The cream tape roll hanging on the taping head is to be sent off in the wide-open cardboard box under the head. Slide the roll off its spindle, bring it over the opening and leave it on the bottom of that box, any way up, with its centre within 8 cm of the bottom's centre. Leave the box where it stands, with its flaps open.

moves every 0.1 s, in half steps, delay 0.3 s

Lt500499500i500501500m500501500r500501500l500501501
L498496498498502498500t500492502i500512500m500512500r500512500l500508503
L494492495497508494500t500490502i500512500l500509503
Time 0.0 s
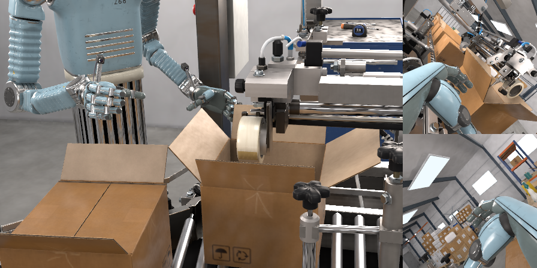C522 R455593548596510475479473406108t516523626i525655627m507655627r489656622l472656603e364617642 L501634642455513411411502545108t516477626i525345627m507345627r489344622l472344603e444599749

L489484491495516487500t500490500i500512500m500512500r500512500l500512501
L482478486494522481500t500488500i500512500m500512500r500512500l500511499
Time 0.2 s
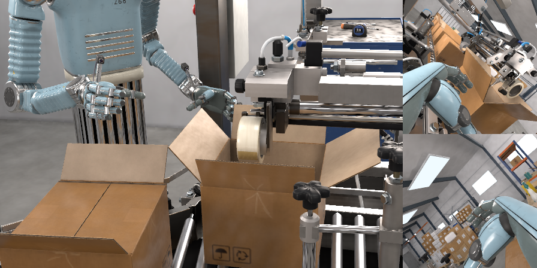C522 R455593548596510475479473406108t516523626i525655627m507655627r489656622l472656603e364617642 L501634642455513411411503545108t516476626i525346627m507346627r489345622l472345604e444599749

L478476483493526477500t500490500i500512500m500512500r500512500l500511499
L476476485491526477500t500492499i500512500m500512500r500512500l500511499
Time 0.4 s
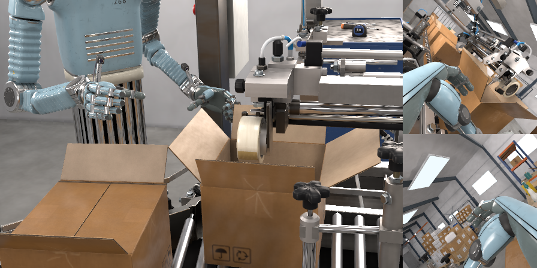C522 R455593548596510475479473406108t516523626i525655627m507655627r489656622l472656603e364617642 L500633641452513413413506549097t516469628i525356627m506356627r489355622l472354607e445599749

R502500500 L485476488491526477500t500494499i500512500m500512500r500512500l500512500
L493478489493526477500t500495499i500512500m500512500r500512500l500512500
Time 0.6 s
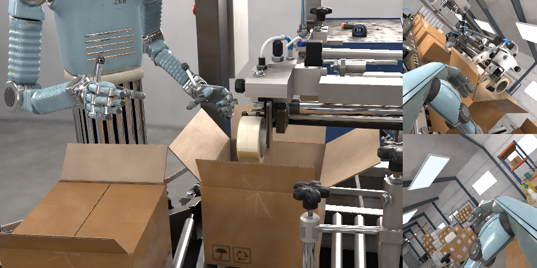C522 R455593548596510475479473406108t516523626i525655627m507655627r489656622l472656603e364617642 L498631640447514416417512554087t516465629i525362627m506361627r489361622l473360607e448600750

L510502503500500502500t500490500i500511500m500511500r500511500l500505500
L510504501t500489500i500505500m500505500r500505500l500505500
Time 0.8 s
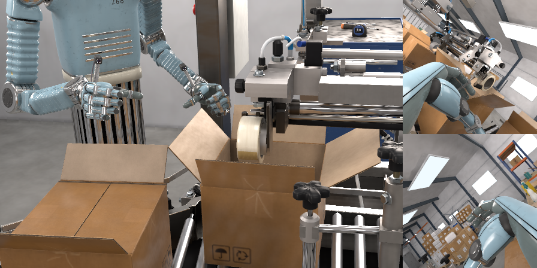C522 R453593548596510475479474406108t516523626i525655627m507655627r489656622l472656603e364617642 L492628638440517422425523563070t516458628i525372627m506371627r489371622l473370606e452600750

Lt500488500i500503500m500504500r500503500
R508500503 L512502503500500500500t500488499l500503500
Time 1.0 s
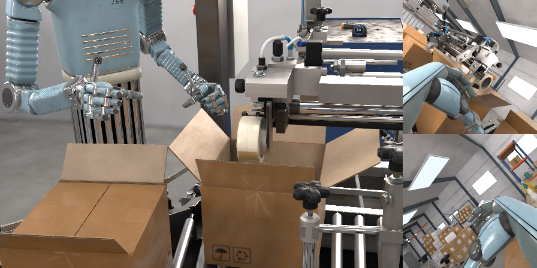C522 R453593548596510475479474406108t516523626i525655627m507655627r489656622l472656603e364617642 L492628638440517422425522563059t516455628i525380627m506379627r489379622l472377606e452600750

Lt500501500i500502500
L504502498t500501500i500502500m500501500
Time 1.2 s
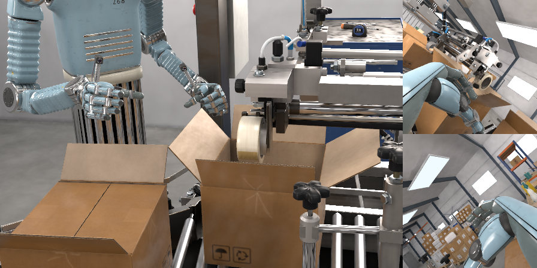C522 R454593548596510475479473406108t516523626i525655627m507655627r489656622l472656603e364617642 L492628638439516422425522563048t516447628i525383627m506383627r489383622l472379606e452600749

L498502496t500501500
R506500501 L493502491
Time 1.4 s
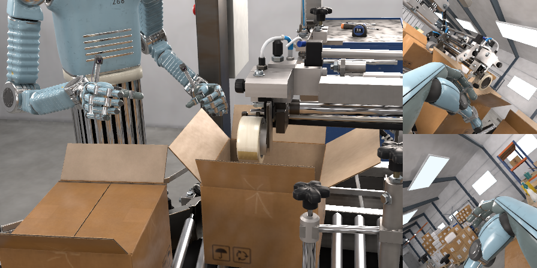C522 R454593548596510475478473406108t516523626i525655627m507655627r489656622l472656603e364617642 L492628638439516422425522563040t516440627i525384627m506385627r489383622l472381606e452600749

L487500490
hold
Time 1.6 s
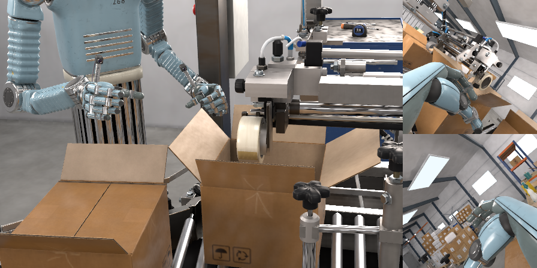C522 R454593548596510475479473406108t516523626i525655627m507655627r489656622l472656603e364617642 L492628637439516422425522563042t516443628i525386627m506385627r489384622l472381606e452601749

hold
L502500502
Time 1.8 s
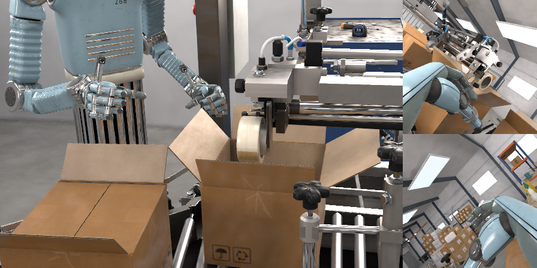C522 R455593548596510475479473406108t516523626i525655627m507655627r489656622l472656603e364617642 L492629636439516422425522563040t516442627i525386627m506385627r489384622l472381606e452601749

hold
L498498498t500498500i500502500m500501500
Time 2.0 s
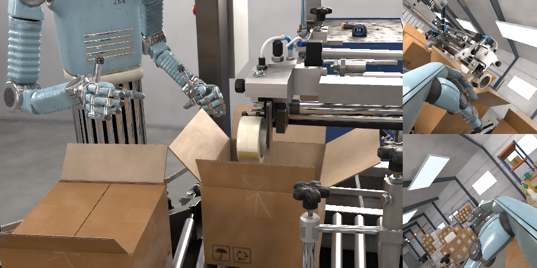C522 R454593548596510475479473406108t516523626i525655627m507655627r489656622l472656603e364617642 L491628636439516422425522563040t516442627i525386627m506385627r489384622l472381606e451601749

L495488489494502495500t500495499i500499500m500499500
L492476479489502489500t500496500i500501500m500501500
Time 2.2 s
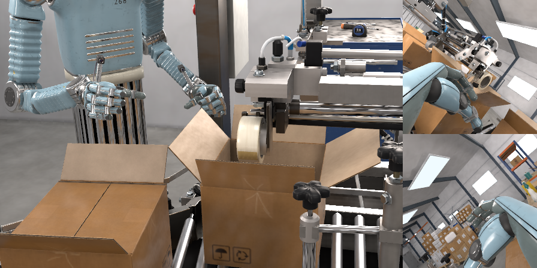C522 R455593548596510475479473406108t516523626i525655627m507655627r489656622l472656603e364617642 L491628636439516422425522563040t516442627i525386627m506385627r489384622l472381606e451601749

L489466471486504480500t500499500i500498500m500499500
L486458464485504472500t500499500e514516482
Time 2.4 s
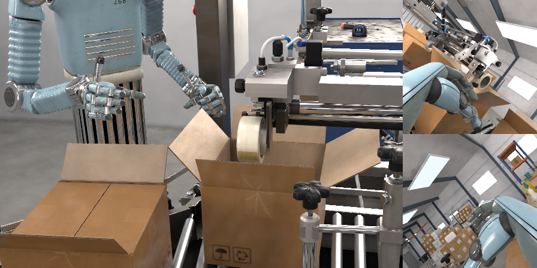C522 R455593548596510475479473406108t516523626i525655627m507655627r489656622l472656603e364617642 L491628636439516422425523563038t516441627i525387627m506386627r489384622l472381606e451601749

L486454464483504470500e518516480
L488456466483504472500e519516478
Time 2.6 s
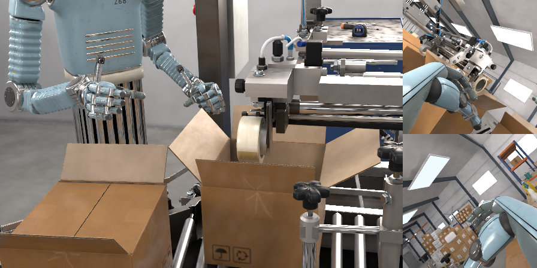C522 R455593548596510475479473406108t516523626i525655627m507655627r489656622l472656603e364617642 L490625633440516422427530562035t516438627i525386627m506386627r489384622l472381606e451602747

L488458466483504472500e521516476
L486460464485502472500e519518474
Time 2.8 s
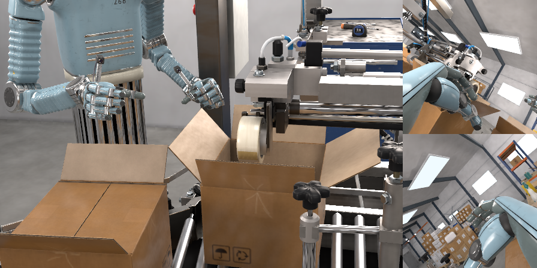C522 R455593548596510475479473406108t516523626i525655627m507655627r489656622l472656603e364617642 L488620629440518422433541561036t516438627i525385627m506385627r489384622l472381606e452604745

L486462462485502472500e521518472
L486462460485502472500e527518471
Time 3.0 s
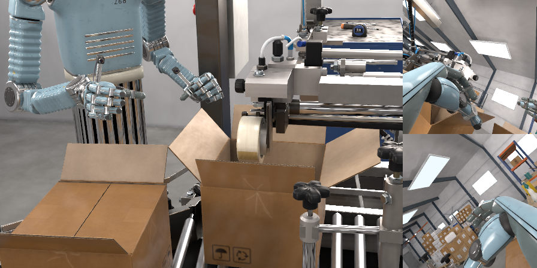C522 R455593548596510475479473406108t516523626i525655627m507655627r489656622l472656603e364617642 L487615625441519422438552559036t516437627i525385627m506385627r489384622l472381606e454606742

L487464458485502472500e526518467
L485466456487500470500
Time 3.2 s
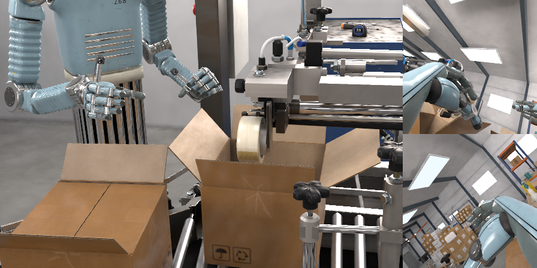C522 R455593548596510475479473406108t516523626i525655627m507655627r489656622l472656603e364617642 L486612622442521421443559557036t516437627i525385627m506385627r489384622l472381606e456608739

L485466456487500470500
L485466454487500470500e531516461
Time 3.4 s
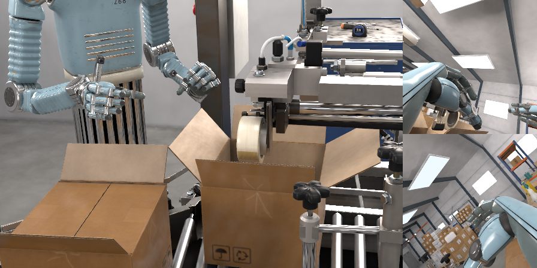C522 R455593548596510475479473406108t516523626i525655627m507655627r489656622l472656603e364617642 L484608618444522420451568554036t516437627i525385627m506385627r489384622l472381606e459610736

L485468452487500470500e541514460
L487470452489500471500e535514458
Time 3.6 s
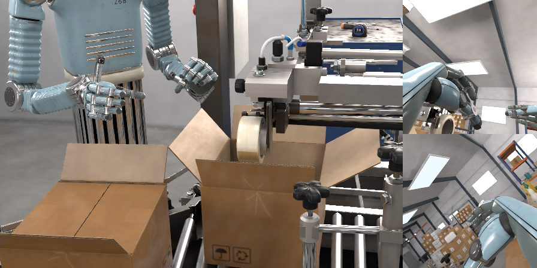C522 R455593548596510475479473406108t516523626i525655627m507655627r489656622l472656603e364617642 L482604612447525419461578549036t516437627i525385627m506385627r489384622l472381606e461612732

L490476461491498475500e523510460
L493484471494498483500e513506471
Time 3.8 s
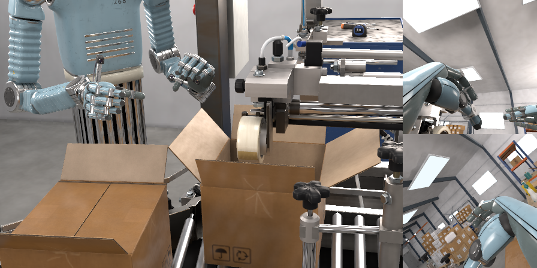C522 R455593548596510475479473406108t516523626i525655627m507655627r489656622l472656603e364617642 L481600607450527418471584545036t516437627i525385627m506385627r489384622l472381606e464613727

L496492485497500492500
hold
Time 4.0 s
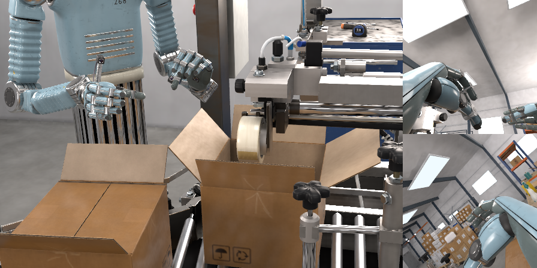C522 R455593548596510475479473406108t516523626i525655627m507655627r489656622l472656603e364617642 L480598603452528417478588543036t516437627i525385627m506385627r489384622l472381606e468615723

L500498502
hold
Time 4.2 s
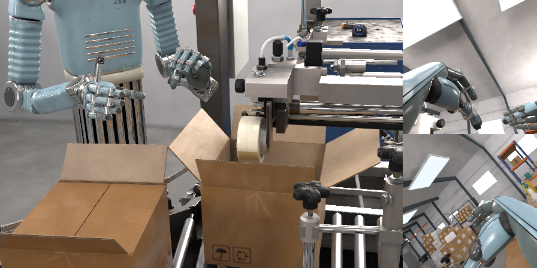C522 R455593548596510475479473406108t516523626i525655627m507655627r489656622l472656603e364617642 L479596599454529416484590540036t516437627i525385627m506385627r489384622l472381606e470616719

hold
L500504498502500496500
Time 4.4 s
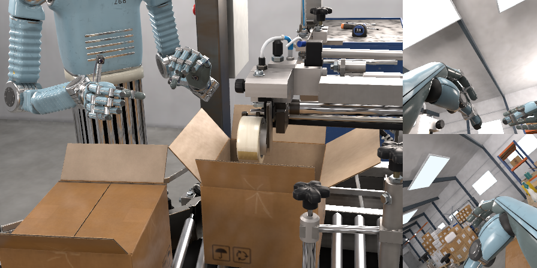C522 R455593548596510475479473406108t516523626i525655627m507655627r489656622l472656603e364617642 L479596598454529416485591540036t516437627i525385627m506385627r489384622l472381606e470616719

L505512494507502491500e508500497
L512522487514502483500e515500492
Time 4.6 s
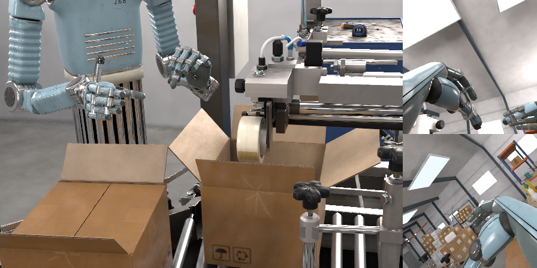C522 R455593548596510475479473406108t516523626i525655627m507655627r489656622l472656603e364617642 L479596599454529416485591540036t516437627i525385627m506385627r489384622l472381606e470616719

L522530482521500476500e527498491
L535538480526498469500e537496492
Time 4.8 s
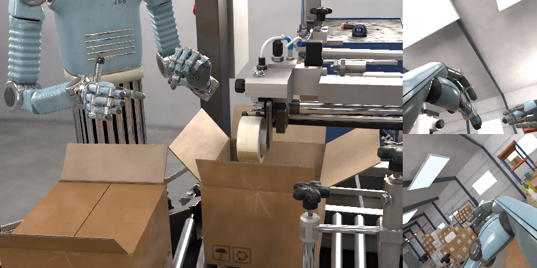C522 R455593548596510475479473406108t516523626i525655627m507655627r489656622l472656603e364617642 L479596598455530416486590540036t516437627i525385627m506385627r489384622l472381606e471616719

L551542480528494465500e541496491
L567542481530490465500e541494491
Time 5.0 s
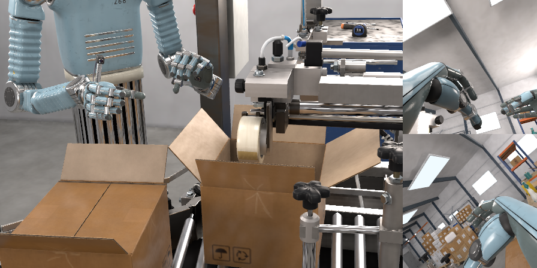C522 R455593548596510475479473406108t516523626i525655627m507655627r489656622l472656603e364617642 L480600597457540419494588547036t516437627i525385627m506385627r489384622l472381606e472616718

L502500500500500500500
R504500500
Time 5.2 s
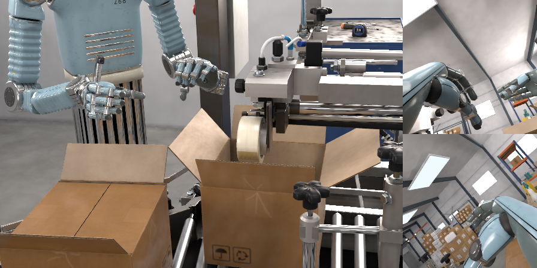C522 R455593548596510475479473406108t516523626i525655627m507655627r489656622l472656603e364617642 L485605594463553423504583555036t516437627i525385627m506385627r489384622l472381606e476615717

L504502500
hold
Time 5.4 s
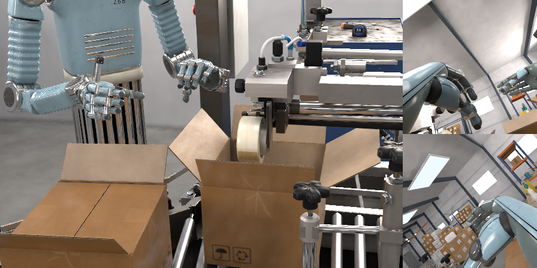C522 R454593548596510475479473406108t516523626i525655627m507655627r489656622l472656603e364617642 L485605594464553423504583556036t516437627i525385627m506385627r489384622l472381606e477615717

hold
hold
Le481506492
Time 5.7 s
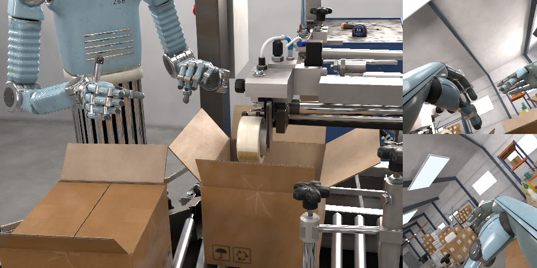C522 R454593548596510475479473406108t516523626i525655627m507655627r489656622l472656603e364617642 L485605594464554424504583556036t516437627i525385627m506385627r489384622l472381606e478615717

Le464510482
L500498500e456510477
R496500500 Le468508482
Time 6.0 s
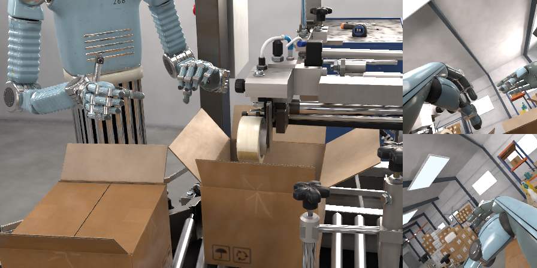C522 R454593548596510475479473406108t516523626i525655627m507655627r489656622l472656603e364617642 L485605594464554424504583556036t516437627i525385627m506385627r489384622l472381606e477615717

hold
hold
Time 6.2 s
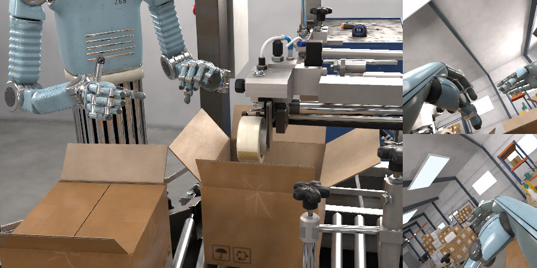C522 R455593548596510475479473406108t516523626i525655627m507655627r489656622l472656603e364617642 L486605594464553423504583556036t516437627i525385627m506385627r489384622l472381606e474616715

L500500500
hold
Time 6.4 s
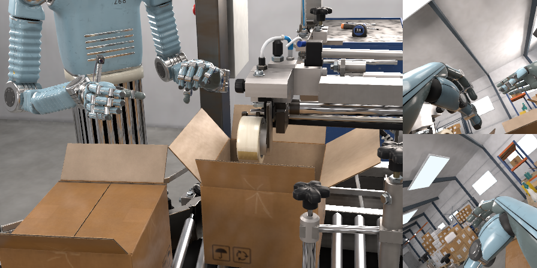C522 R454593548596510475479473406108t516523626i525655627m507655627r489656622l472656603e364617642 L485605594464553423504583556036t516437627i525385627m506385627r489384622l472381606e470617712

hold
L498500498504494496500
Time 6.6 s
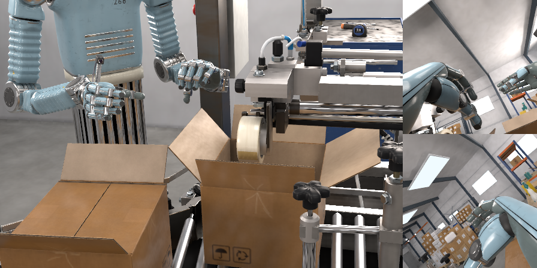C522 R455593548596510475479473406108t516523626i525655627m507655627r489656622l472656603e364617642 L486605594464553423504583556036t516437627i525385627m506385627r489384622l472381606e470617712

L495500493507488493500e502496520
L489500493509482489500e507492531
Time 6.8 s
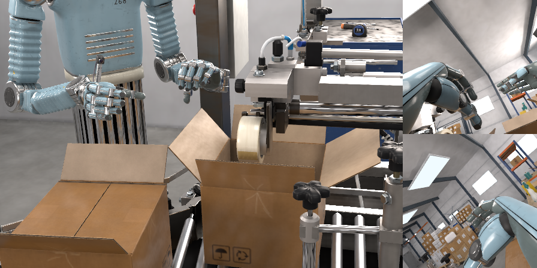C522 R455593548596510475479473406108t516523626i525655627m507655627r489656622l472656603e364617642 L485605594464553423504583556036t516437627i525385627m506385627r489384622l472381606e470617712

R500500502 L483502492512478485500e504490535
L482500496512480483500
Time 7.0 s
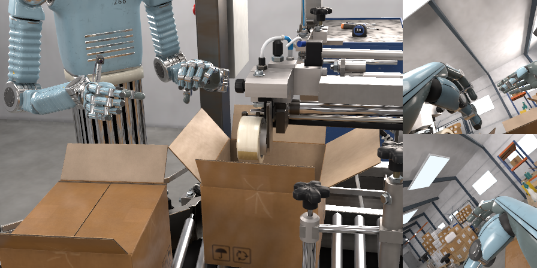C522 R455593548596510475479473406108t516523626i525655627m507655627r489656622l472656603e364617642 L485605594466555424504582557036t516437627i525385627m506385627r489384622l472381606e469617713

L484498498510484479500
L486498500509490477500
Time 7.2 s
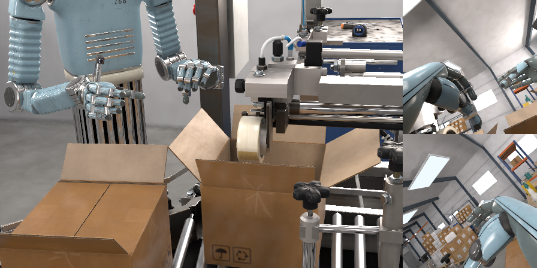C522 R455593548596510475479473406108t516523626i525655627m507655627r489656622l472656603e364617642 L485606593473559424503580560036t516437627i525385627m506385627r489384622l472381606e470616716

L488498501509494475500
L490498501511496473500
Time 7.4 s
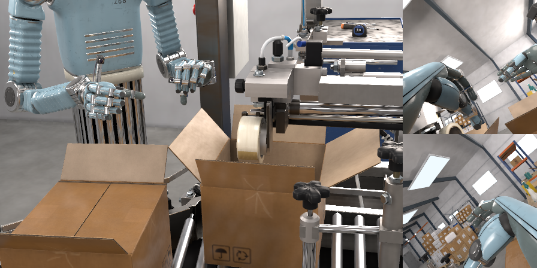C522 R455593548596510475479473406108t516523626i525655627m507655627r489656622l472656603e364617642 L483606592483564425503577564036t516437627i525385627m506385627r489384622l472381606e471615720

L492498501512498469500
L496500504512498467500
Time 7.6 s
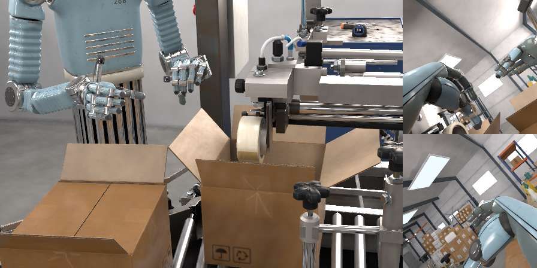C522 R455593548596510475479473406108t516523626i525655627m507655627r489656622l472656603e364617642 L482606592492567427507574567036t516437627i525385627m506385627r489384622l472381606e473614722

L500500504510498467500
L500500502510498467500
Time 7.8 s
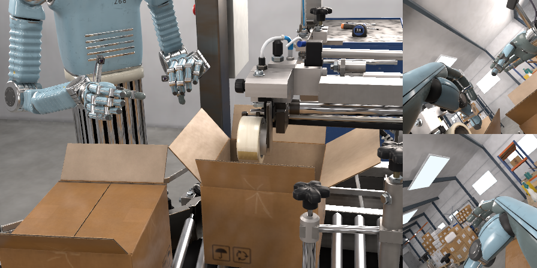C522 R455593548596510475479473406108t516523626i525655627m507655627r489656622l472656603e364617642 L481606593500571429513570570036t516437627i525385627m506385627r489384622l472381606e472615721

L502498500508496467500
L504496500506494466500
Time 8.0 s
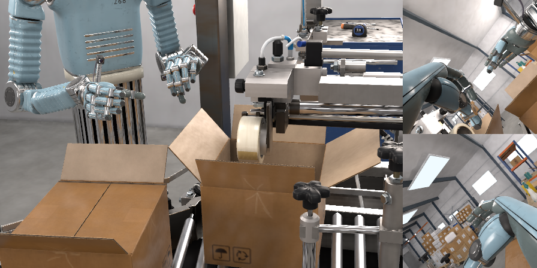C522 R455593548596510475479473406108t516523626i525655627m507655627r489656622l472656603e364617642 L481606593510573432521565573036t516437627i525385627m506385627r489384622l472381606e469615720

L504496498504492466500e485504494
L504494496502492464500
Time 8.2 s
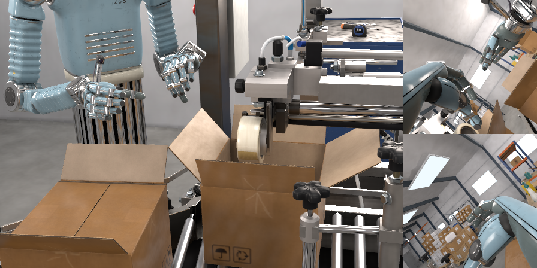C522 R455593548596510475479473406108t516523626i525655627m507655627r489656622l472656603e364617642 L482606593519574435528559576036t516437627i525385627m506385627r489384622l472381606e467616719

L505492494500492466500
L505490493497488470500
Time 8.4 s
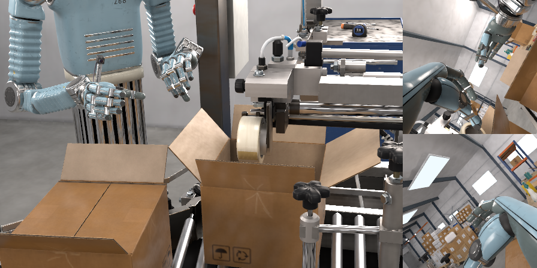C522 R455593548596510475479473406108t516523626i525655627m507655627r489656622l472656603e364617642 L483606593528572437533555577036t516437627i525385627m506385627r489384622l472381606e465616718

L505490491495486471500
L505490489495488475500e460500483
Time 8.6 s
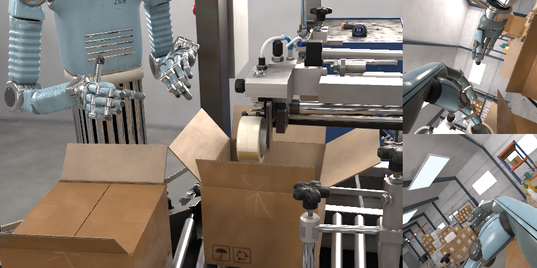C522 R455593548596510475479473406108t516523626i525655627m507655627r489656622l472656603e364617642 L484605593539569439537549579036t516437627i525385627m506385627r489384622l472381606e464617717

L504490486496492481500
hold
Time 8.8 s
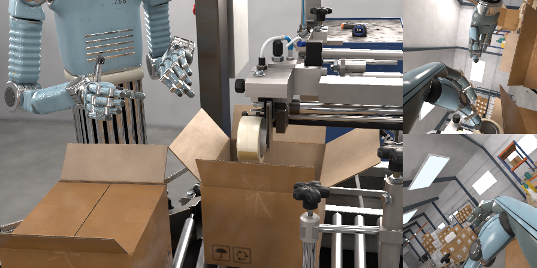C522 R455593548596510475479473406108t516523626i525655627m507655627r489656622l472656603e364617642 L485604592552561441540544580036t516437627i525385627m506385627r489384622l472381606e460617716

hold
hold
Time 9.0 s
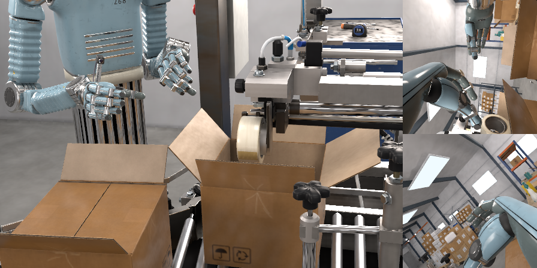C522 R455593548596510475479473406108t516523626i525655627m507655627r489656622l472656603e364617642 L486602591560555442541541581036t516437627i525385627m506385627r489384622l472381606e456617715

L500492484497502494500
L500484462495504487500
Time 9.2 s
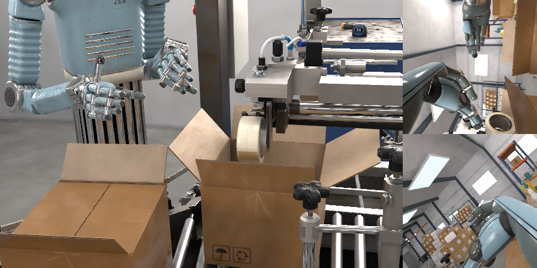C522 R455593548596510475479473406108t516523626i525655627m507655627r489656622l472656603e364617642 L486602590564552443541540582036t516437627i525385627m506385627r489384622l472381606e454617713

R500500498 L501476438494506485500
L503468420494508485500e545508425
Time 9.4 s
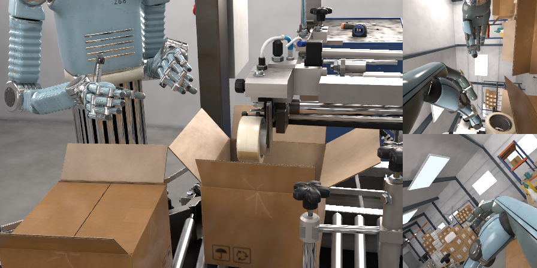C522 R455593548596510475479473406108t516523626i525655627m507655627r489656622l472656603e364617642 L486602590563552443541540582036t516437627i525385627m506385627r489384622l472381606e454617713

L506466412494508483500e554502416
L508468410496508483500e554496414
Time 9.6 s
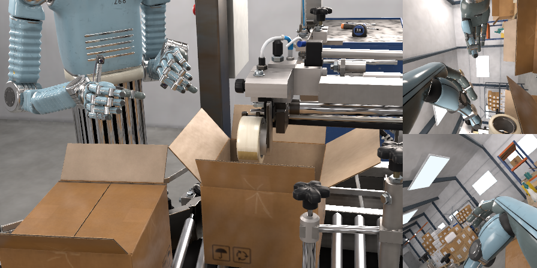C522 R455593548596510475479473406108t516523626i525655627m507655627r489656622l472656603e364617642 L486600586565548441544540580036t516437627i525385627m506385627r489384622l472381606e456618710

L508470414498508480500e558490416
L507472418501510476500
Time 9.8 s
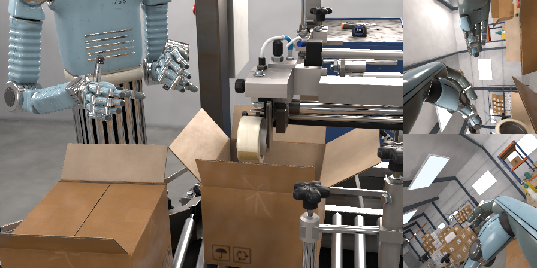C522 R455593548596510475479473406108t516523626i525655627m507655627r489656622l472656603e364617642 L487596577566543438548539578036t516437627i525385627m506385627r489384622l472381606e460619701

L506478434503514472500
L506486450505518472500
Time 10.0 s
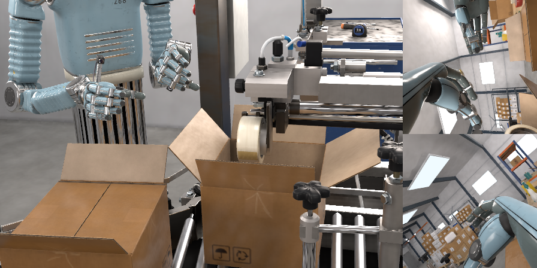C522 R455593548596510475479473406108t516523626i525655627m507655627r489656622l472656603e364617642 L487593567567537435553537576036t516437627i525385627m506385627r489384622l472381606e466618692

L506492464509518471500
L505496470511518471500
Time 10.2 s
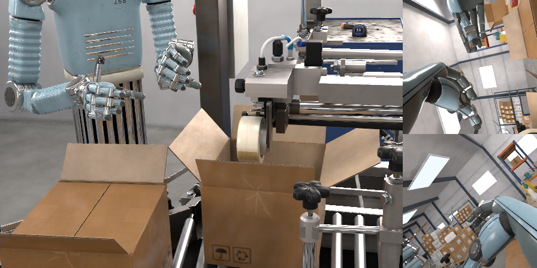C522 R455593548596510475479473406108t516523626i525655627m507655627r489656622l472656603e364617642 L488590560567533434557534575036t516437627i525385627m506385627r489384622l472381606e473617683

L503498476513518471500e586458474
L502502480515518474500e579454475
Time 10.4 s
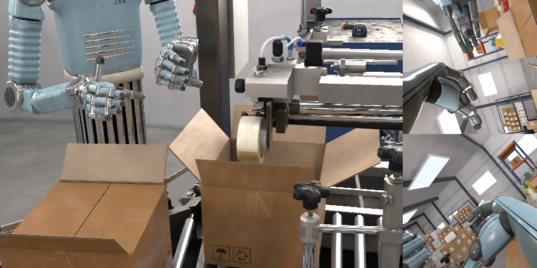C522 R455593548596510475479473406108t516523626i525655627m507655627r489656622l472656603e364617642 L489587552566526430566524571036t516437627i525385627m506385627r489384622l472381606e482614678

L504504486517516474500e567454476
L503506488519514474500e557454474
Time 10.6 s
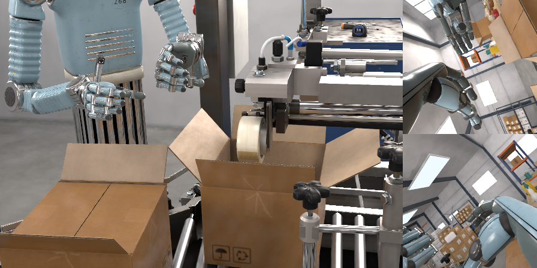C522 R455593548596510475479473406108t516523626i525655627m507655627r489656622l472656603e364617642 L489586549564521426573513567036t516437627i525385627m506385627r489384622l472381606e490610674

L503506492519512472500e549454473
L503508494521512472500
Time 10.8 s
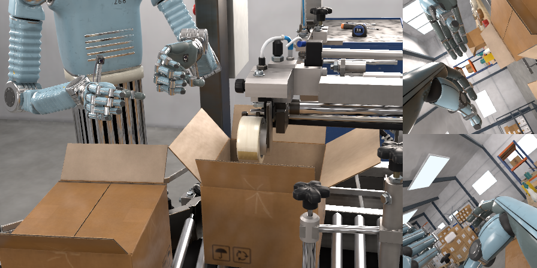C522 R455593548596510475479473406108t516523626i525655627m507655627r489656622l472656603e364617642 L489587546561519423578502563036t516437627i525385627m506385627r489384622l472381606e499605671

L502508496521512474500
L504508496521510474500
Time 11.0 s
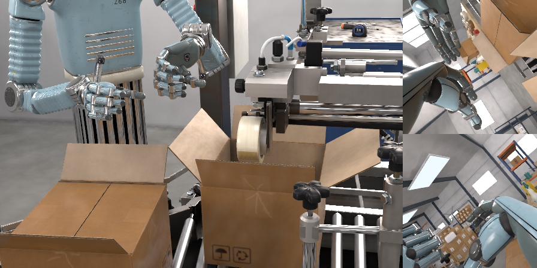C522 R455593548596510475479473406108t516523626i525655627m507655627r489656622l472656603e364617642 L489587545560518422580492560036t516437627i525385627m506385627r489384622l472381606e505600669

L506510499523508474500
L506508501523506474500
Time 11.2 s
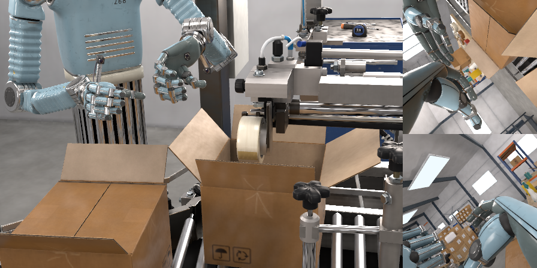C522 R455593548596510475479473406108t516523626i525655627m507655627r489656622l472656603e364617642 L490588544558517420581476554036t516437627i525385627m506385627r489384622l472381606e510596666

L506508501521506472500
L508510503521506472500
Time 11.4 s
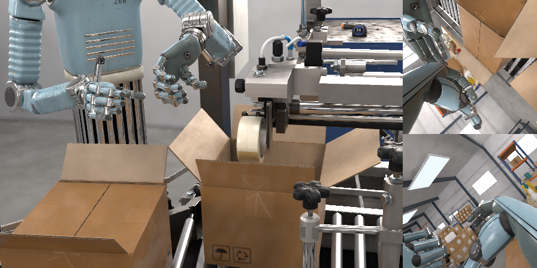C522 R455593548596510475479473406108t516523626i525655627m507655627r489656622l472656603e364617642 L490589544557518420580464548036t516437627i525385627m506385627r489384622l472381606e513591663

L510508503521504472500
L509508505521502472500
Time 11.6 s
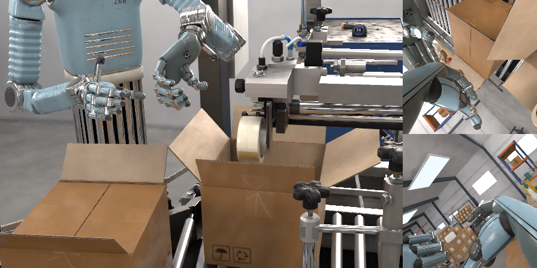C522 R455593548596510475479473406108t516523626i525655627m507655627r489656622l472656603e364617642 L491590544556519420578455544036t516437627i525385627m506385627r489384622l472381606e515587660

L511508505521502472500
L513508506520502470500
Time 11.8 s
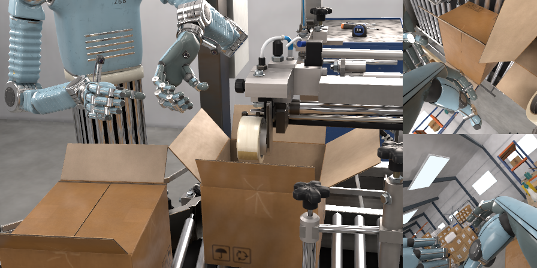C522 R455593548596510475479473406108t516523626i525655627m507655627r489656622l472656603e364617642 L491591544557519420572441537036t516437627i525385627m506385627r489384622l472381606e516583656

L513506506520502470500
L513506506519500472500
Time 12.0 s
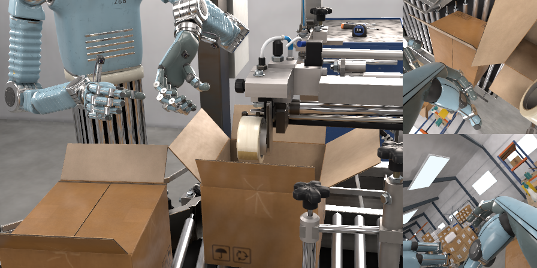C522 R455593548596510475479473406108t516523626i525655627m507655627r489656622l472656603e364617642 L493592544558519421565431531036t516437627i525385627m506385627r489384622l472381606e517579653

L516506504518500470500
L516506504518500470500
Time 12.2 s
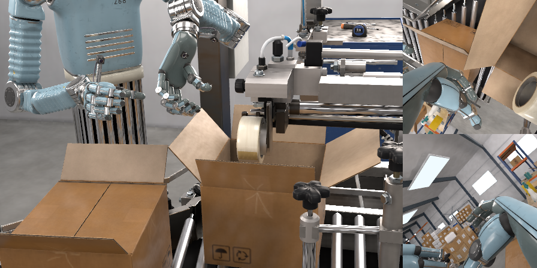C522 R455593548596510475479473406108t516523626i525655627m507655627r489656622l472656603e364617642 L494593545559518422557421525036t516437627i525385627m506385627r489384622l472381606e517576650

L514506504515500476500
L512506503512500481500
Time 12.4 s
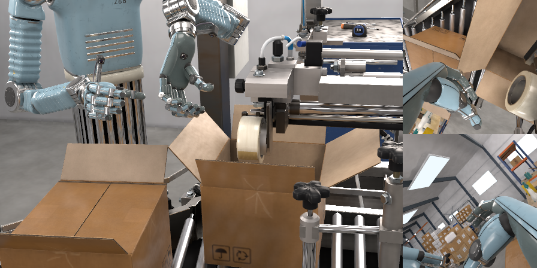C522 R455593548596510475479473406108t516523626i525655627m507655627r489656622l472656603e364617642 L496594545561517423548414519036t516437627i525385627m506385627r489384622l472381606e516572647

L506504503507500491500
hold
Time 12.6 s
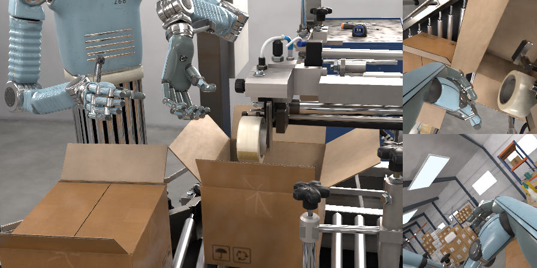C522 R455593548596510475479473406108t516523626i525655627m507655627r489656622l472656603e364617642 L498595546563514424537408513036t516437627i525385627m506385627r489384622l472381606e516570644

L500498500
L500498500
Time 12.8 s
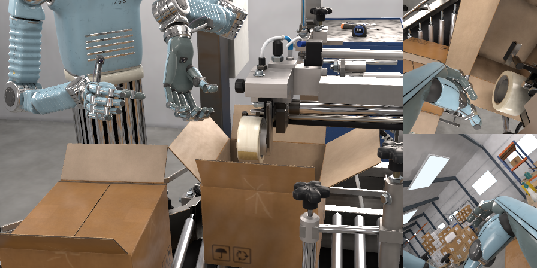C522 R455593548596510475479473406108t516523626i525655627m507655627r489656622l472656603e364617642 L499595546564513424530405509036t516437627i525385627m506385627r489384622l472381606e515568642

L500502500500500498500
L507514495505500494500
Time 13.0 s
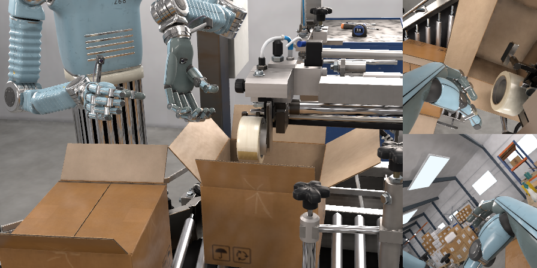C522 R455593548596510475479473406108t516523626i525655627m507655627r489656622l472656603e364617642 L500596546564513424529405508036t516437627i525385627m506385627r489384622l472381606e515568642

L515526490509502489500
L524534487512504483500
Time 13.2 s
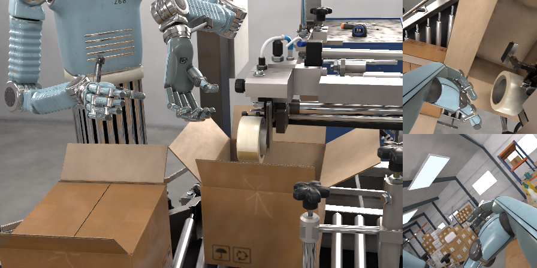C522 R455593548596510475479473406108t516523626i525655627m507655627r489656622l472656603e364617642 L500595546564513424529405508036t516437627i525385627m506385627r489384622l472381606e515567642

L528538483514506480500
L532532484517506478500
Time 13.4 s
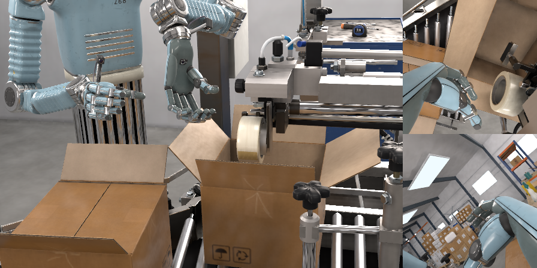C522 R455593548596510475479473406108t516523626i525655627m507655627r489656622l472656603e364617642 L500597546564513424527404506036t516437627i525385627m506385627r489384622l472381606e514567641

L534524486517506478500
L534514488514506480500
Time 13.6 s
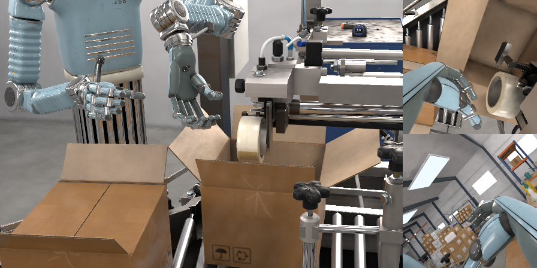C522 R455593548596510475479473406108t516523626i525655627m507655627r489656622l472656603e364617642 L503600544564512424521402502036t516437627i525385627m506385627r489384622l472381606e513567640

L533506490512504483500
L531502492507502491500
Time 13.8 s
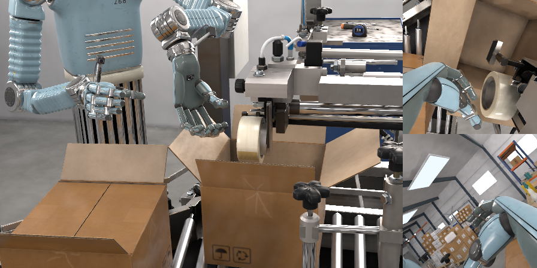C522 R455593548596510475479473406108t516523626i525655627m507655627r489656622l472656603e364617642 L506604542563512424512401495036t516437627i525385627m506385627r489384622l472381606e511566637

L531500492
L527500495
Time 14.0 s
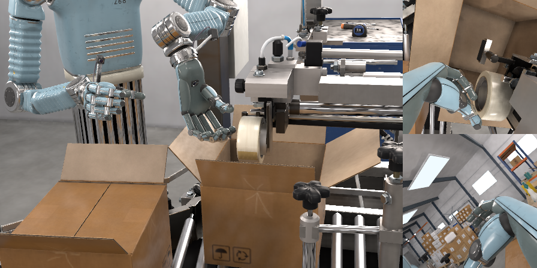C522 R455593548596510475479473406108t516523626i525655627m507655627r489656622l472656603e364617642 L509606541563511423506401491036t516437627i525385627m506385627r489384622l472381606e509564635

L521500496
L512500497
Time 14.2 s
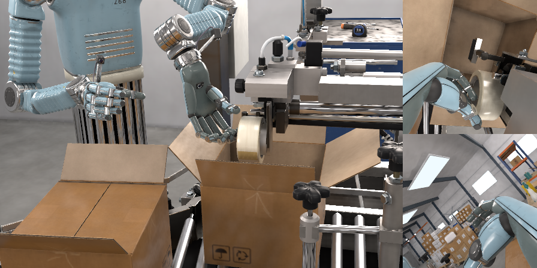C522 R455593548596510475479473406108t516523626i525655627m507655627r489656622l472656603e364617642 L513606539562510423500401487036t516437627i525385627m506385627r489384622l472381606e508563634

L508498497t500496499i500505500m500505500r500505500l500505500
L508498499
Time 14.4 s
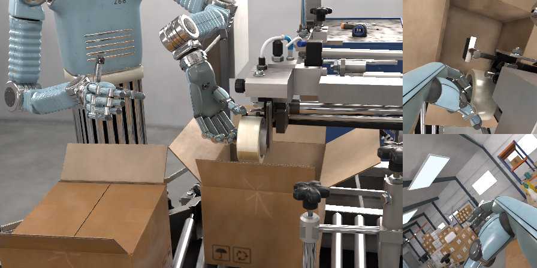C522 R455593548596510475479473406108t516523626i525655627m507655627r489656622l472656603e364617642 L517606538562511423500401486036t516437627i525385627m506385627r489384622l472381606e508562634

L506500499t500495499i500505500m500505500r500505500l500505500
Lt500496502i500505500m500505500r500499500l500505500
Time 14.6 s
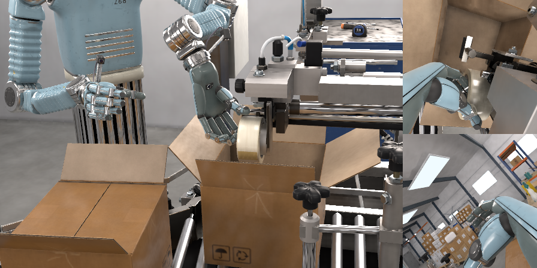C522 R455593548596510475479473406108t516523626i525655627m507655627r489656622l472656603e364617642 L518606538562511422500401486036t516437627i525385627m506385627r489384622l472381606e509562634

Lt500496500i500505500m500505500r500499500l500505500
L502498500t500495500i500505500m500505500l500505500
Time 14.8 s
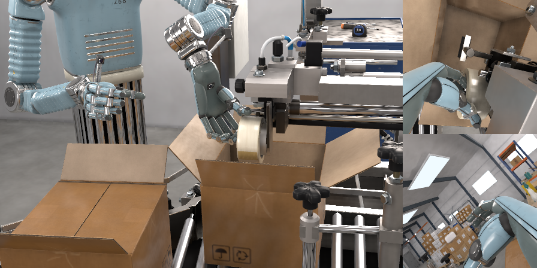C522 R455593548596510475479473406108t516523626i525655627m507655627r489656622l472656603e364617642 L519606538562511423500401486031t516435627i525387627m506387627r489386622l472384606e509562634

Li500505500m500500499l500505500
Li500499500m500499500l500505500
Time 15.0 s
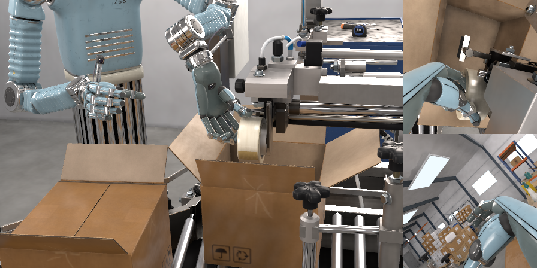C522 R455593548596510475479473406108t516523626i525655627m507655627r489656622l472656603e364617642 L519607538562511423500401486023t517431627i525391627m506391627r489388622l472388606e509562634

L500498500t500501500i500501499m500502499
L496498502t500500499i500503499m500503500r500501500
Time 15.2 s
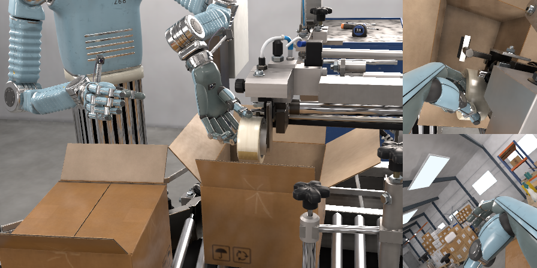C522 R455593548596510475479473406108t516523626i525655627m507655627r489656622l472656603e364617642 L519607538562511423500401486019t517428627i525394628m506392628r489387622l472391606e509562634

L489498505t500499499i500505499
L479496508t500501500i500503500
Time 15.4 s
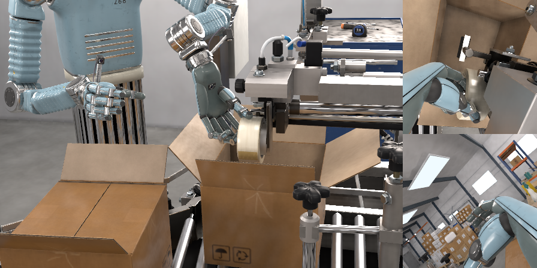C522 R455593548596510475479473406108t516523626i525655627m507655627r489656622l472656603e364617642 L519607538562511423500401486017t517426627i525394628m506391627r489387622l472394606e509562634

L469496508t499500500
L463494510t500499500i499504499r500501500
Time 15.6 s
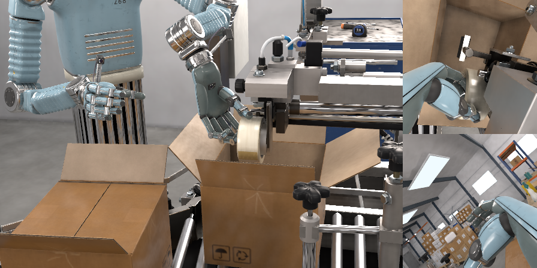C522 R455593548596510475479473406108t516523626i525655627m507655627r489656622l472656603e364617642 L519607538562511423500401486018t517426627i525393627m507391627r489387622l472396606e509562634

L462494512t500498500
L464496512t500498500m500501500
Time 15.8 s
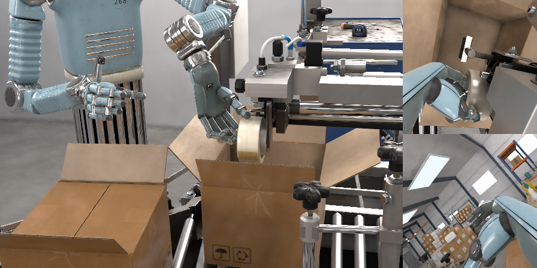C522 R455593548596510475479473406108t516523626i525655627m507655627r489656622l472656603e364617642 L518607538563511423500401486017t517426626i525394628m507392628r489388622l472396606e509562635

L469500510t500496499i500505499m500505499r500501500l500503500
L475502507t500495497
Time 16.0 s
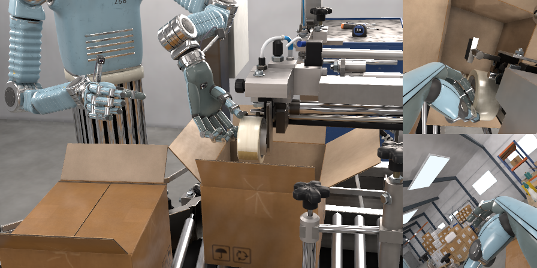C522 R455593548596510475479473406108t516523626i525655627m507655627r489656622l472656603e364617642 L514606539562511422500401486016t516426626i525395628m507394627r489388622l472396606e508563634

L483502506t500501500i501503501m500505500r500505500l500505500
L492500503t500500501i500503501m500504501r500505500l500505500
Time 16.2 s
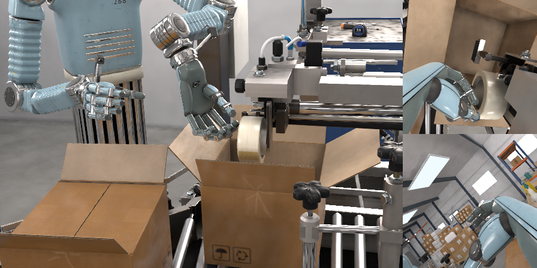C522 R455593548596510475479473406108t516523626i525655627m507655627r489656622l472656603e364617642 L509605540562510422500401487013t516425627i524397627m507394627r489389622l472396606e508563634

Lt500500502i500504501m500504501r500505500
Lt500497500i500505500m500505500r500505500
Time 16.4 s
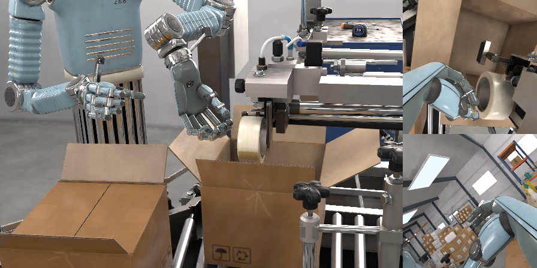C522 R455593548596510475479473406108t516523626i525655627m507655627r489656622l472656603e364617642 L507606541562510422500401486006t516422625i524401626m507398627r489389622l472398606e507564634

Lt500502500m500505500r500505500
Lt500502500i500492500m500493500r500501500l500490500
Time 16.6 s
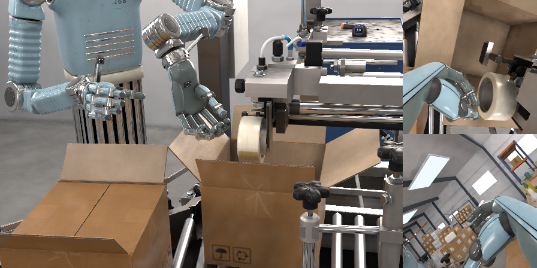C522 R455593548596510475479473406108t516523626i525655627m507655627r489656622l472656603e364617642 L506606542562510423500401486006t516423625i525401627m507400627r489392622l472400606e507564634

Lt500509502i501479500m500485500r500487500l499482500
Lt500513501i500480500m500485500r500487500l499483500
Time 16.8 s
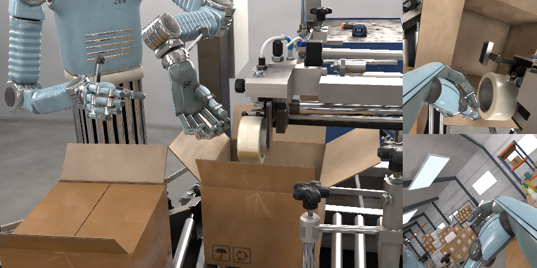C522 R455593548596510475479473406108t516523626i525655627m507655627r489656622l472656603e364617642 L506606542562511423500401486001t516422627i525405627m507403627r489395623l472403606e507564634

Lt500510500m500488500r500490500l501488500
Lt500507499
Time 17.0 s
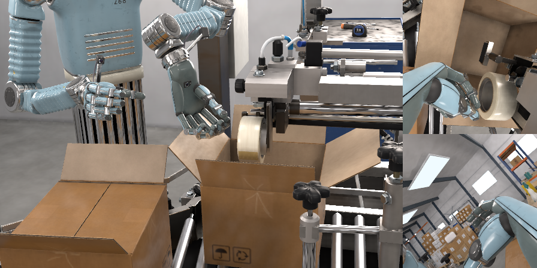C522 R455593548596510475479473406108t516523626i525655627m507655627r489656622l472656603e364617642 L506606542562511423500401486003t516423627i525404627m507404627r489398623l472401606e507564634

hold
Lt500503499
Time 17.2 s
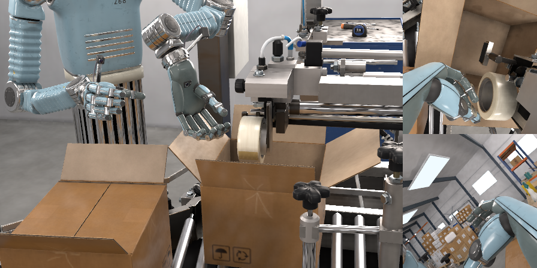C522 R455593548596510475479473406108t516523626i525655627m507655627r489656622l472656603e364617642 L506606542562511423500401486018t516427628i525392627m507394627r489390623l471389607e507564634

Lt500499498
hold
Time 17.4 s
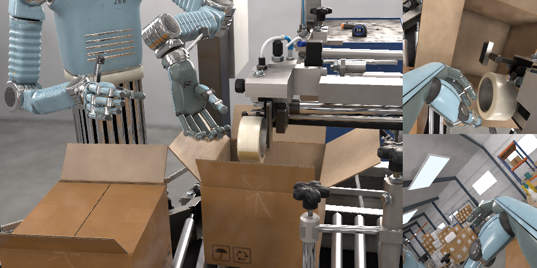C522 R455593548596510475479473406108t516523626i525655627m507655627r489656622l472656603e364617642 L506606542562511423500401486034t516436629i525385627m507386627r489384623l472382607e507564634

hold
L502500500
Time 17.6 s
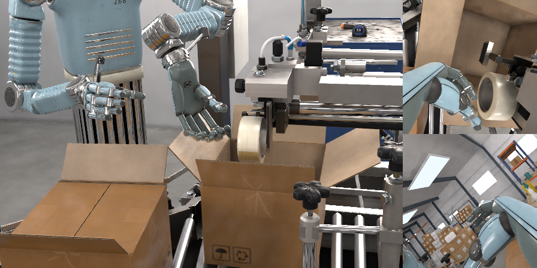C522 R455593548596510475479473406108t516523626i525655627m507655627r489656622l472656603e364617642 L506606542562511423500401486037t516438628i525385627m507385627r489384623l473381607e507564634

L517502496
L531504492
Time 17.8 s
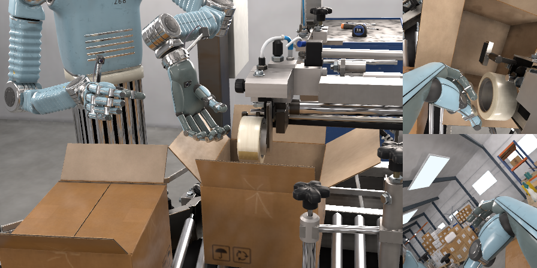C522 R455593548596510475479473406108t516523626i525655627m507655627r489656622l472656603e364617642 L506606542562511423500401486037t516438627i525385627m507385627r489384623l473381607e507564634

L544504489
L546504489
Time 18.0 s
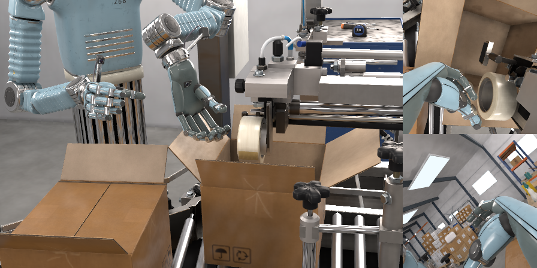C522 R455593548596510475479473406108t516523626i525655627m507655627r489656622l472656603e364617642 L506606541562511423500401486035t516436627i525385627m507385627r489384623l473381607e507564634

L539500490t500501500
L531498492
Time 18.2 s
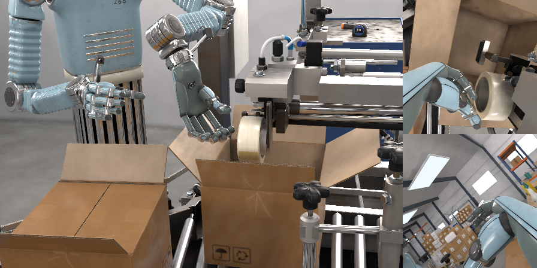C522 R455593548596510475479473406108t516523626i525655627m507655627r489656622l472656603e364617642 L509606540562511423500401486035t516436627i525385627m507385627r489384623l473381607e507563634

L521498494
L513500495
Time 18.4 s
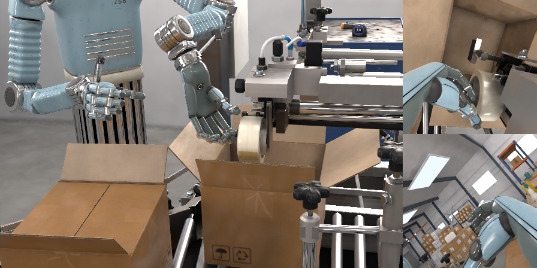C522 R455593548596510475479473406108t516523626i525655627m507655627r489656622l472656603e364617642 L514607539562511423500401486035t516436627i525385627m507385627r489384623l473381607e508563634

L508500499
L504498498
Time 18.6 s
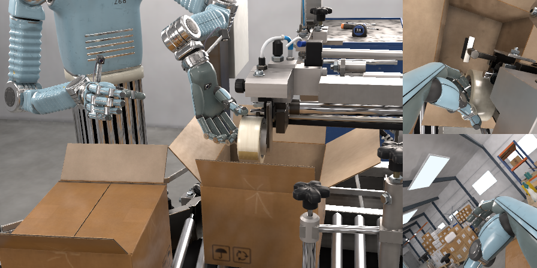C522 R455593548596510475479473406108t516523626i525655627m507655627r489656622l472656603e364617642 L518607538562511423500401486035t516437627i525385627m507385627r489384623l473381607e509562634

hold
L502500500
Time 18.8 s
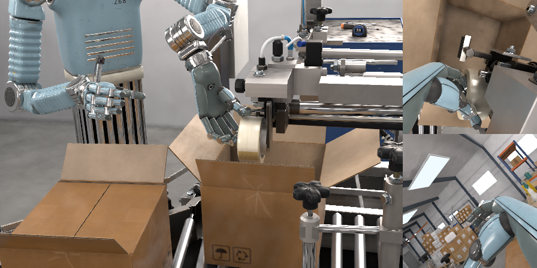C522 R455593548596510475479473406108t516523626i525655627m507655627r489656622l472656603e364617642 L519607538562511423500401486035t516437627i525385627m507385627r489384623l473381607e509562634

L502500500t500495499i500505500m500505500r500505500l500504500
hold
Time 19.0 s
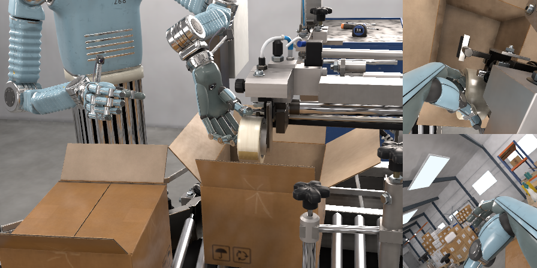C522 R455593548596510475479473406108t516523626i525655627m507655627r489656622l472656603e364617642 L520607537562511423500401486036t516437627i525385627m507385627r489384623l473381607e509562634

Lt500495501i500505500m500505500r500505500l500504500
Lt500496500i500505500m500505500r500505500l500504500
Lt500499502i500505500m500505500r500505500l500504500
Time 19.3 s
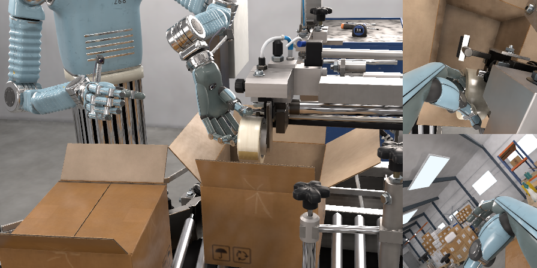C522 R455593548596510475479473406108t516523626i525655627m507655627r489656622l472656603e364617642 L520607537562511423500401486033t516436627i525386627m507386627r489384623l473382607e509562634

Lt500503499i500505500m500505500r500505500l500505500
Li500505500m500501500r500505500l500505500
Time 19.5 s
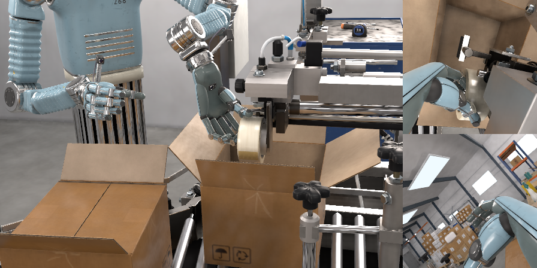C522 R455593548596510475479473406108t516523626i525655627m507655627r489656622l472656603e364617642 L519607537562511423500401486026t516432626i525389627m507390628r489387623l473385607e509562634

Li500505500r500505500l500505500
Li500505500r500505500l500505500
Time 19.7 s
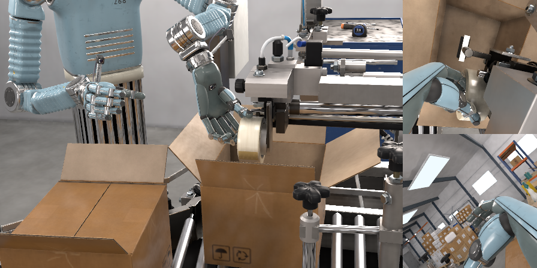C522 R455593548596510475479473406108t516523626i525655627m507655627r489656622l472656603e364617642 L519607538562511422500401486022t516430627i525391627m507392628r489388623l473387607e509562634

Lt500498500i500500499m500502499r500510500l500505500
Lt500495500i500502499m500503499r500501500
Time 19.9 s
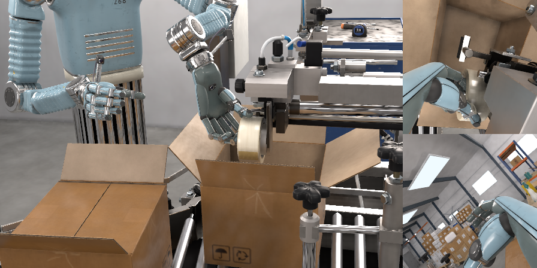C522 R455593548596510475479473406108t516523626i525655627m507655627r489656622l472656603e364617642 L519607538562511423500401486022t516433627i524395627m507394628r489390622l473391607e509562634

Lt500493498i500504499m500503499r500502499
hold
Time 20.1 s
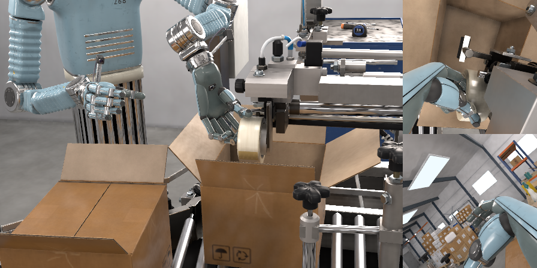C522 R455593548596510475479473406108t516523626i525655627m507655627r489656622l472656603e364617642 L519607538562511423500401486022t516433626i524396628m507394628r489390622l473393607e509562634

Lt500495499i500508499m500507499l500501500
Lt501492499r500501500l500504500
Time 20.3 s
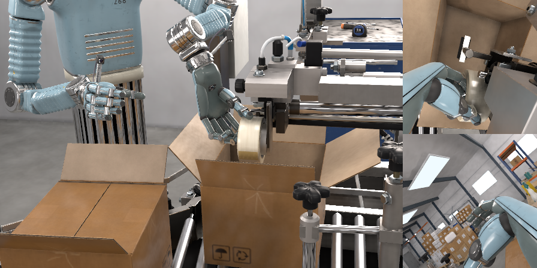C522 R455593548596510475479473406108t516523626i525655627m507655627r489656622l472656603e364617642 L519607538562511423500401486017t516429628i524397627m507395627r489392623l472397607e509562634

Lt501492496
Lr500501500
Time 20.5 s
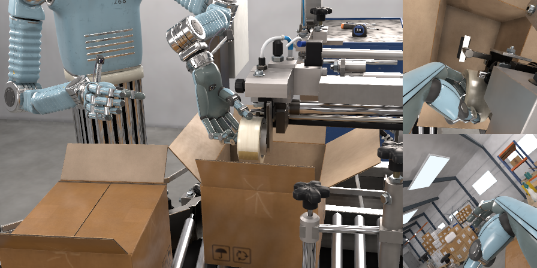C522 R455593548596510475479473406108t516523626i525655627m507655627r489656622l472656603e364617642 L519607538562511423500401486016t516428627i525397627m507395627r489391622l473398607e509562634

Lm499507499
L500492500
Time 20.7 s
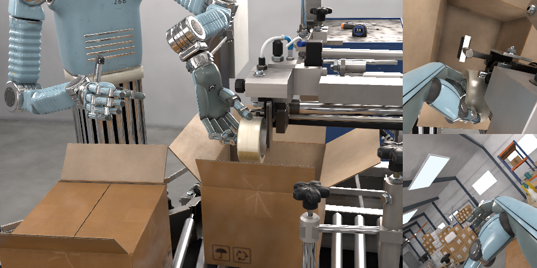C522 R455593548596510475479473406108t516523626i525655627m507655627r489656622l472656603e364617642 L519608538562511423501401486015t516428627i525399627m507396627r489392622l472399607e509562634

L496492500
L490492501
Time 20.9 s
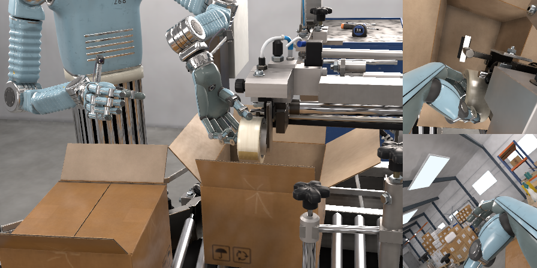C522 R455593548596510475479473406108t516523626i525655627m507655627r489656622l472656603e364617642 L519608538562511423501401486015t516428626i525398627m507396627r489391622l472401607e509562634

L485492504
L479492506
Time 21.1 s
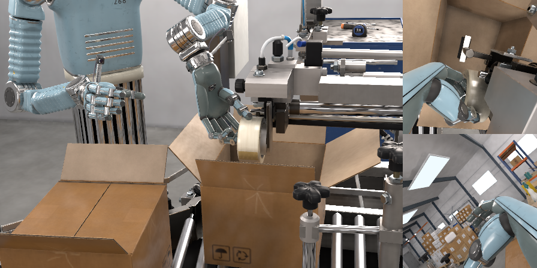C522 R455593548596510475479473406108t516523626i525655627m507655627r489656622l472656603e364617642 L519608538563512423501401486015t516428626i525398627m507396627r489391622l472401607e509562634

L473492507
L469492508i499509497
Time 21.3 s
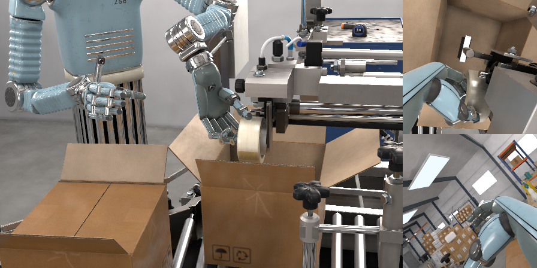C522 R455593548596510475479473406108t516523626i525655627m507655627r489656622l472656603e364617642 L519607538563511423500401486015t516428626i525398628m507395628r489391622l472401607e509562634

L471492505500502500500
L478494501t501494498r500501500
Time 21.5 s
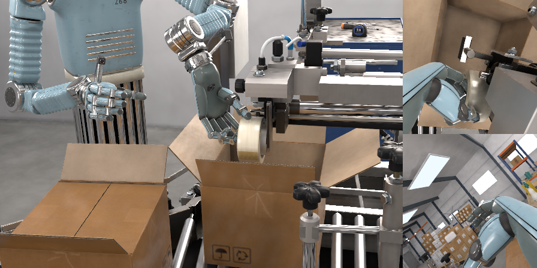C522 R455593548596510475479473406108t516523626i525655627m507655627r489656622l472656603e364617642 L519607538563511423500401486015t516427625i525398628m507395628r489391622l472401607e509562635

Li498510497
L490494501r500501500
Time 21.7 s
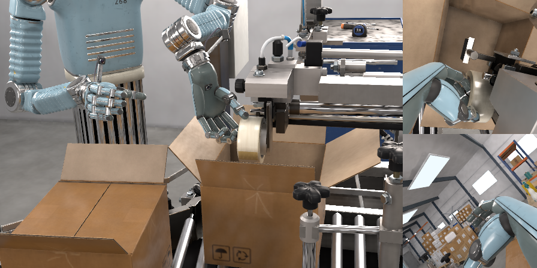C522 R455593548596510475479473406108t516523626i525655627m507655627r489656622l472656603e364617642 L517607539563511423500401486014t517427625i526397628m507395628r489392622l472401607e509563635

Lr500501500
L494494501t500497499i498508497m500504498
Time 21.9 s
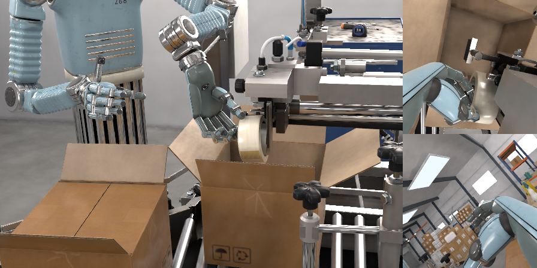C522 R455593548596510475479473406108t516523626i525655627m507655627r489656622l472656603e364617642 L516607539563511423500401486013t517426625i526397628m507397628r489392622l472401607e508563634

L500496502t500499500i500503500m500501500
L504500500t500501500i500499500m500499500r500498500l500499500
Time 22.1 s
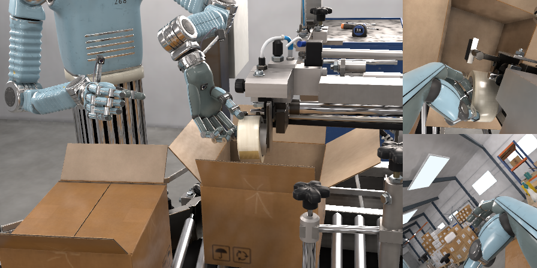C522 R455593548596510475479473406108t516523626i525655627m507655627r489656622l472656603e364617642 L515607539563511423500401486012t517426625i526397628m507398628r489393622l472401607e508563634

Lt500503500i500497500m500496500r500496500l500497500
Lt500504502i500495499m500494500r500494500l500494500
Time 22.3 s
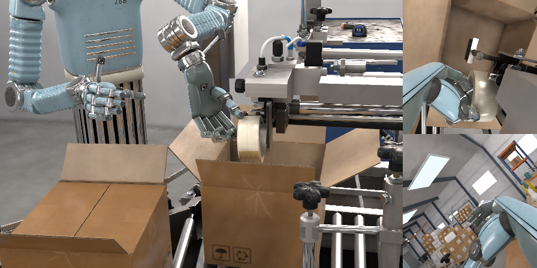C522 R455593548596510475479473406108t516523626i525655627m507655627r489656622l472656603e364617642 L515607539563511423500401486013t517426625i525396628m507398627r489394622l472401607e508563634

R500500500 L502500500t499514503i500486499m500486500r500488500l500487501
R502500500 L502502502t499510502i499488499m500489500r500493500l501487500
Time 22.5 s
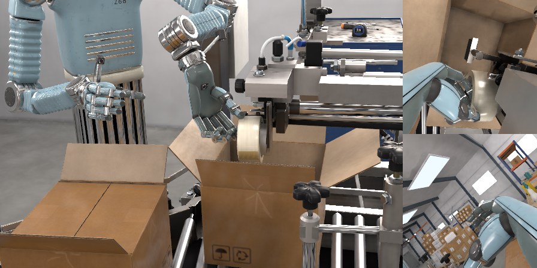C522 R455593548596510475479473406108t516523626i525655627m507655627r489656622l472656603e364617642 L515607539562511422500401486014t517427625i526395629m507397628r489393622l472401607e508563634

Lt499510501i499494500l500487499
R500498502 Lt500499500i499501500m500499500l500492499
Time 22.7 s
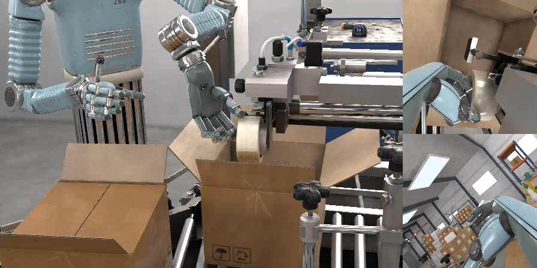C522 R454593548596510475479473406108t516523626i525655627m507655627r489656622l472656603e364617642 L515607539562511422500401486019t517429626i526393628m507394627r489390622l472398607e508563634

hold
Lt500496498l500498500
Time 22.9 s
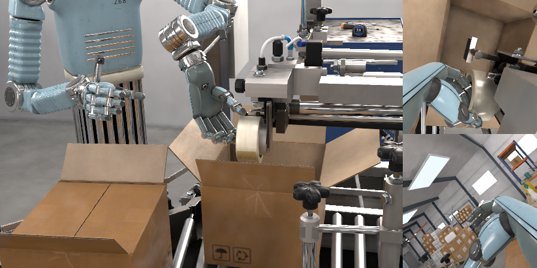C522 R455593548596510475479473406108t516523626i525655627m507655627r489656622l472656603e364617642 L515607539562511423500401486034t517436628i526385628m507387628r489384622l472391607e508563634

hold
hold
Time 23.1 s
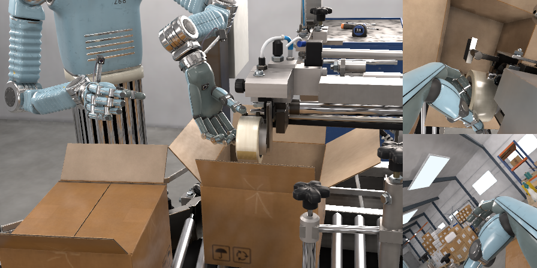C522 R455593548596510475479473406108t516523626i525655627m507655627r489656622l472656603e364617642 L516607539562511423500401486043t516442629i525382628m507383627r489383622l473382606e509563634

hold
hold
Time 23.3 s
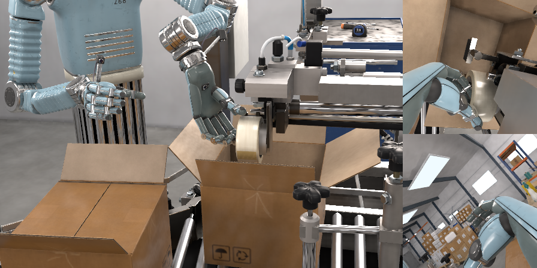C522 R455593548596510475479473406108t516523626i525655627m507655627r489656622l472656603e364617642 L516607539562511423500401486038t516438628i525383628m507383627r489383622l473381606e509563634

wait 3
L496498498
hold
L498498500
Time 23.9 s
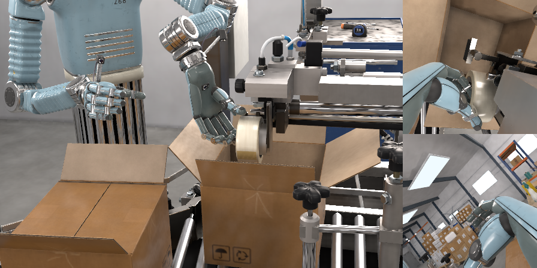C522 R455593548596510475479473406108t516523626i525655627m507655627r489656622l472656603e364617642 L516607539563511423500401486038t516438628i525383628m507384627r489383622l473380606e509563635

hold
hold
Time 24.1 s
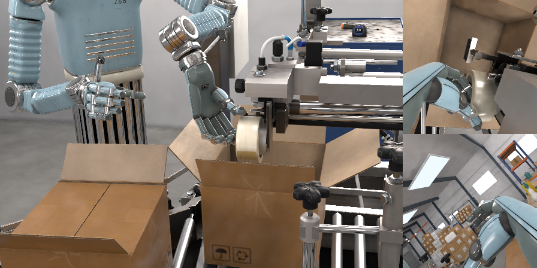C522 R455593548596510475479473406108t516523626i525655627m507655627r489656622l472656603e364617642 L515607539562511423500401486038t516438628i525383628m507384627r489383622l473380606e508563634

L504498500
L506498499
L509498495
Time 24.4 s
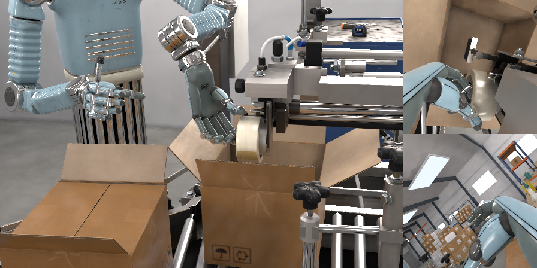C522 R455593548596510475479473406108t516523626i525655627m507655627r489656622l472656603e364617642 L515607539562511423500401486038t516438628i525383628m507384627r489383622l473380606e508563634

L511498495
L510498497
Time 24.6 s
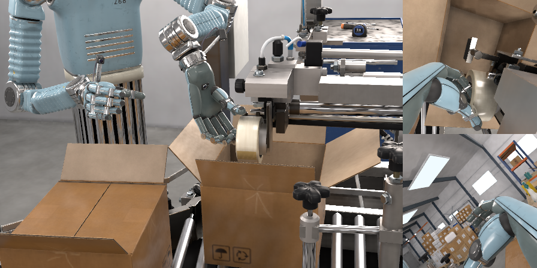C522 R455593548596510475479473406108t516523626i525655627m507655627r489656622l472656603e364617642 L516607539562511423500401486038t516438628i525383628m507384627r489383622l473380606e508562634

Lt500497499i500505500m500505500r500505500l500504500
L504500500
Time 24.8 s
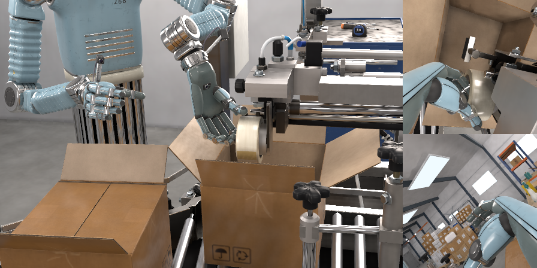C522 R455593548596510475479473406108t516523626i525655627m507655627r489656622l472656603e364617642 L517607538562511423500401486038t516438628i525383628m507384627r489383622l473380606e508562634

L502502500t500497499i500505499m500505499r500505500l500505500
L500504500t500495500i500505500m500505500r500505500l500505500
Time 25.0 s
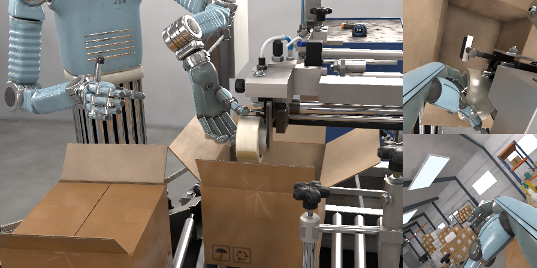C522 R455593548596510475479473406108t516523626i525655627m507655627r489656622l472656603e364617642 L518607538562511423500401486038t516438627i525384628m507384627r489383622l473380606e508562634

Lt500495502i500505500m500505500r500505500l500505500
L498502502t500495500i500505500m500505500r500505500l500505500
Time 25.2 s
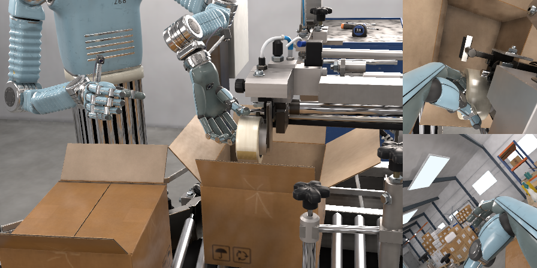C522 R455593548596510475479473406108t516523626i525655627m507655627r489656622l472656603e364617642 L518607538562511423500401486031t516436627i525388628m507388627r489387622l472384606e508562634

L500504502t500499501i500505500m500505500r500499500l500505500
L500502500t500502498i500505500m500505500l500505500
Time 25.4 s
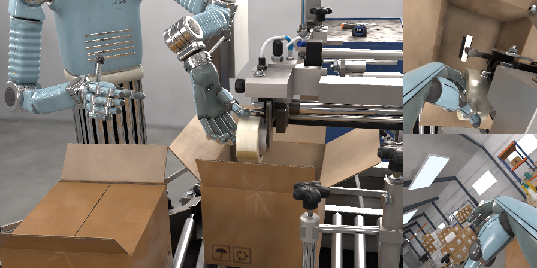C522 R455593548596510475479473406108t516523626i525655627m507655627r489656622l472656603e364617642 L518607538562511423500401486025t516433627i525391628m507391627r489390622l472387606e508562634

Li500505500m499500500l500505500
Li500505500m500499500l500505500
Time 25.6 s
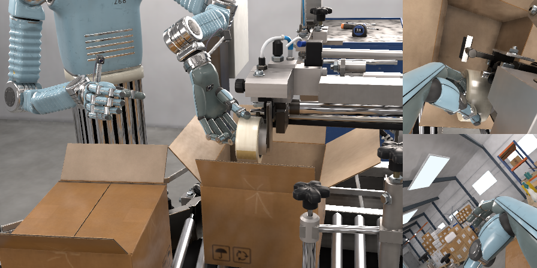C522 R455593548596510475479473406108t516523626i525655627m507655627r489656622l472656603e364617642 L518607538562511423500401486020t516430628i525394627m507394627r489392622l472390606e508562634

Lt500499500i500500499m500501500l500505500
Lt500495499i500502499m500503499r500501500
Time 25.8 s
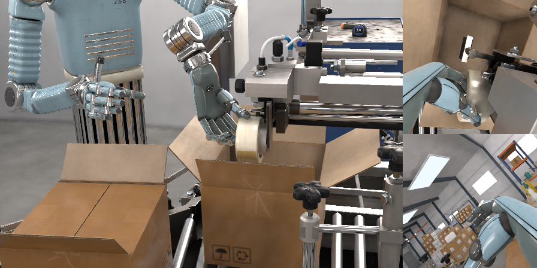C522 R455593548596510475479473406108t516523626i525655627m507655627r489656622l472656603e364617642 L518608538562511423500401486020t516432628i525397628m507395627r489390622l472394606e508562634

Lt501490499i499504499m500504499
Lt501489498i499506499r500502500
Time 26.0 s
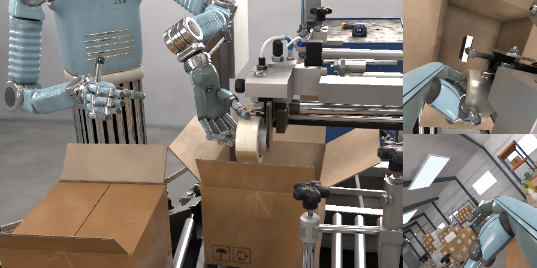C522 R455593548596510475479473406108t516523626i525655627m507655627r489656622l472656603e364617642 L518608538562511423500401486018t516431627i525399628m507395627r489390622l472397606e508562634

Lm500505499
L498500502t501489497i499507498m499506498r500502500
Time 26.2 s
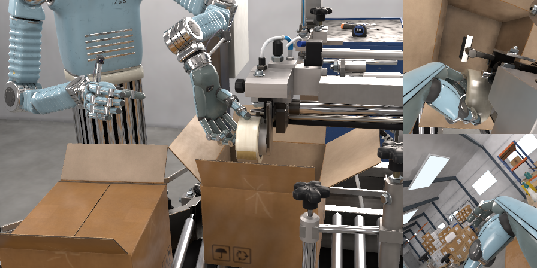C522 R455593548596510475479473406108t516523626i525655627m507655627r489656622l472656603e364617642 L518608538562511423500401486017t516430628i525399627m507395627r489390622l472399606e508562634

L494500501
L490500503t501489497m499507498
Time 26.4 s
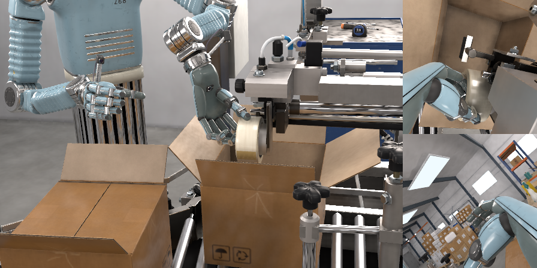C522 R455593548596510475479473406108t516523626i525655627m507655627r489656622l472656603e364617642 L518608538562511423500401486015t516428628i524399627m507395627r489391622l472399606e508562634

L485500504r500502500
L481500506
L477500505
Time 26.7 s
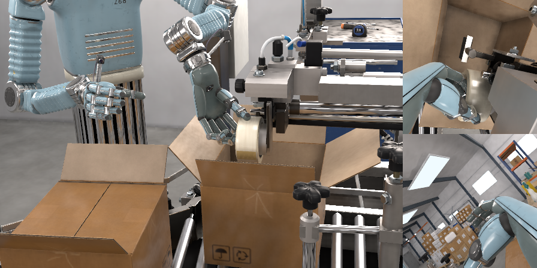C522 R455593548596510475479473406108t516523626i525655627m507655627r489656622l472656603e364617642 L518608538563511423500401486015t516428628i524399627m506395627r489391622l472399606e508562634

L473498507
L471498505
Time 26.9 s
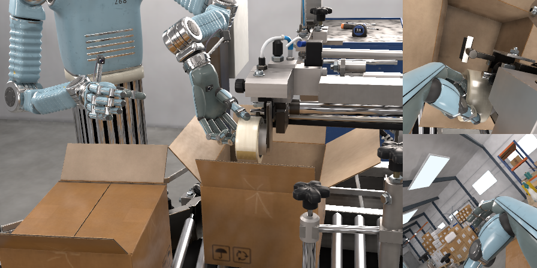C522 R455593548596510475479473406108t516523626i525655627m507655627r489656622l472656603e364617642 L518608538563511423500401486015t516428628i524399627m506395627r489392622l472399606e508562634

L477498505t501484493i499513497m500507500r500502499l500506500
L487500505
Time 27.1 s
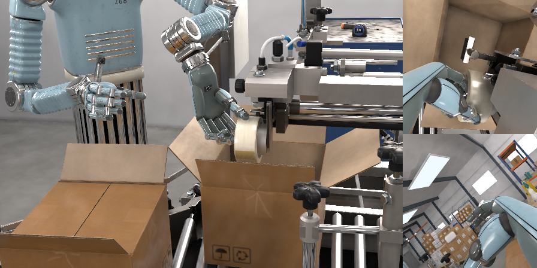C522 R455593548596510475479473406108t516523626i525655627m507655627r489656622l472656603e364617642 L517608538563511423500401486015t516429628i524399627m506396627r489393622l472399606e508563634

R502500500
R502500500
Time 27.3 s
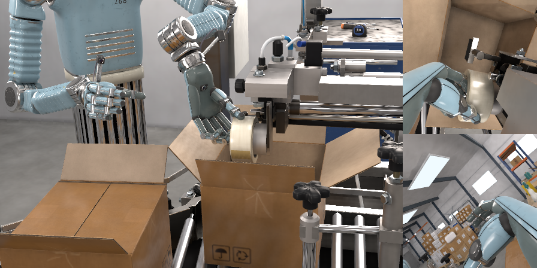C522 R455593548596510475479473406108t516523626i525655627m507655627r489656622l472656603e364617642 L514607539562511423500401486012t516427628i524401627m506399626r489392623l472399606e508563634

L500498500
hold
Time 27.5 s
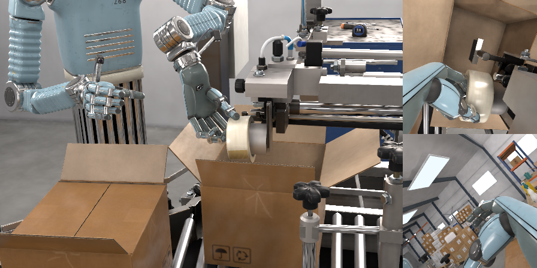C522 R454593548596510475478473406108t516523626i525655627m507655627r489656622l472656603e364617642 L512607539562511423500401486010t516426627i525401627m506398628r489393622l472404607e507563634

L500498502
L498496504
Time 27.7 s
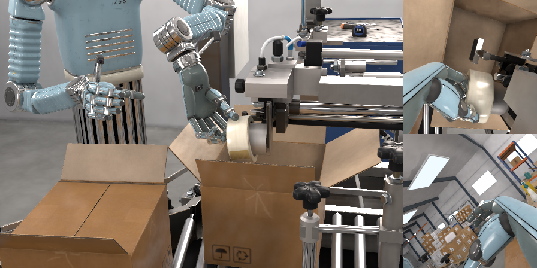C522 R454593548596510475479473406108t516523626i525655627m507655627r489656622l472656603e364617642 L512608539562511423500401486010t515426627i525402628m507398628r489393622l472405606e507563634

L491494505
L481494504t502486495m500509498
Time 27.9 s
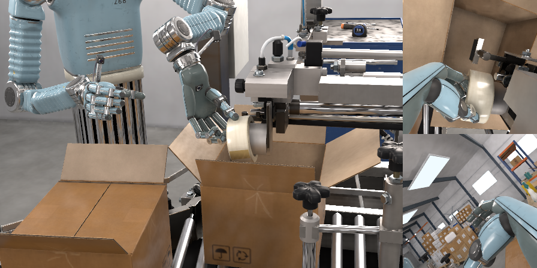C522 R455593548596510475479473406108t516523626i525655627m507655627r489656622l472656603e364617642 L512608539562511423500401486010t515426627i525401628m507398628r489393622l472405606e507563634

L475494505
L473494509
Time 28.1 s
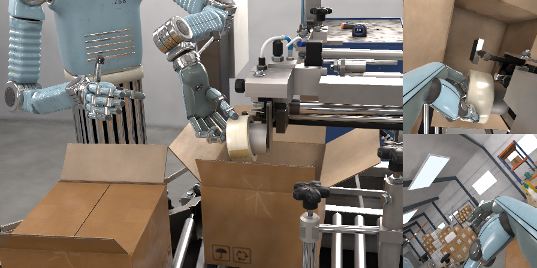C522 R455593548596510475479473406108t516523626i525655627m507655627r489656622l472656603e364617642 L512607540562511423500401486010t515426627i525401628m507398628r489393622l472405606e508563634

L471494509
L473494507
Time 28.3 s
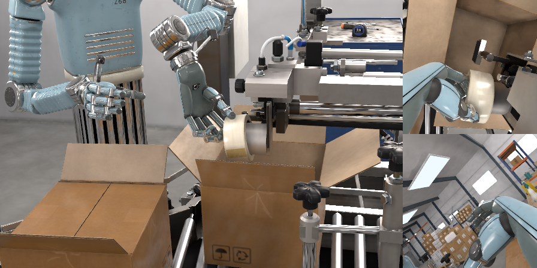C522 R455593548596510475479473406108t516523626i525655627m507655627r489656622l472656603e364617642 L510607540562511423500401486010t516426627i525401628m507398628r489393622l472405606e507563634

L479494506
R500500500 L489498505
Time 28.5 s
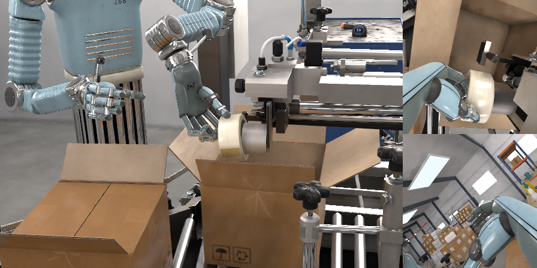C522 R455593548596510475479473406108t516523626i525655627m507655627r489656622l472656603e364617642 L507607541562511423500401486010t516426627i525401628m507398628r489394622l472405606e507564634

hold
hold
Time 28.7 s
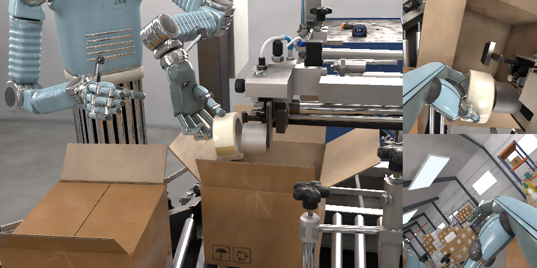C522 R455593548596510475479473406108t516523626i525655627m507655627r489656622l472656603e364617642 L504606542562511423500401486010t516426627i525401628m507398628r489394622l472405606e506564633

hold
L498498502
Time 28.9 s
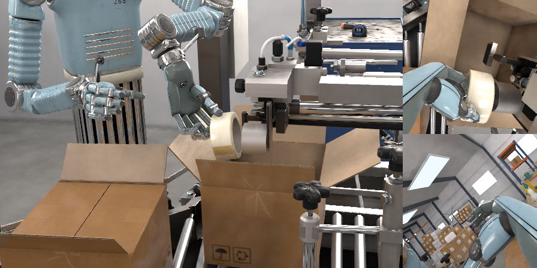C522 R455593548596510475479473406108t516523626i525655627m507655627r489656622l472656603e364617642 L503606542562511423500401486010t516426627i525401628m507398628r489394622l472405606e506564633

hold
L497496506
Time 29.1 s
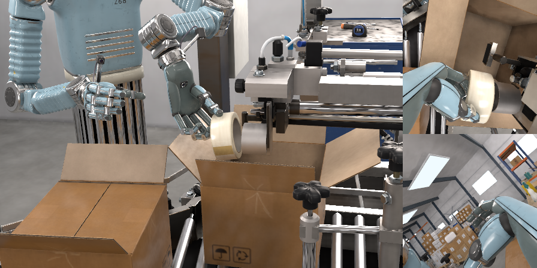C522 R455593548596510475479473406108t516523626i525655627m507655627r489656622l472656603e364617642 L503606542562511423500401486010t516426627i525401628m507398628r489394622l472405606e506564633

L492494513502502504500
L489490527505506509500
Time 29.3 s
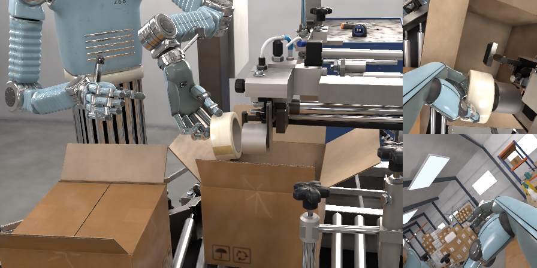C522 R455593548596510475479473406108t516523626i525655627m507655627r489656622l472656603e364617642 L503606542562511423500401486010t516426627i525401628m507398628r489394622l472405606e506564633

L487486545507506513500
L491484563511504513500
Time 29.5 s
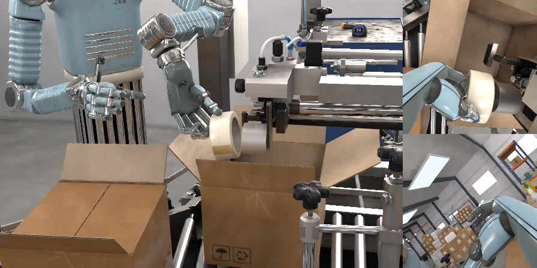C522 R455593548596510475479473406108t516523626i525655627m507655627r489656622l472656603e364617642 L503605543562511423500401486010t516426627i525401628m507398628r489394622l472405606e506564633

L497486582515502512500t502487495i498511496m499509496r500501501
L508492591519500508500
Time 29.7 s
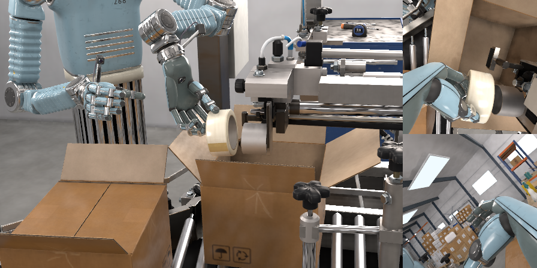C522 R455593548596510475479473406108t516523626i525655627m507655627r489656622l472656603e364617642 L501605546560516421504401483010t516426627i525401628m507398628r489394622l472405606e508564635

L520496589520498504500e542490539
L528502586520496500500e542478537
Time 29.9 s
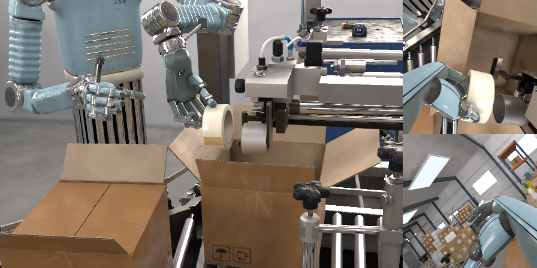C522 R455593548596510475479473406108t516523626i525655627m507655627r489656622l472656603e364617642 L500604551558520421508402481010t516426627i525401628m507398628r489394622l472405606e512564638

L537506583521494496500e542468537
L550512574517492490500e538470537
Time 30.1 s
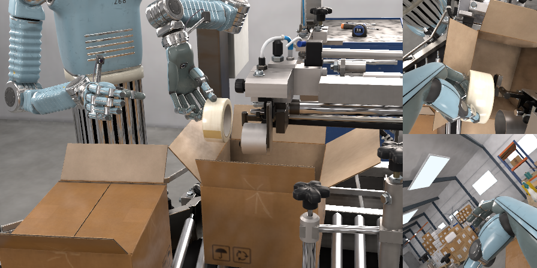C522 R455593548596510475479473406108t516523626i525655627m507655627r489656622l472656603e364617642 L501603561556527422511404474010t516427627i525402627m507399628r489394622l472405606e517564643

L566518560514492483500e530480534
L576528539507494477500
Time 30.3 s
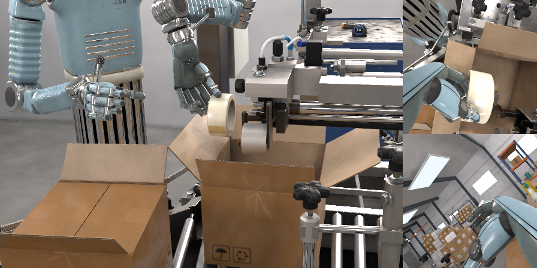C522 R455593548596510475479473406108t516523626i525655627m507655627r489656622l472656603e364617642 L504604573557534426512407466010t516427627i525402627m507399628r489394622l472405606e522562647

L579534511499496472500
L574544488495500475500
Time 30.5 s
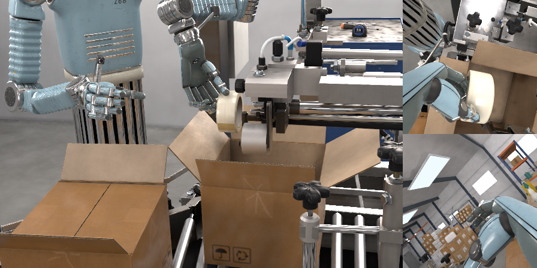C522 R455593548596510475479473406108t516523626i525655627m507655627r489656622l472656603e364617642 L511605581561535429508408461010t516427627i525402627m507399628r489394622l472405606e526559651

L562554469490506481500
L549564459489512489500
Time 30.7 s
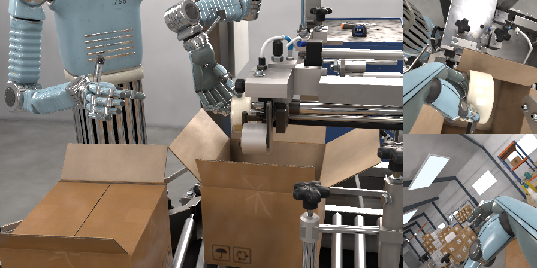C522 R455593548596510475479473406108t516523626i525655627m507655627r489656622l472656603e364617642 L520609584565530431500408460010t516427627i525402627m507399627r489394622l472405606e529558655

L533570457490514499500
L523574460493512505500
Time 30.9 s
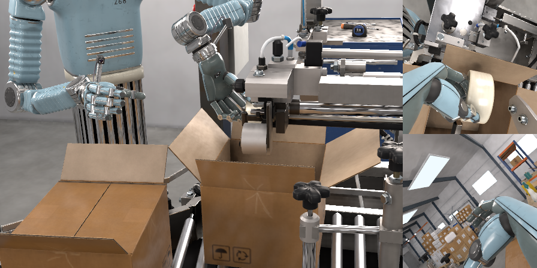C522 R455593548596510475479473406108t516523626i525655627m507655627r489656622l472656603e364617642 L526612582567525430494408462010t516427627i525402627m507399627r489394622l472405606e529560657

L518576462495510509500
L516580466494510513500
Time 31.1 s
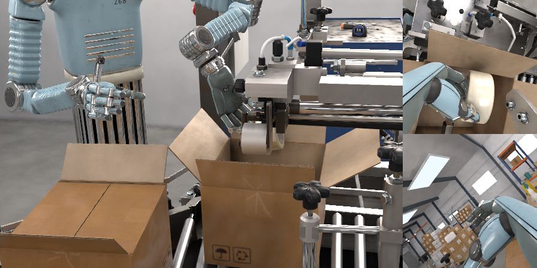C522 R455593548596510475479473406108t516523626i525655627m507655627r489656622l472656603e364617642 L532621576565518426488406467010t516427627i525402627m507399627r489394622l472405606e529563657

L514580469496508518500
L511582473496508520500
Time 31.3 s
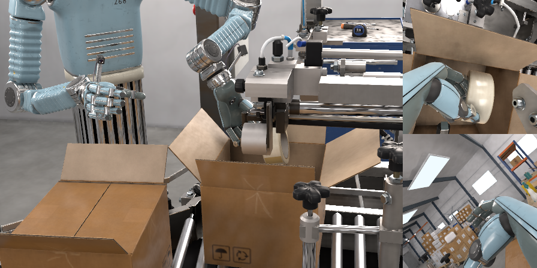C522 R455593548596510475479473406108t516523626i525655627m507655627r489656622l472656603e364617642 L534627573562517424488406469010t516427627i525402627m507399627r489394622l472405606e527566657

L507582475496508520500
L504582480496506518500
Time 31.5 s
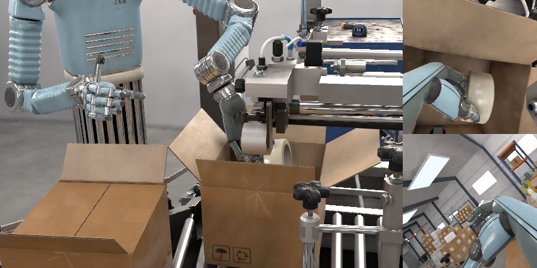C522 R455593548596510475479473406108t516523626i525655627m507655627r489656622l472656603e364617642 L536636569559519421492405471010t516427627i525402627m507399627r489394622l472405606e525570657

L504574482496506518500
L502564486494506515500
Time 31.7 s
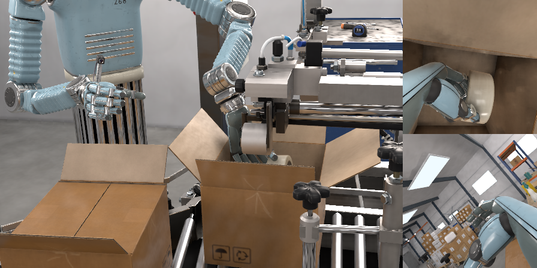C522 R455593548596510475479473406108t516523626i525655627m507655627r489656622l472656603e364617642 L537647565554523419499404473010t516427627i525402627m507399627r489394622l472405606e523573656

L501552488495504511500
L499538492495504509500
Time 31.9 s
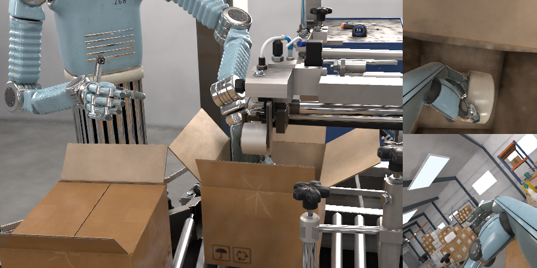C522 R455593548596510475479473406108t516523626i525655627m507655627r489656622l472656603e364617642 L538654563552524418504404474010t516427627i525402627m507399627r489394622l472405606e520577655

L499524494
L500512498
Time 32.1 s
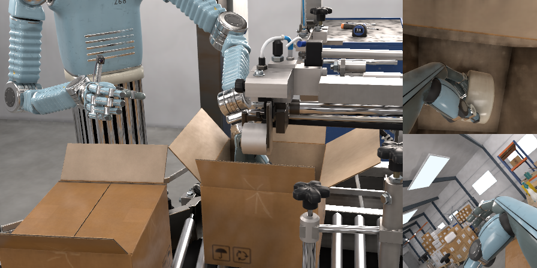C522 R455593548596510475479473406108t516523626i525655627m507655627r489656622l472656603e364617642 L538663561548526416510403476010t516427627i525402627m507399627r489394622l472405606e516580653

L498504498500500502500
hold
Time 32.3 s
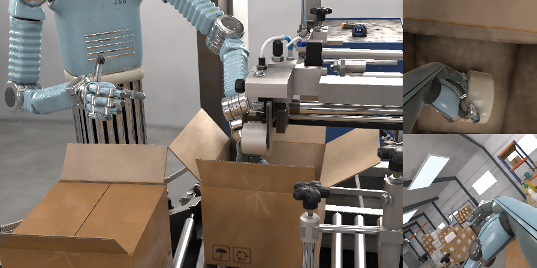C522 R455593548596510475479473406108t516523626i525655627m507655627r489656622l472656603e364617642 L538666560547526415512403477010t516427627i525402627m507399627r489394622l472405606e514582652

hold
Lt502490497i499508497m499506498
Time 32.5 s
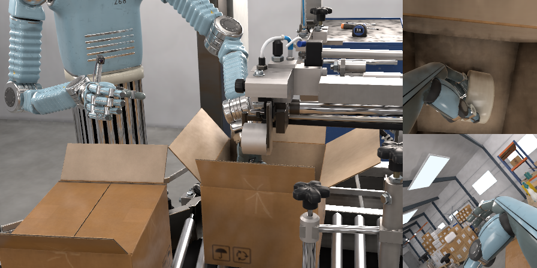C522 R455593548596510475479473406108t516523626i525655627m507655627r489656622l472656603e364617642 L538668560546526415513403477010t516427627i525402627m507399627r489394622l472405606e513582651

Lt501497499i500503499m500502499
Lt500501500i500499500m500499500r500499500l500499500
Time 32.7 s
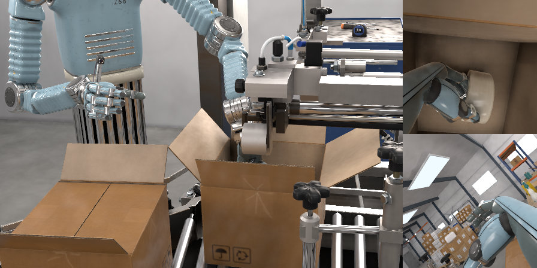C522 R455593548596510475479473406108t516523626i525655627m507655627r489656622l472656603e364617642 L538668560546526415513404477010t516427627i525402627m507399627r489394622l472405606e512582651

Lt500504500i500497500m500497500r500496500l500496500
Lt500504502i500495500m500495500r500494500l500494500
Lt499518500i501481500m500488500r500485500l498477500
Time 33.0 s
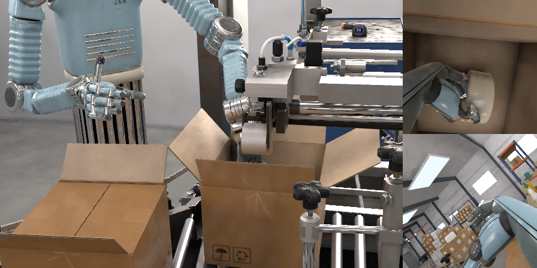C522 R455593548596510475479473406108t516523626i525655627m507655627r489656622l472656603e364617642 L538668560546526415513404477012t516428627i525401627m507399627r489394622l472405606e512582651

Lt500510500i500479500m500484500r500487500l500478500
Lt500505499i499487499r500493500l500482499
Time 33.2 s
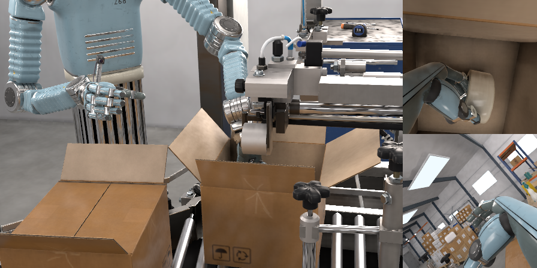C522 R455593548596510475479473406108t516523626i525655627m507655627r489656622l472656603e364617642 L538668560546526415513404477016t516430627i525399628m507397628r489391622l472403607e512582651

Lt500501500m499495500r499500500l501493499
Lt500501499i500501500r500502500
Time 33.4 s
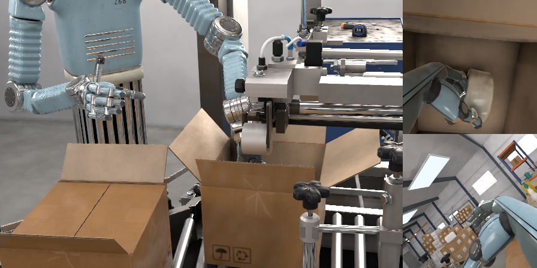C522 R455593548596510475479473406108t516523626i525655627m507655627r489656622l472656603e364617642 L538667560546526415513404477027t516435628i525393628m507392628r489386623l472395607e512582651

Lt501498498
hold
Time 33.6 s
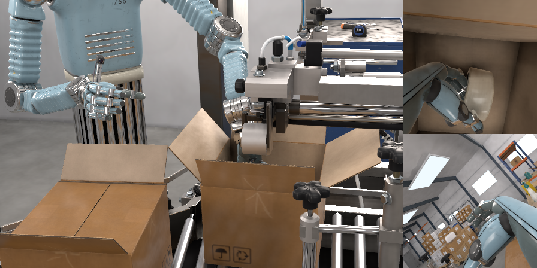C522 R455593548596510475479473406108t516523626i525655627m507655627r489656622l472656603e364617642 L538667560546526415513404477045t516442629i525379628m507381628r489378622l472380607e512582651

hold
hold
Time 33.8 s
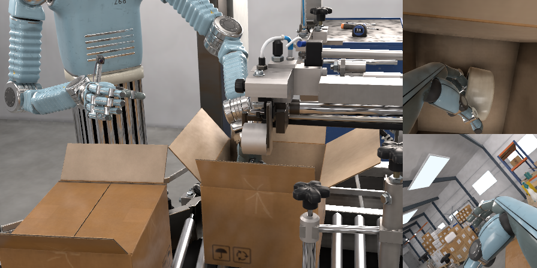C522 R455593548596510475479473406108t516523626i525655627m507655627r489656622l472656603e364617642 L538667560546526415513404477046t516443628i525380627m506381628r489380622l472377606e512582651

hold
L494498501502500504500
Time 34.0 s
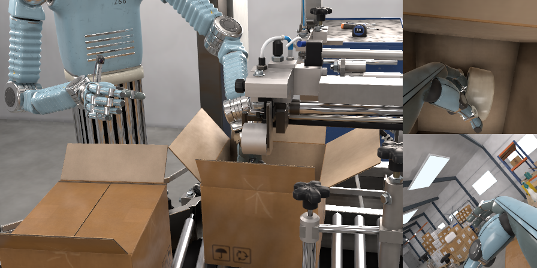C522 R455593548596510475479473406108t516523626i525655627m507655627r489656622l472656603e364617642 L538667560546526415513404477044t516440627i525380627m506381628r489380622l472377606e512582651

L488498503503498508500
L485496504503498512500
L483496506504496515500
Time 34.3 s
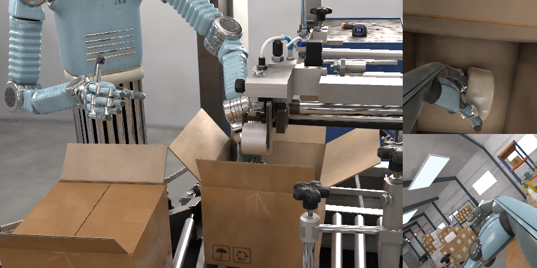C522 R455593548596510475479473406108t516523626i525655627m507655627r489656622l472656603e364617642 L538668560546526415513404477043t516440627i525380627m506381628r489380622l472377606e512582651

L483494508506494519500
L481492510506492521500
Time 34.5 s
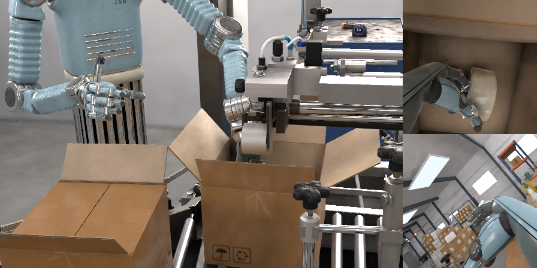C522 R455593548596510475479473406108t516523626i525655627m507655627r489656622l472656603e364617642 L537667560546529416516404476043t516440627i525380627m506381628r489380622l472377606e513582651

L488484517510486521500
L495476524512480521500
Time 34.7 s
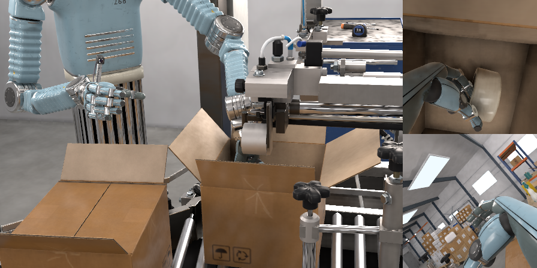C522 R455593548596510475479473406108t516523626i525655627m507655627r489656622l472656603e364617642 L535667561546533417522406475043t517440627i525380627m506381628r489380622l472377606e513582651

L505464529514476520500
L510454531514474518500
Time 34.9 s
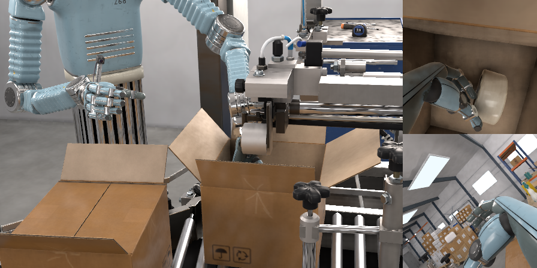C522 R455593548596510475479473406108t516523626i525655627m507655627r489656622l472656603e364617642 L533667562545538419530408474043t516440627i525380627m506381628r489380622l472377606e514581652

L513438528513476510500
L509424523510478501500
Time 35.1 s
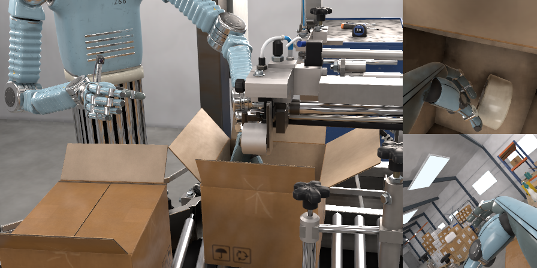C522 R455593548596510475479473406108t516523626i525655627m507655627r489656622l472656603e364617642 L532665565547545425539412472043t517440627i525380627m506381628r489380622l472377606e516580652

L504418517509484493500
L500418516508490487500
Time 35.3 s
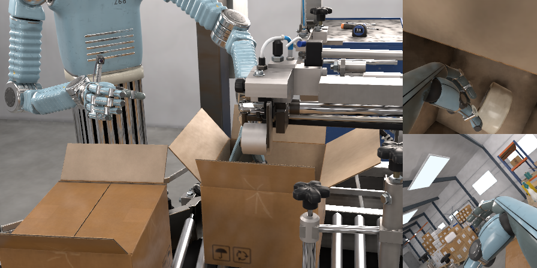C522 R455593548596510475479473406108t516523626i525655627m507655627r489656622l472656603e364617642 L533662568550551430546416472043t517440627i525380627m506381628r489380622l472377606e519577654

L492420515508496483500
L486422517508500481500
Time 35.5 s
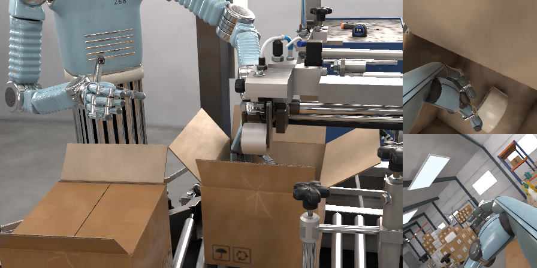C522 R455593548596510475479473406108t516523626i525655627m507655627r489656622l472656603e364617642 L535652572556555438551418473043t517440627i525380627m506381628r489380622l472377606e523573656

L482422518508502479500
L482420518506504479500
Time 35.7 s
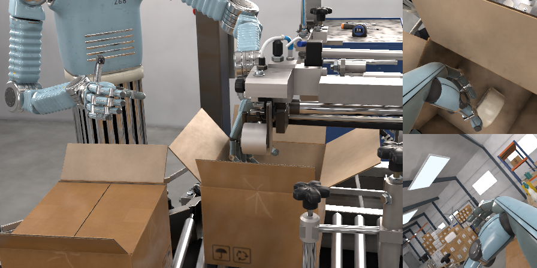C522 R455593548596510475479473406108t516523626i525655627m507655627r489656622l472656603e364617642 L535646573559555441549417472043t517440627i525380627m506381628r489380622l472377606e526569657

L482418514503504476500
L485420510501502476500t500507501i500495500m500495500r500495500l501495500
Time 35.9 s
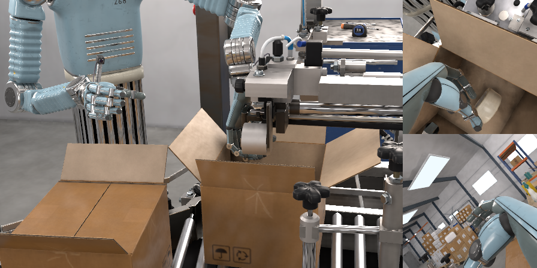C522 R455593548596510475479473406108t516523626i525655627m507655627r489656622l472656603e364617642 L533635575564552443542415470043t517440627i525380627m506381628r489380622l472377606e528565657

L491436507500502482500t500519500i500483500m500483500r500483500l501483500
L494458503499502488500t500525501i500473500m500472500r500474501l500473500
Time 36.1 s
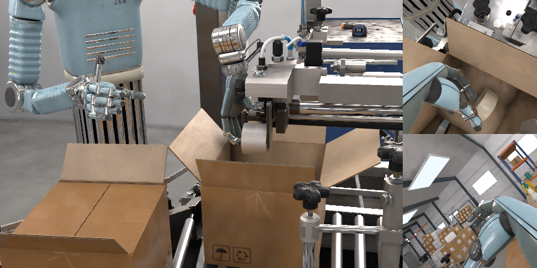C522 R455593548596510475479473406108t516523626i525655627m507655627r489656622l472656603e364617642 L532628577566549443537413468043t517440627i525380627m506381628r489380622l472377606e529561657

L498478500t500527499i500472499m500476498r500471500l500476498
L500492500t500520498i500482499m500482499r500481499
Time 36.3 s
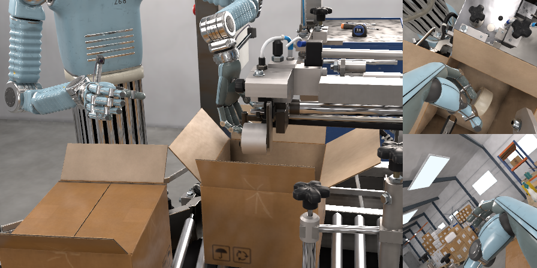C522 R455593548596510475479473406108t516523626i525655627m507655627r489656622l472656603e364617642 L530617579570542442527410467046t516441627i525379628m506380628r489379623l472376606e530557657

Lt500513498l501499500
L500500500500500498500m500495500l500498499
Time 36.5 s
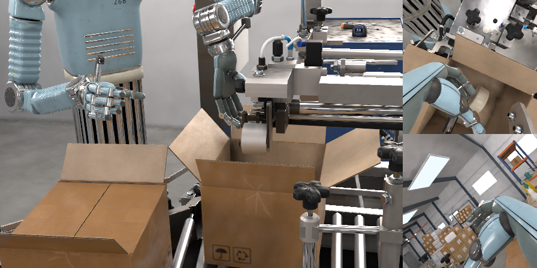C522 R455593548596510475479473406108t516523626i525655627m507655627r489656622l472656603e364617642 L529612579571539442522408467077t517456628i525363628m506363628r489363623l472358607e531554656

hold
hold
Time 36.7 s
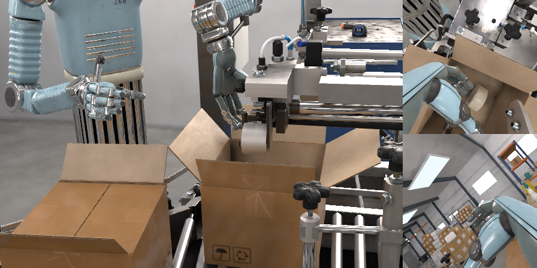C522 R455593548596510475479473406108t516523626i525655627m507655627r489656622l472656603e364617642 L529611579572538442521408467107t516472627i525347627m506350627r489346623l472346604e531554656

hold
hold
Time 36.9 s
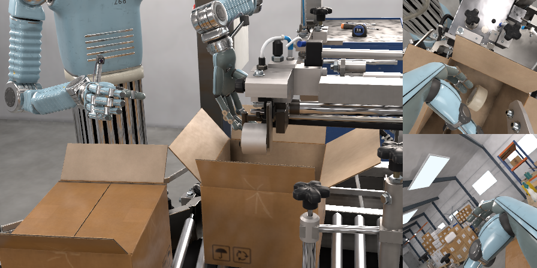C522 R455593548596510475479473406108t516523626i525655627m507655627r489656622l472656603e364617642 L529611579572538442521408467108t516476627i525345627m506345627r489344623l473346605e531554656

L500500502
hold
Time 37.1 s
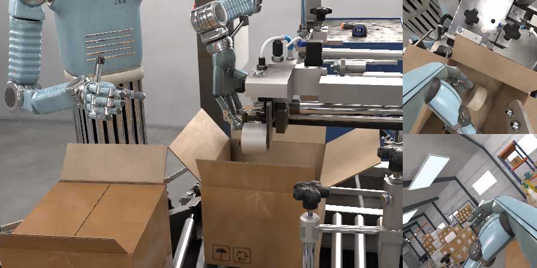C522 R455593548596510475479473406108t516523626i525655627m507655627r489656622l472656603e364617642 L529611579572537442521408467108t516477627i525345627m506345627r489344623l472346604e531554656

hold
hold
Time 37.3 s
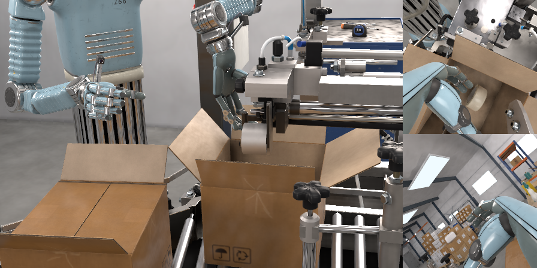C522 R455593548596510475479473406108t516523626i525655627m507655627r489656622l472656603e364617642 L529611579572537442521408467108t516477626i525345627m506345627r489344623l473346604e531554656

hold
hold
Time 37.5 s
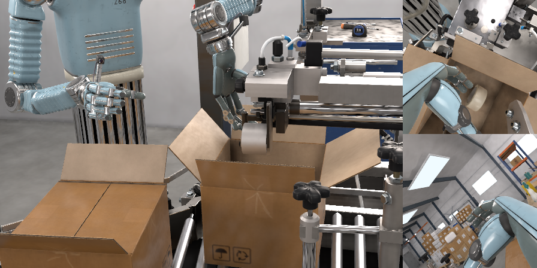C522 R455593548596510475479473406108t516523626i525655627m507655627r489656622l472656603e364617642 L529611579572537442521408467108t516477626i525345627m506345627r489344623l473346604e531554656

hold
hold
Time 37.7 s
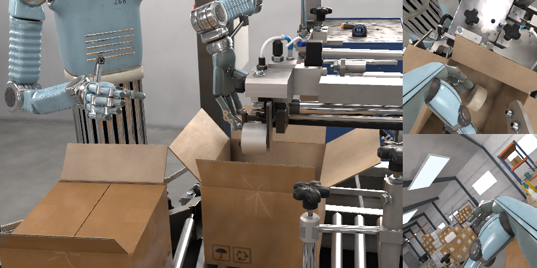C522 R455593548596510475479473406108t516523626i525655627m507655627r489656622l472656603e364617642 L529611579572537442521408467108t516477626i525345627m506345627r489344623l473346604e531554656

done
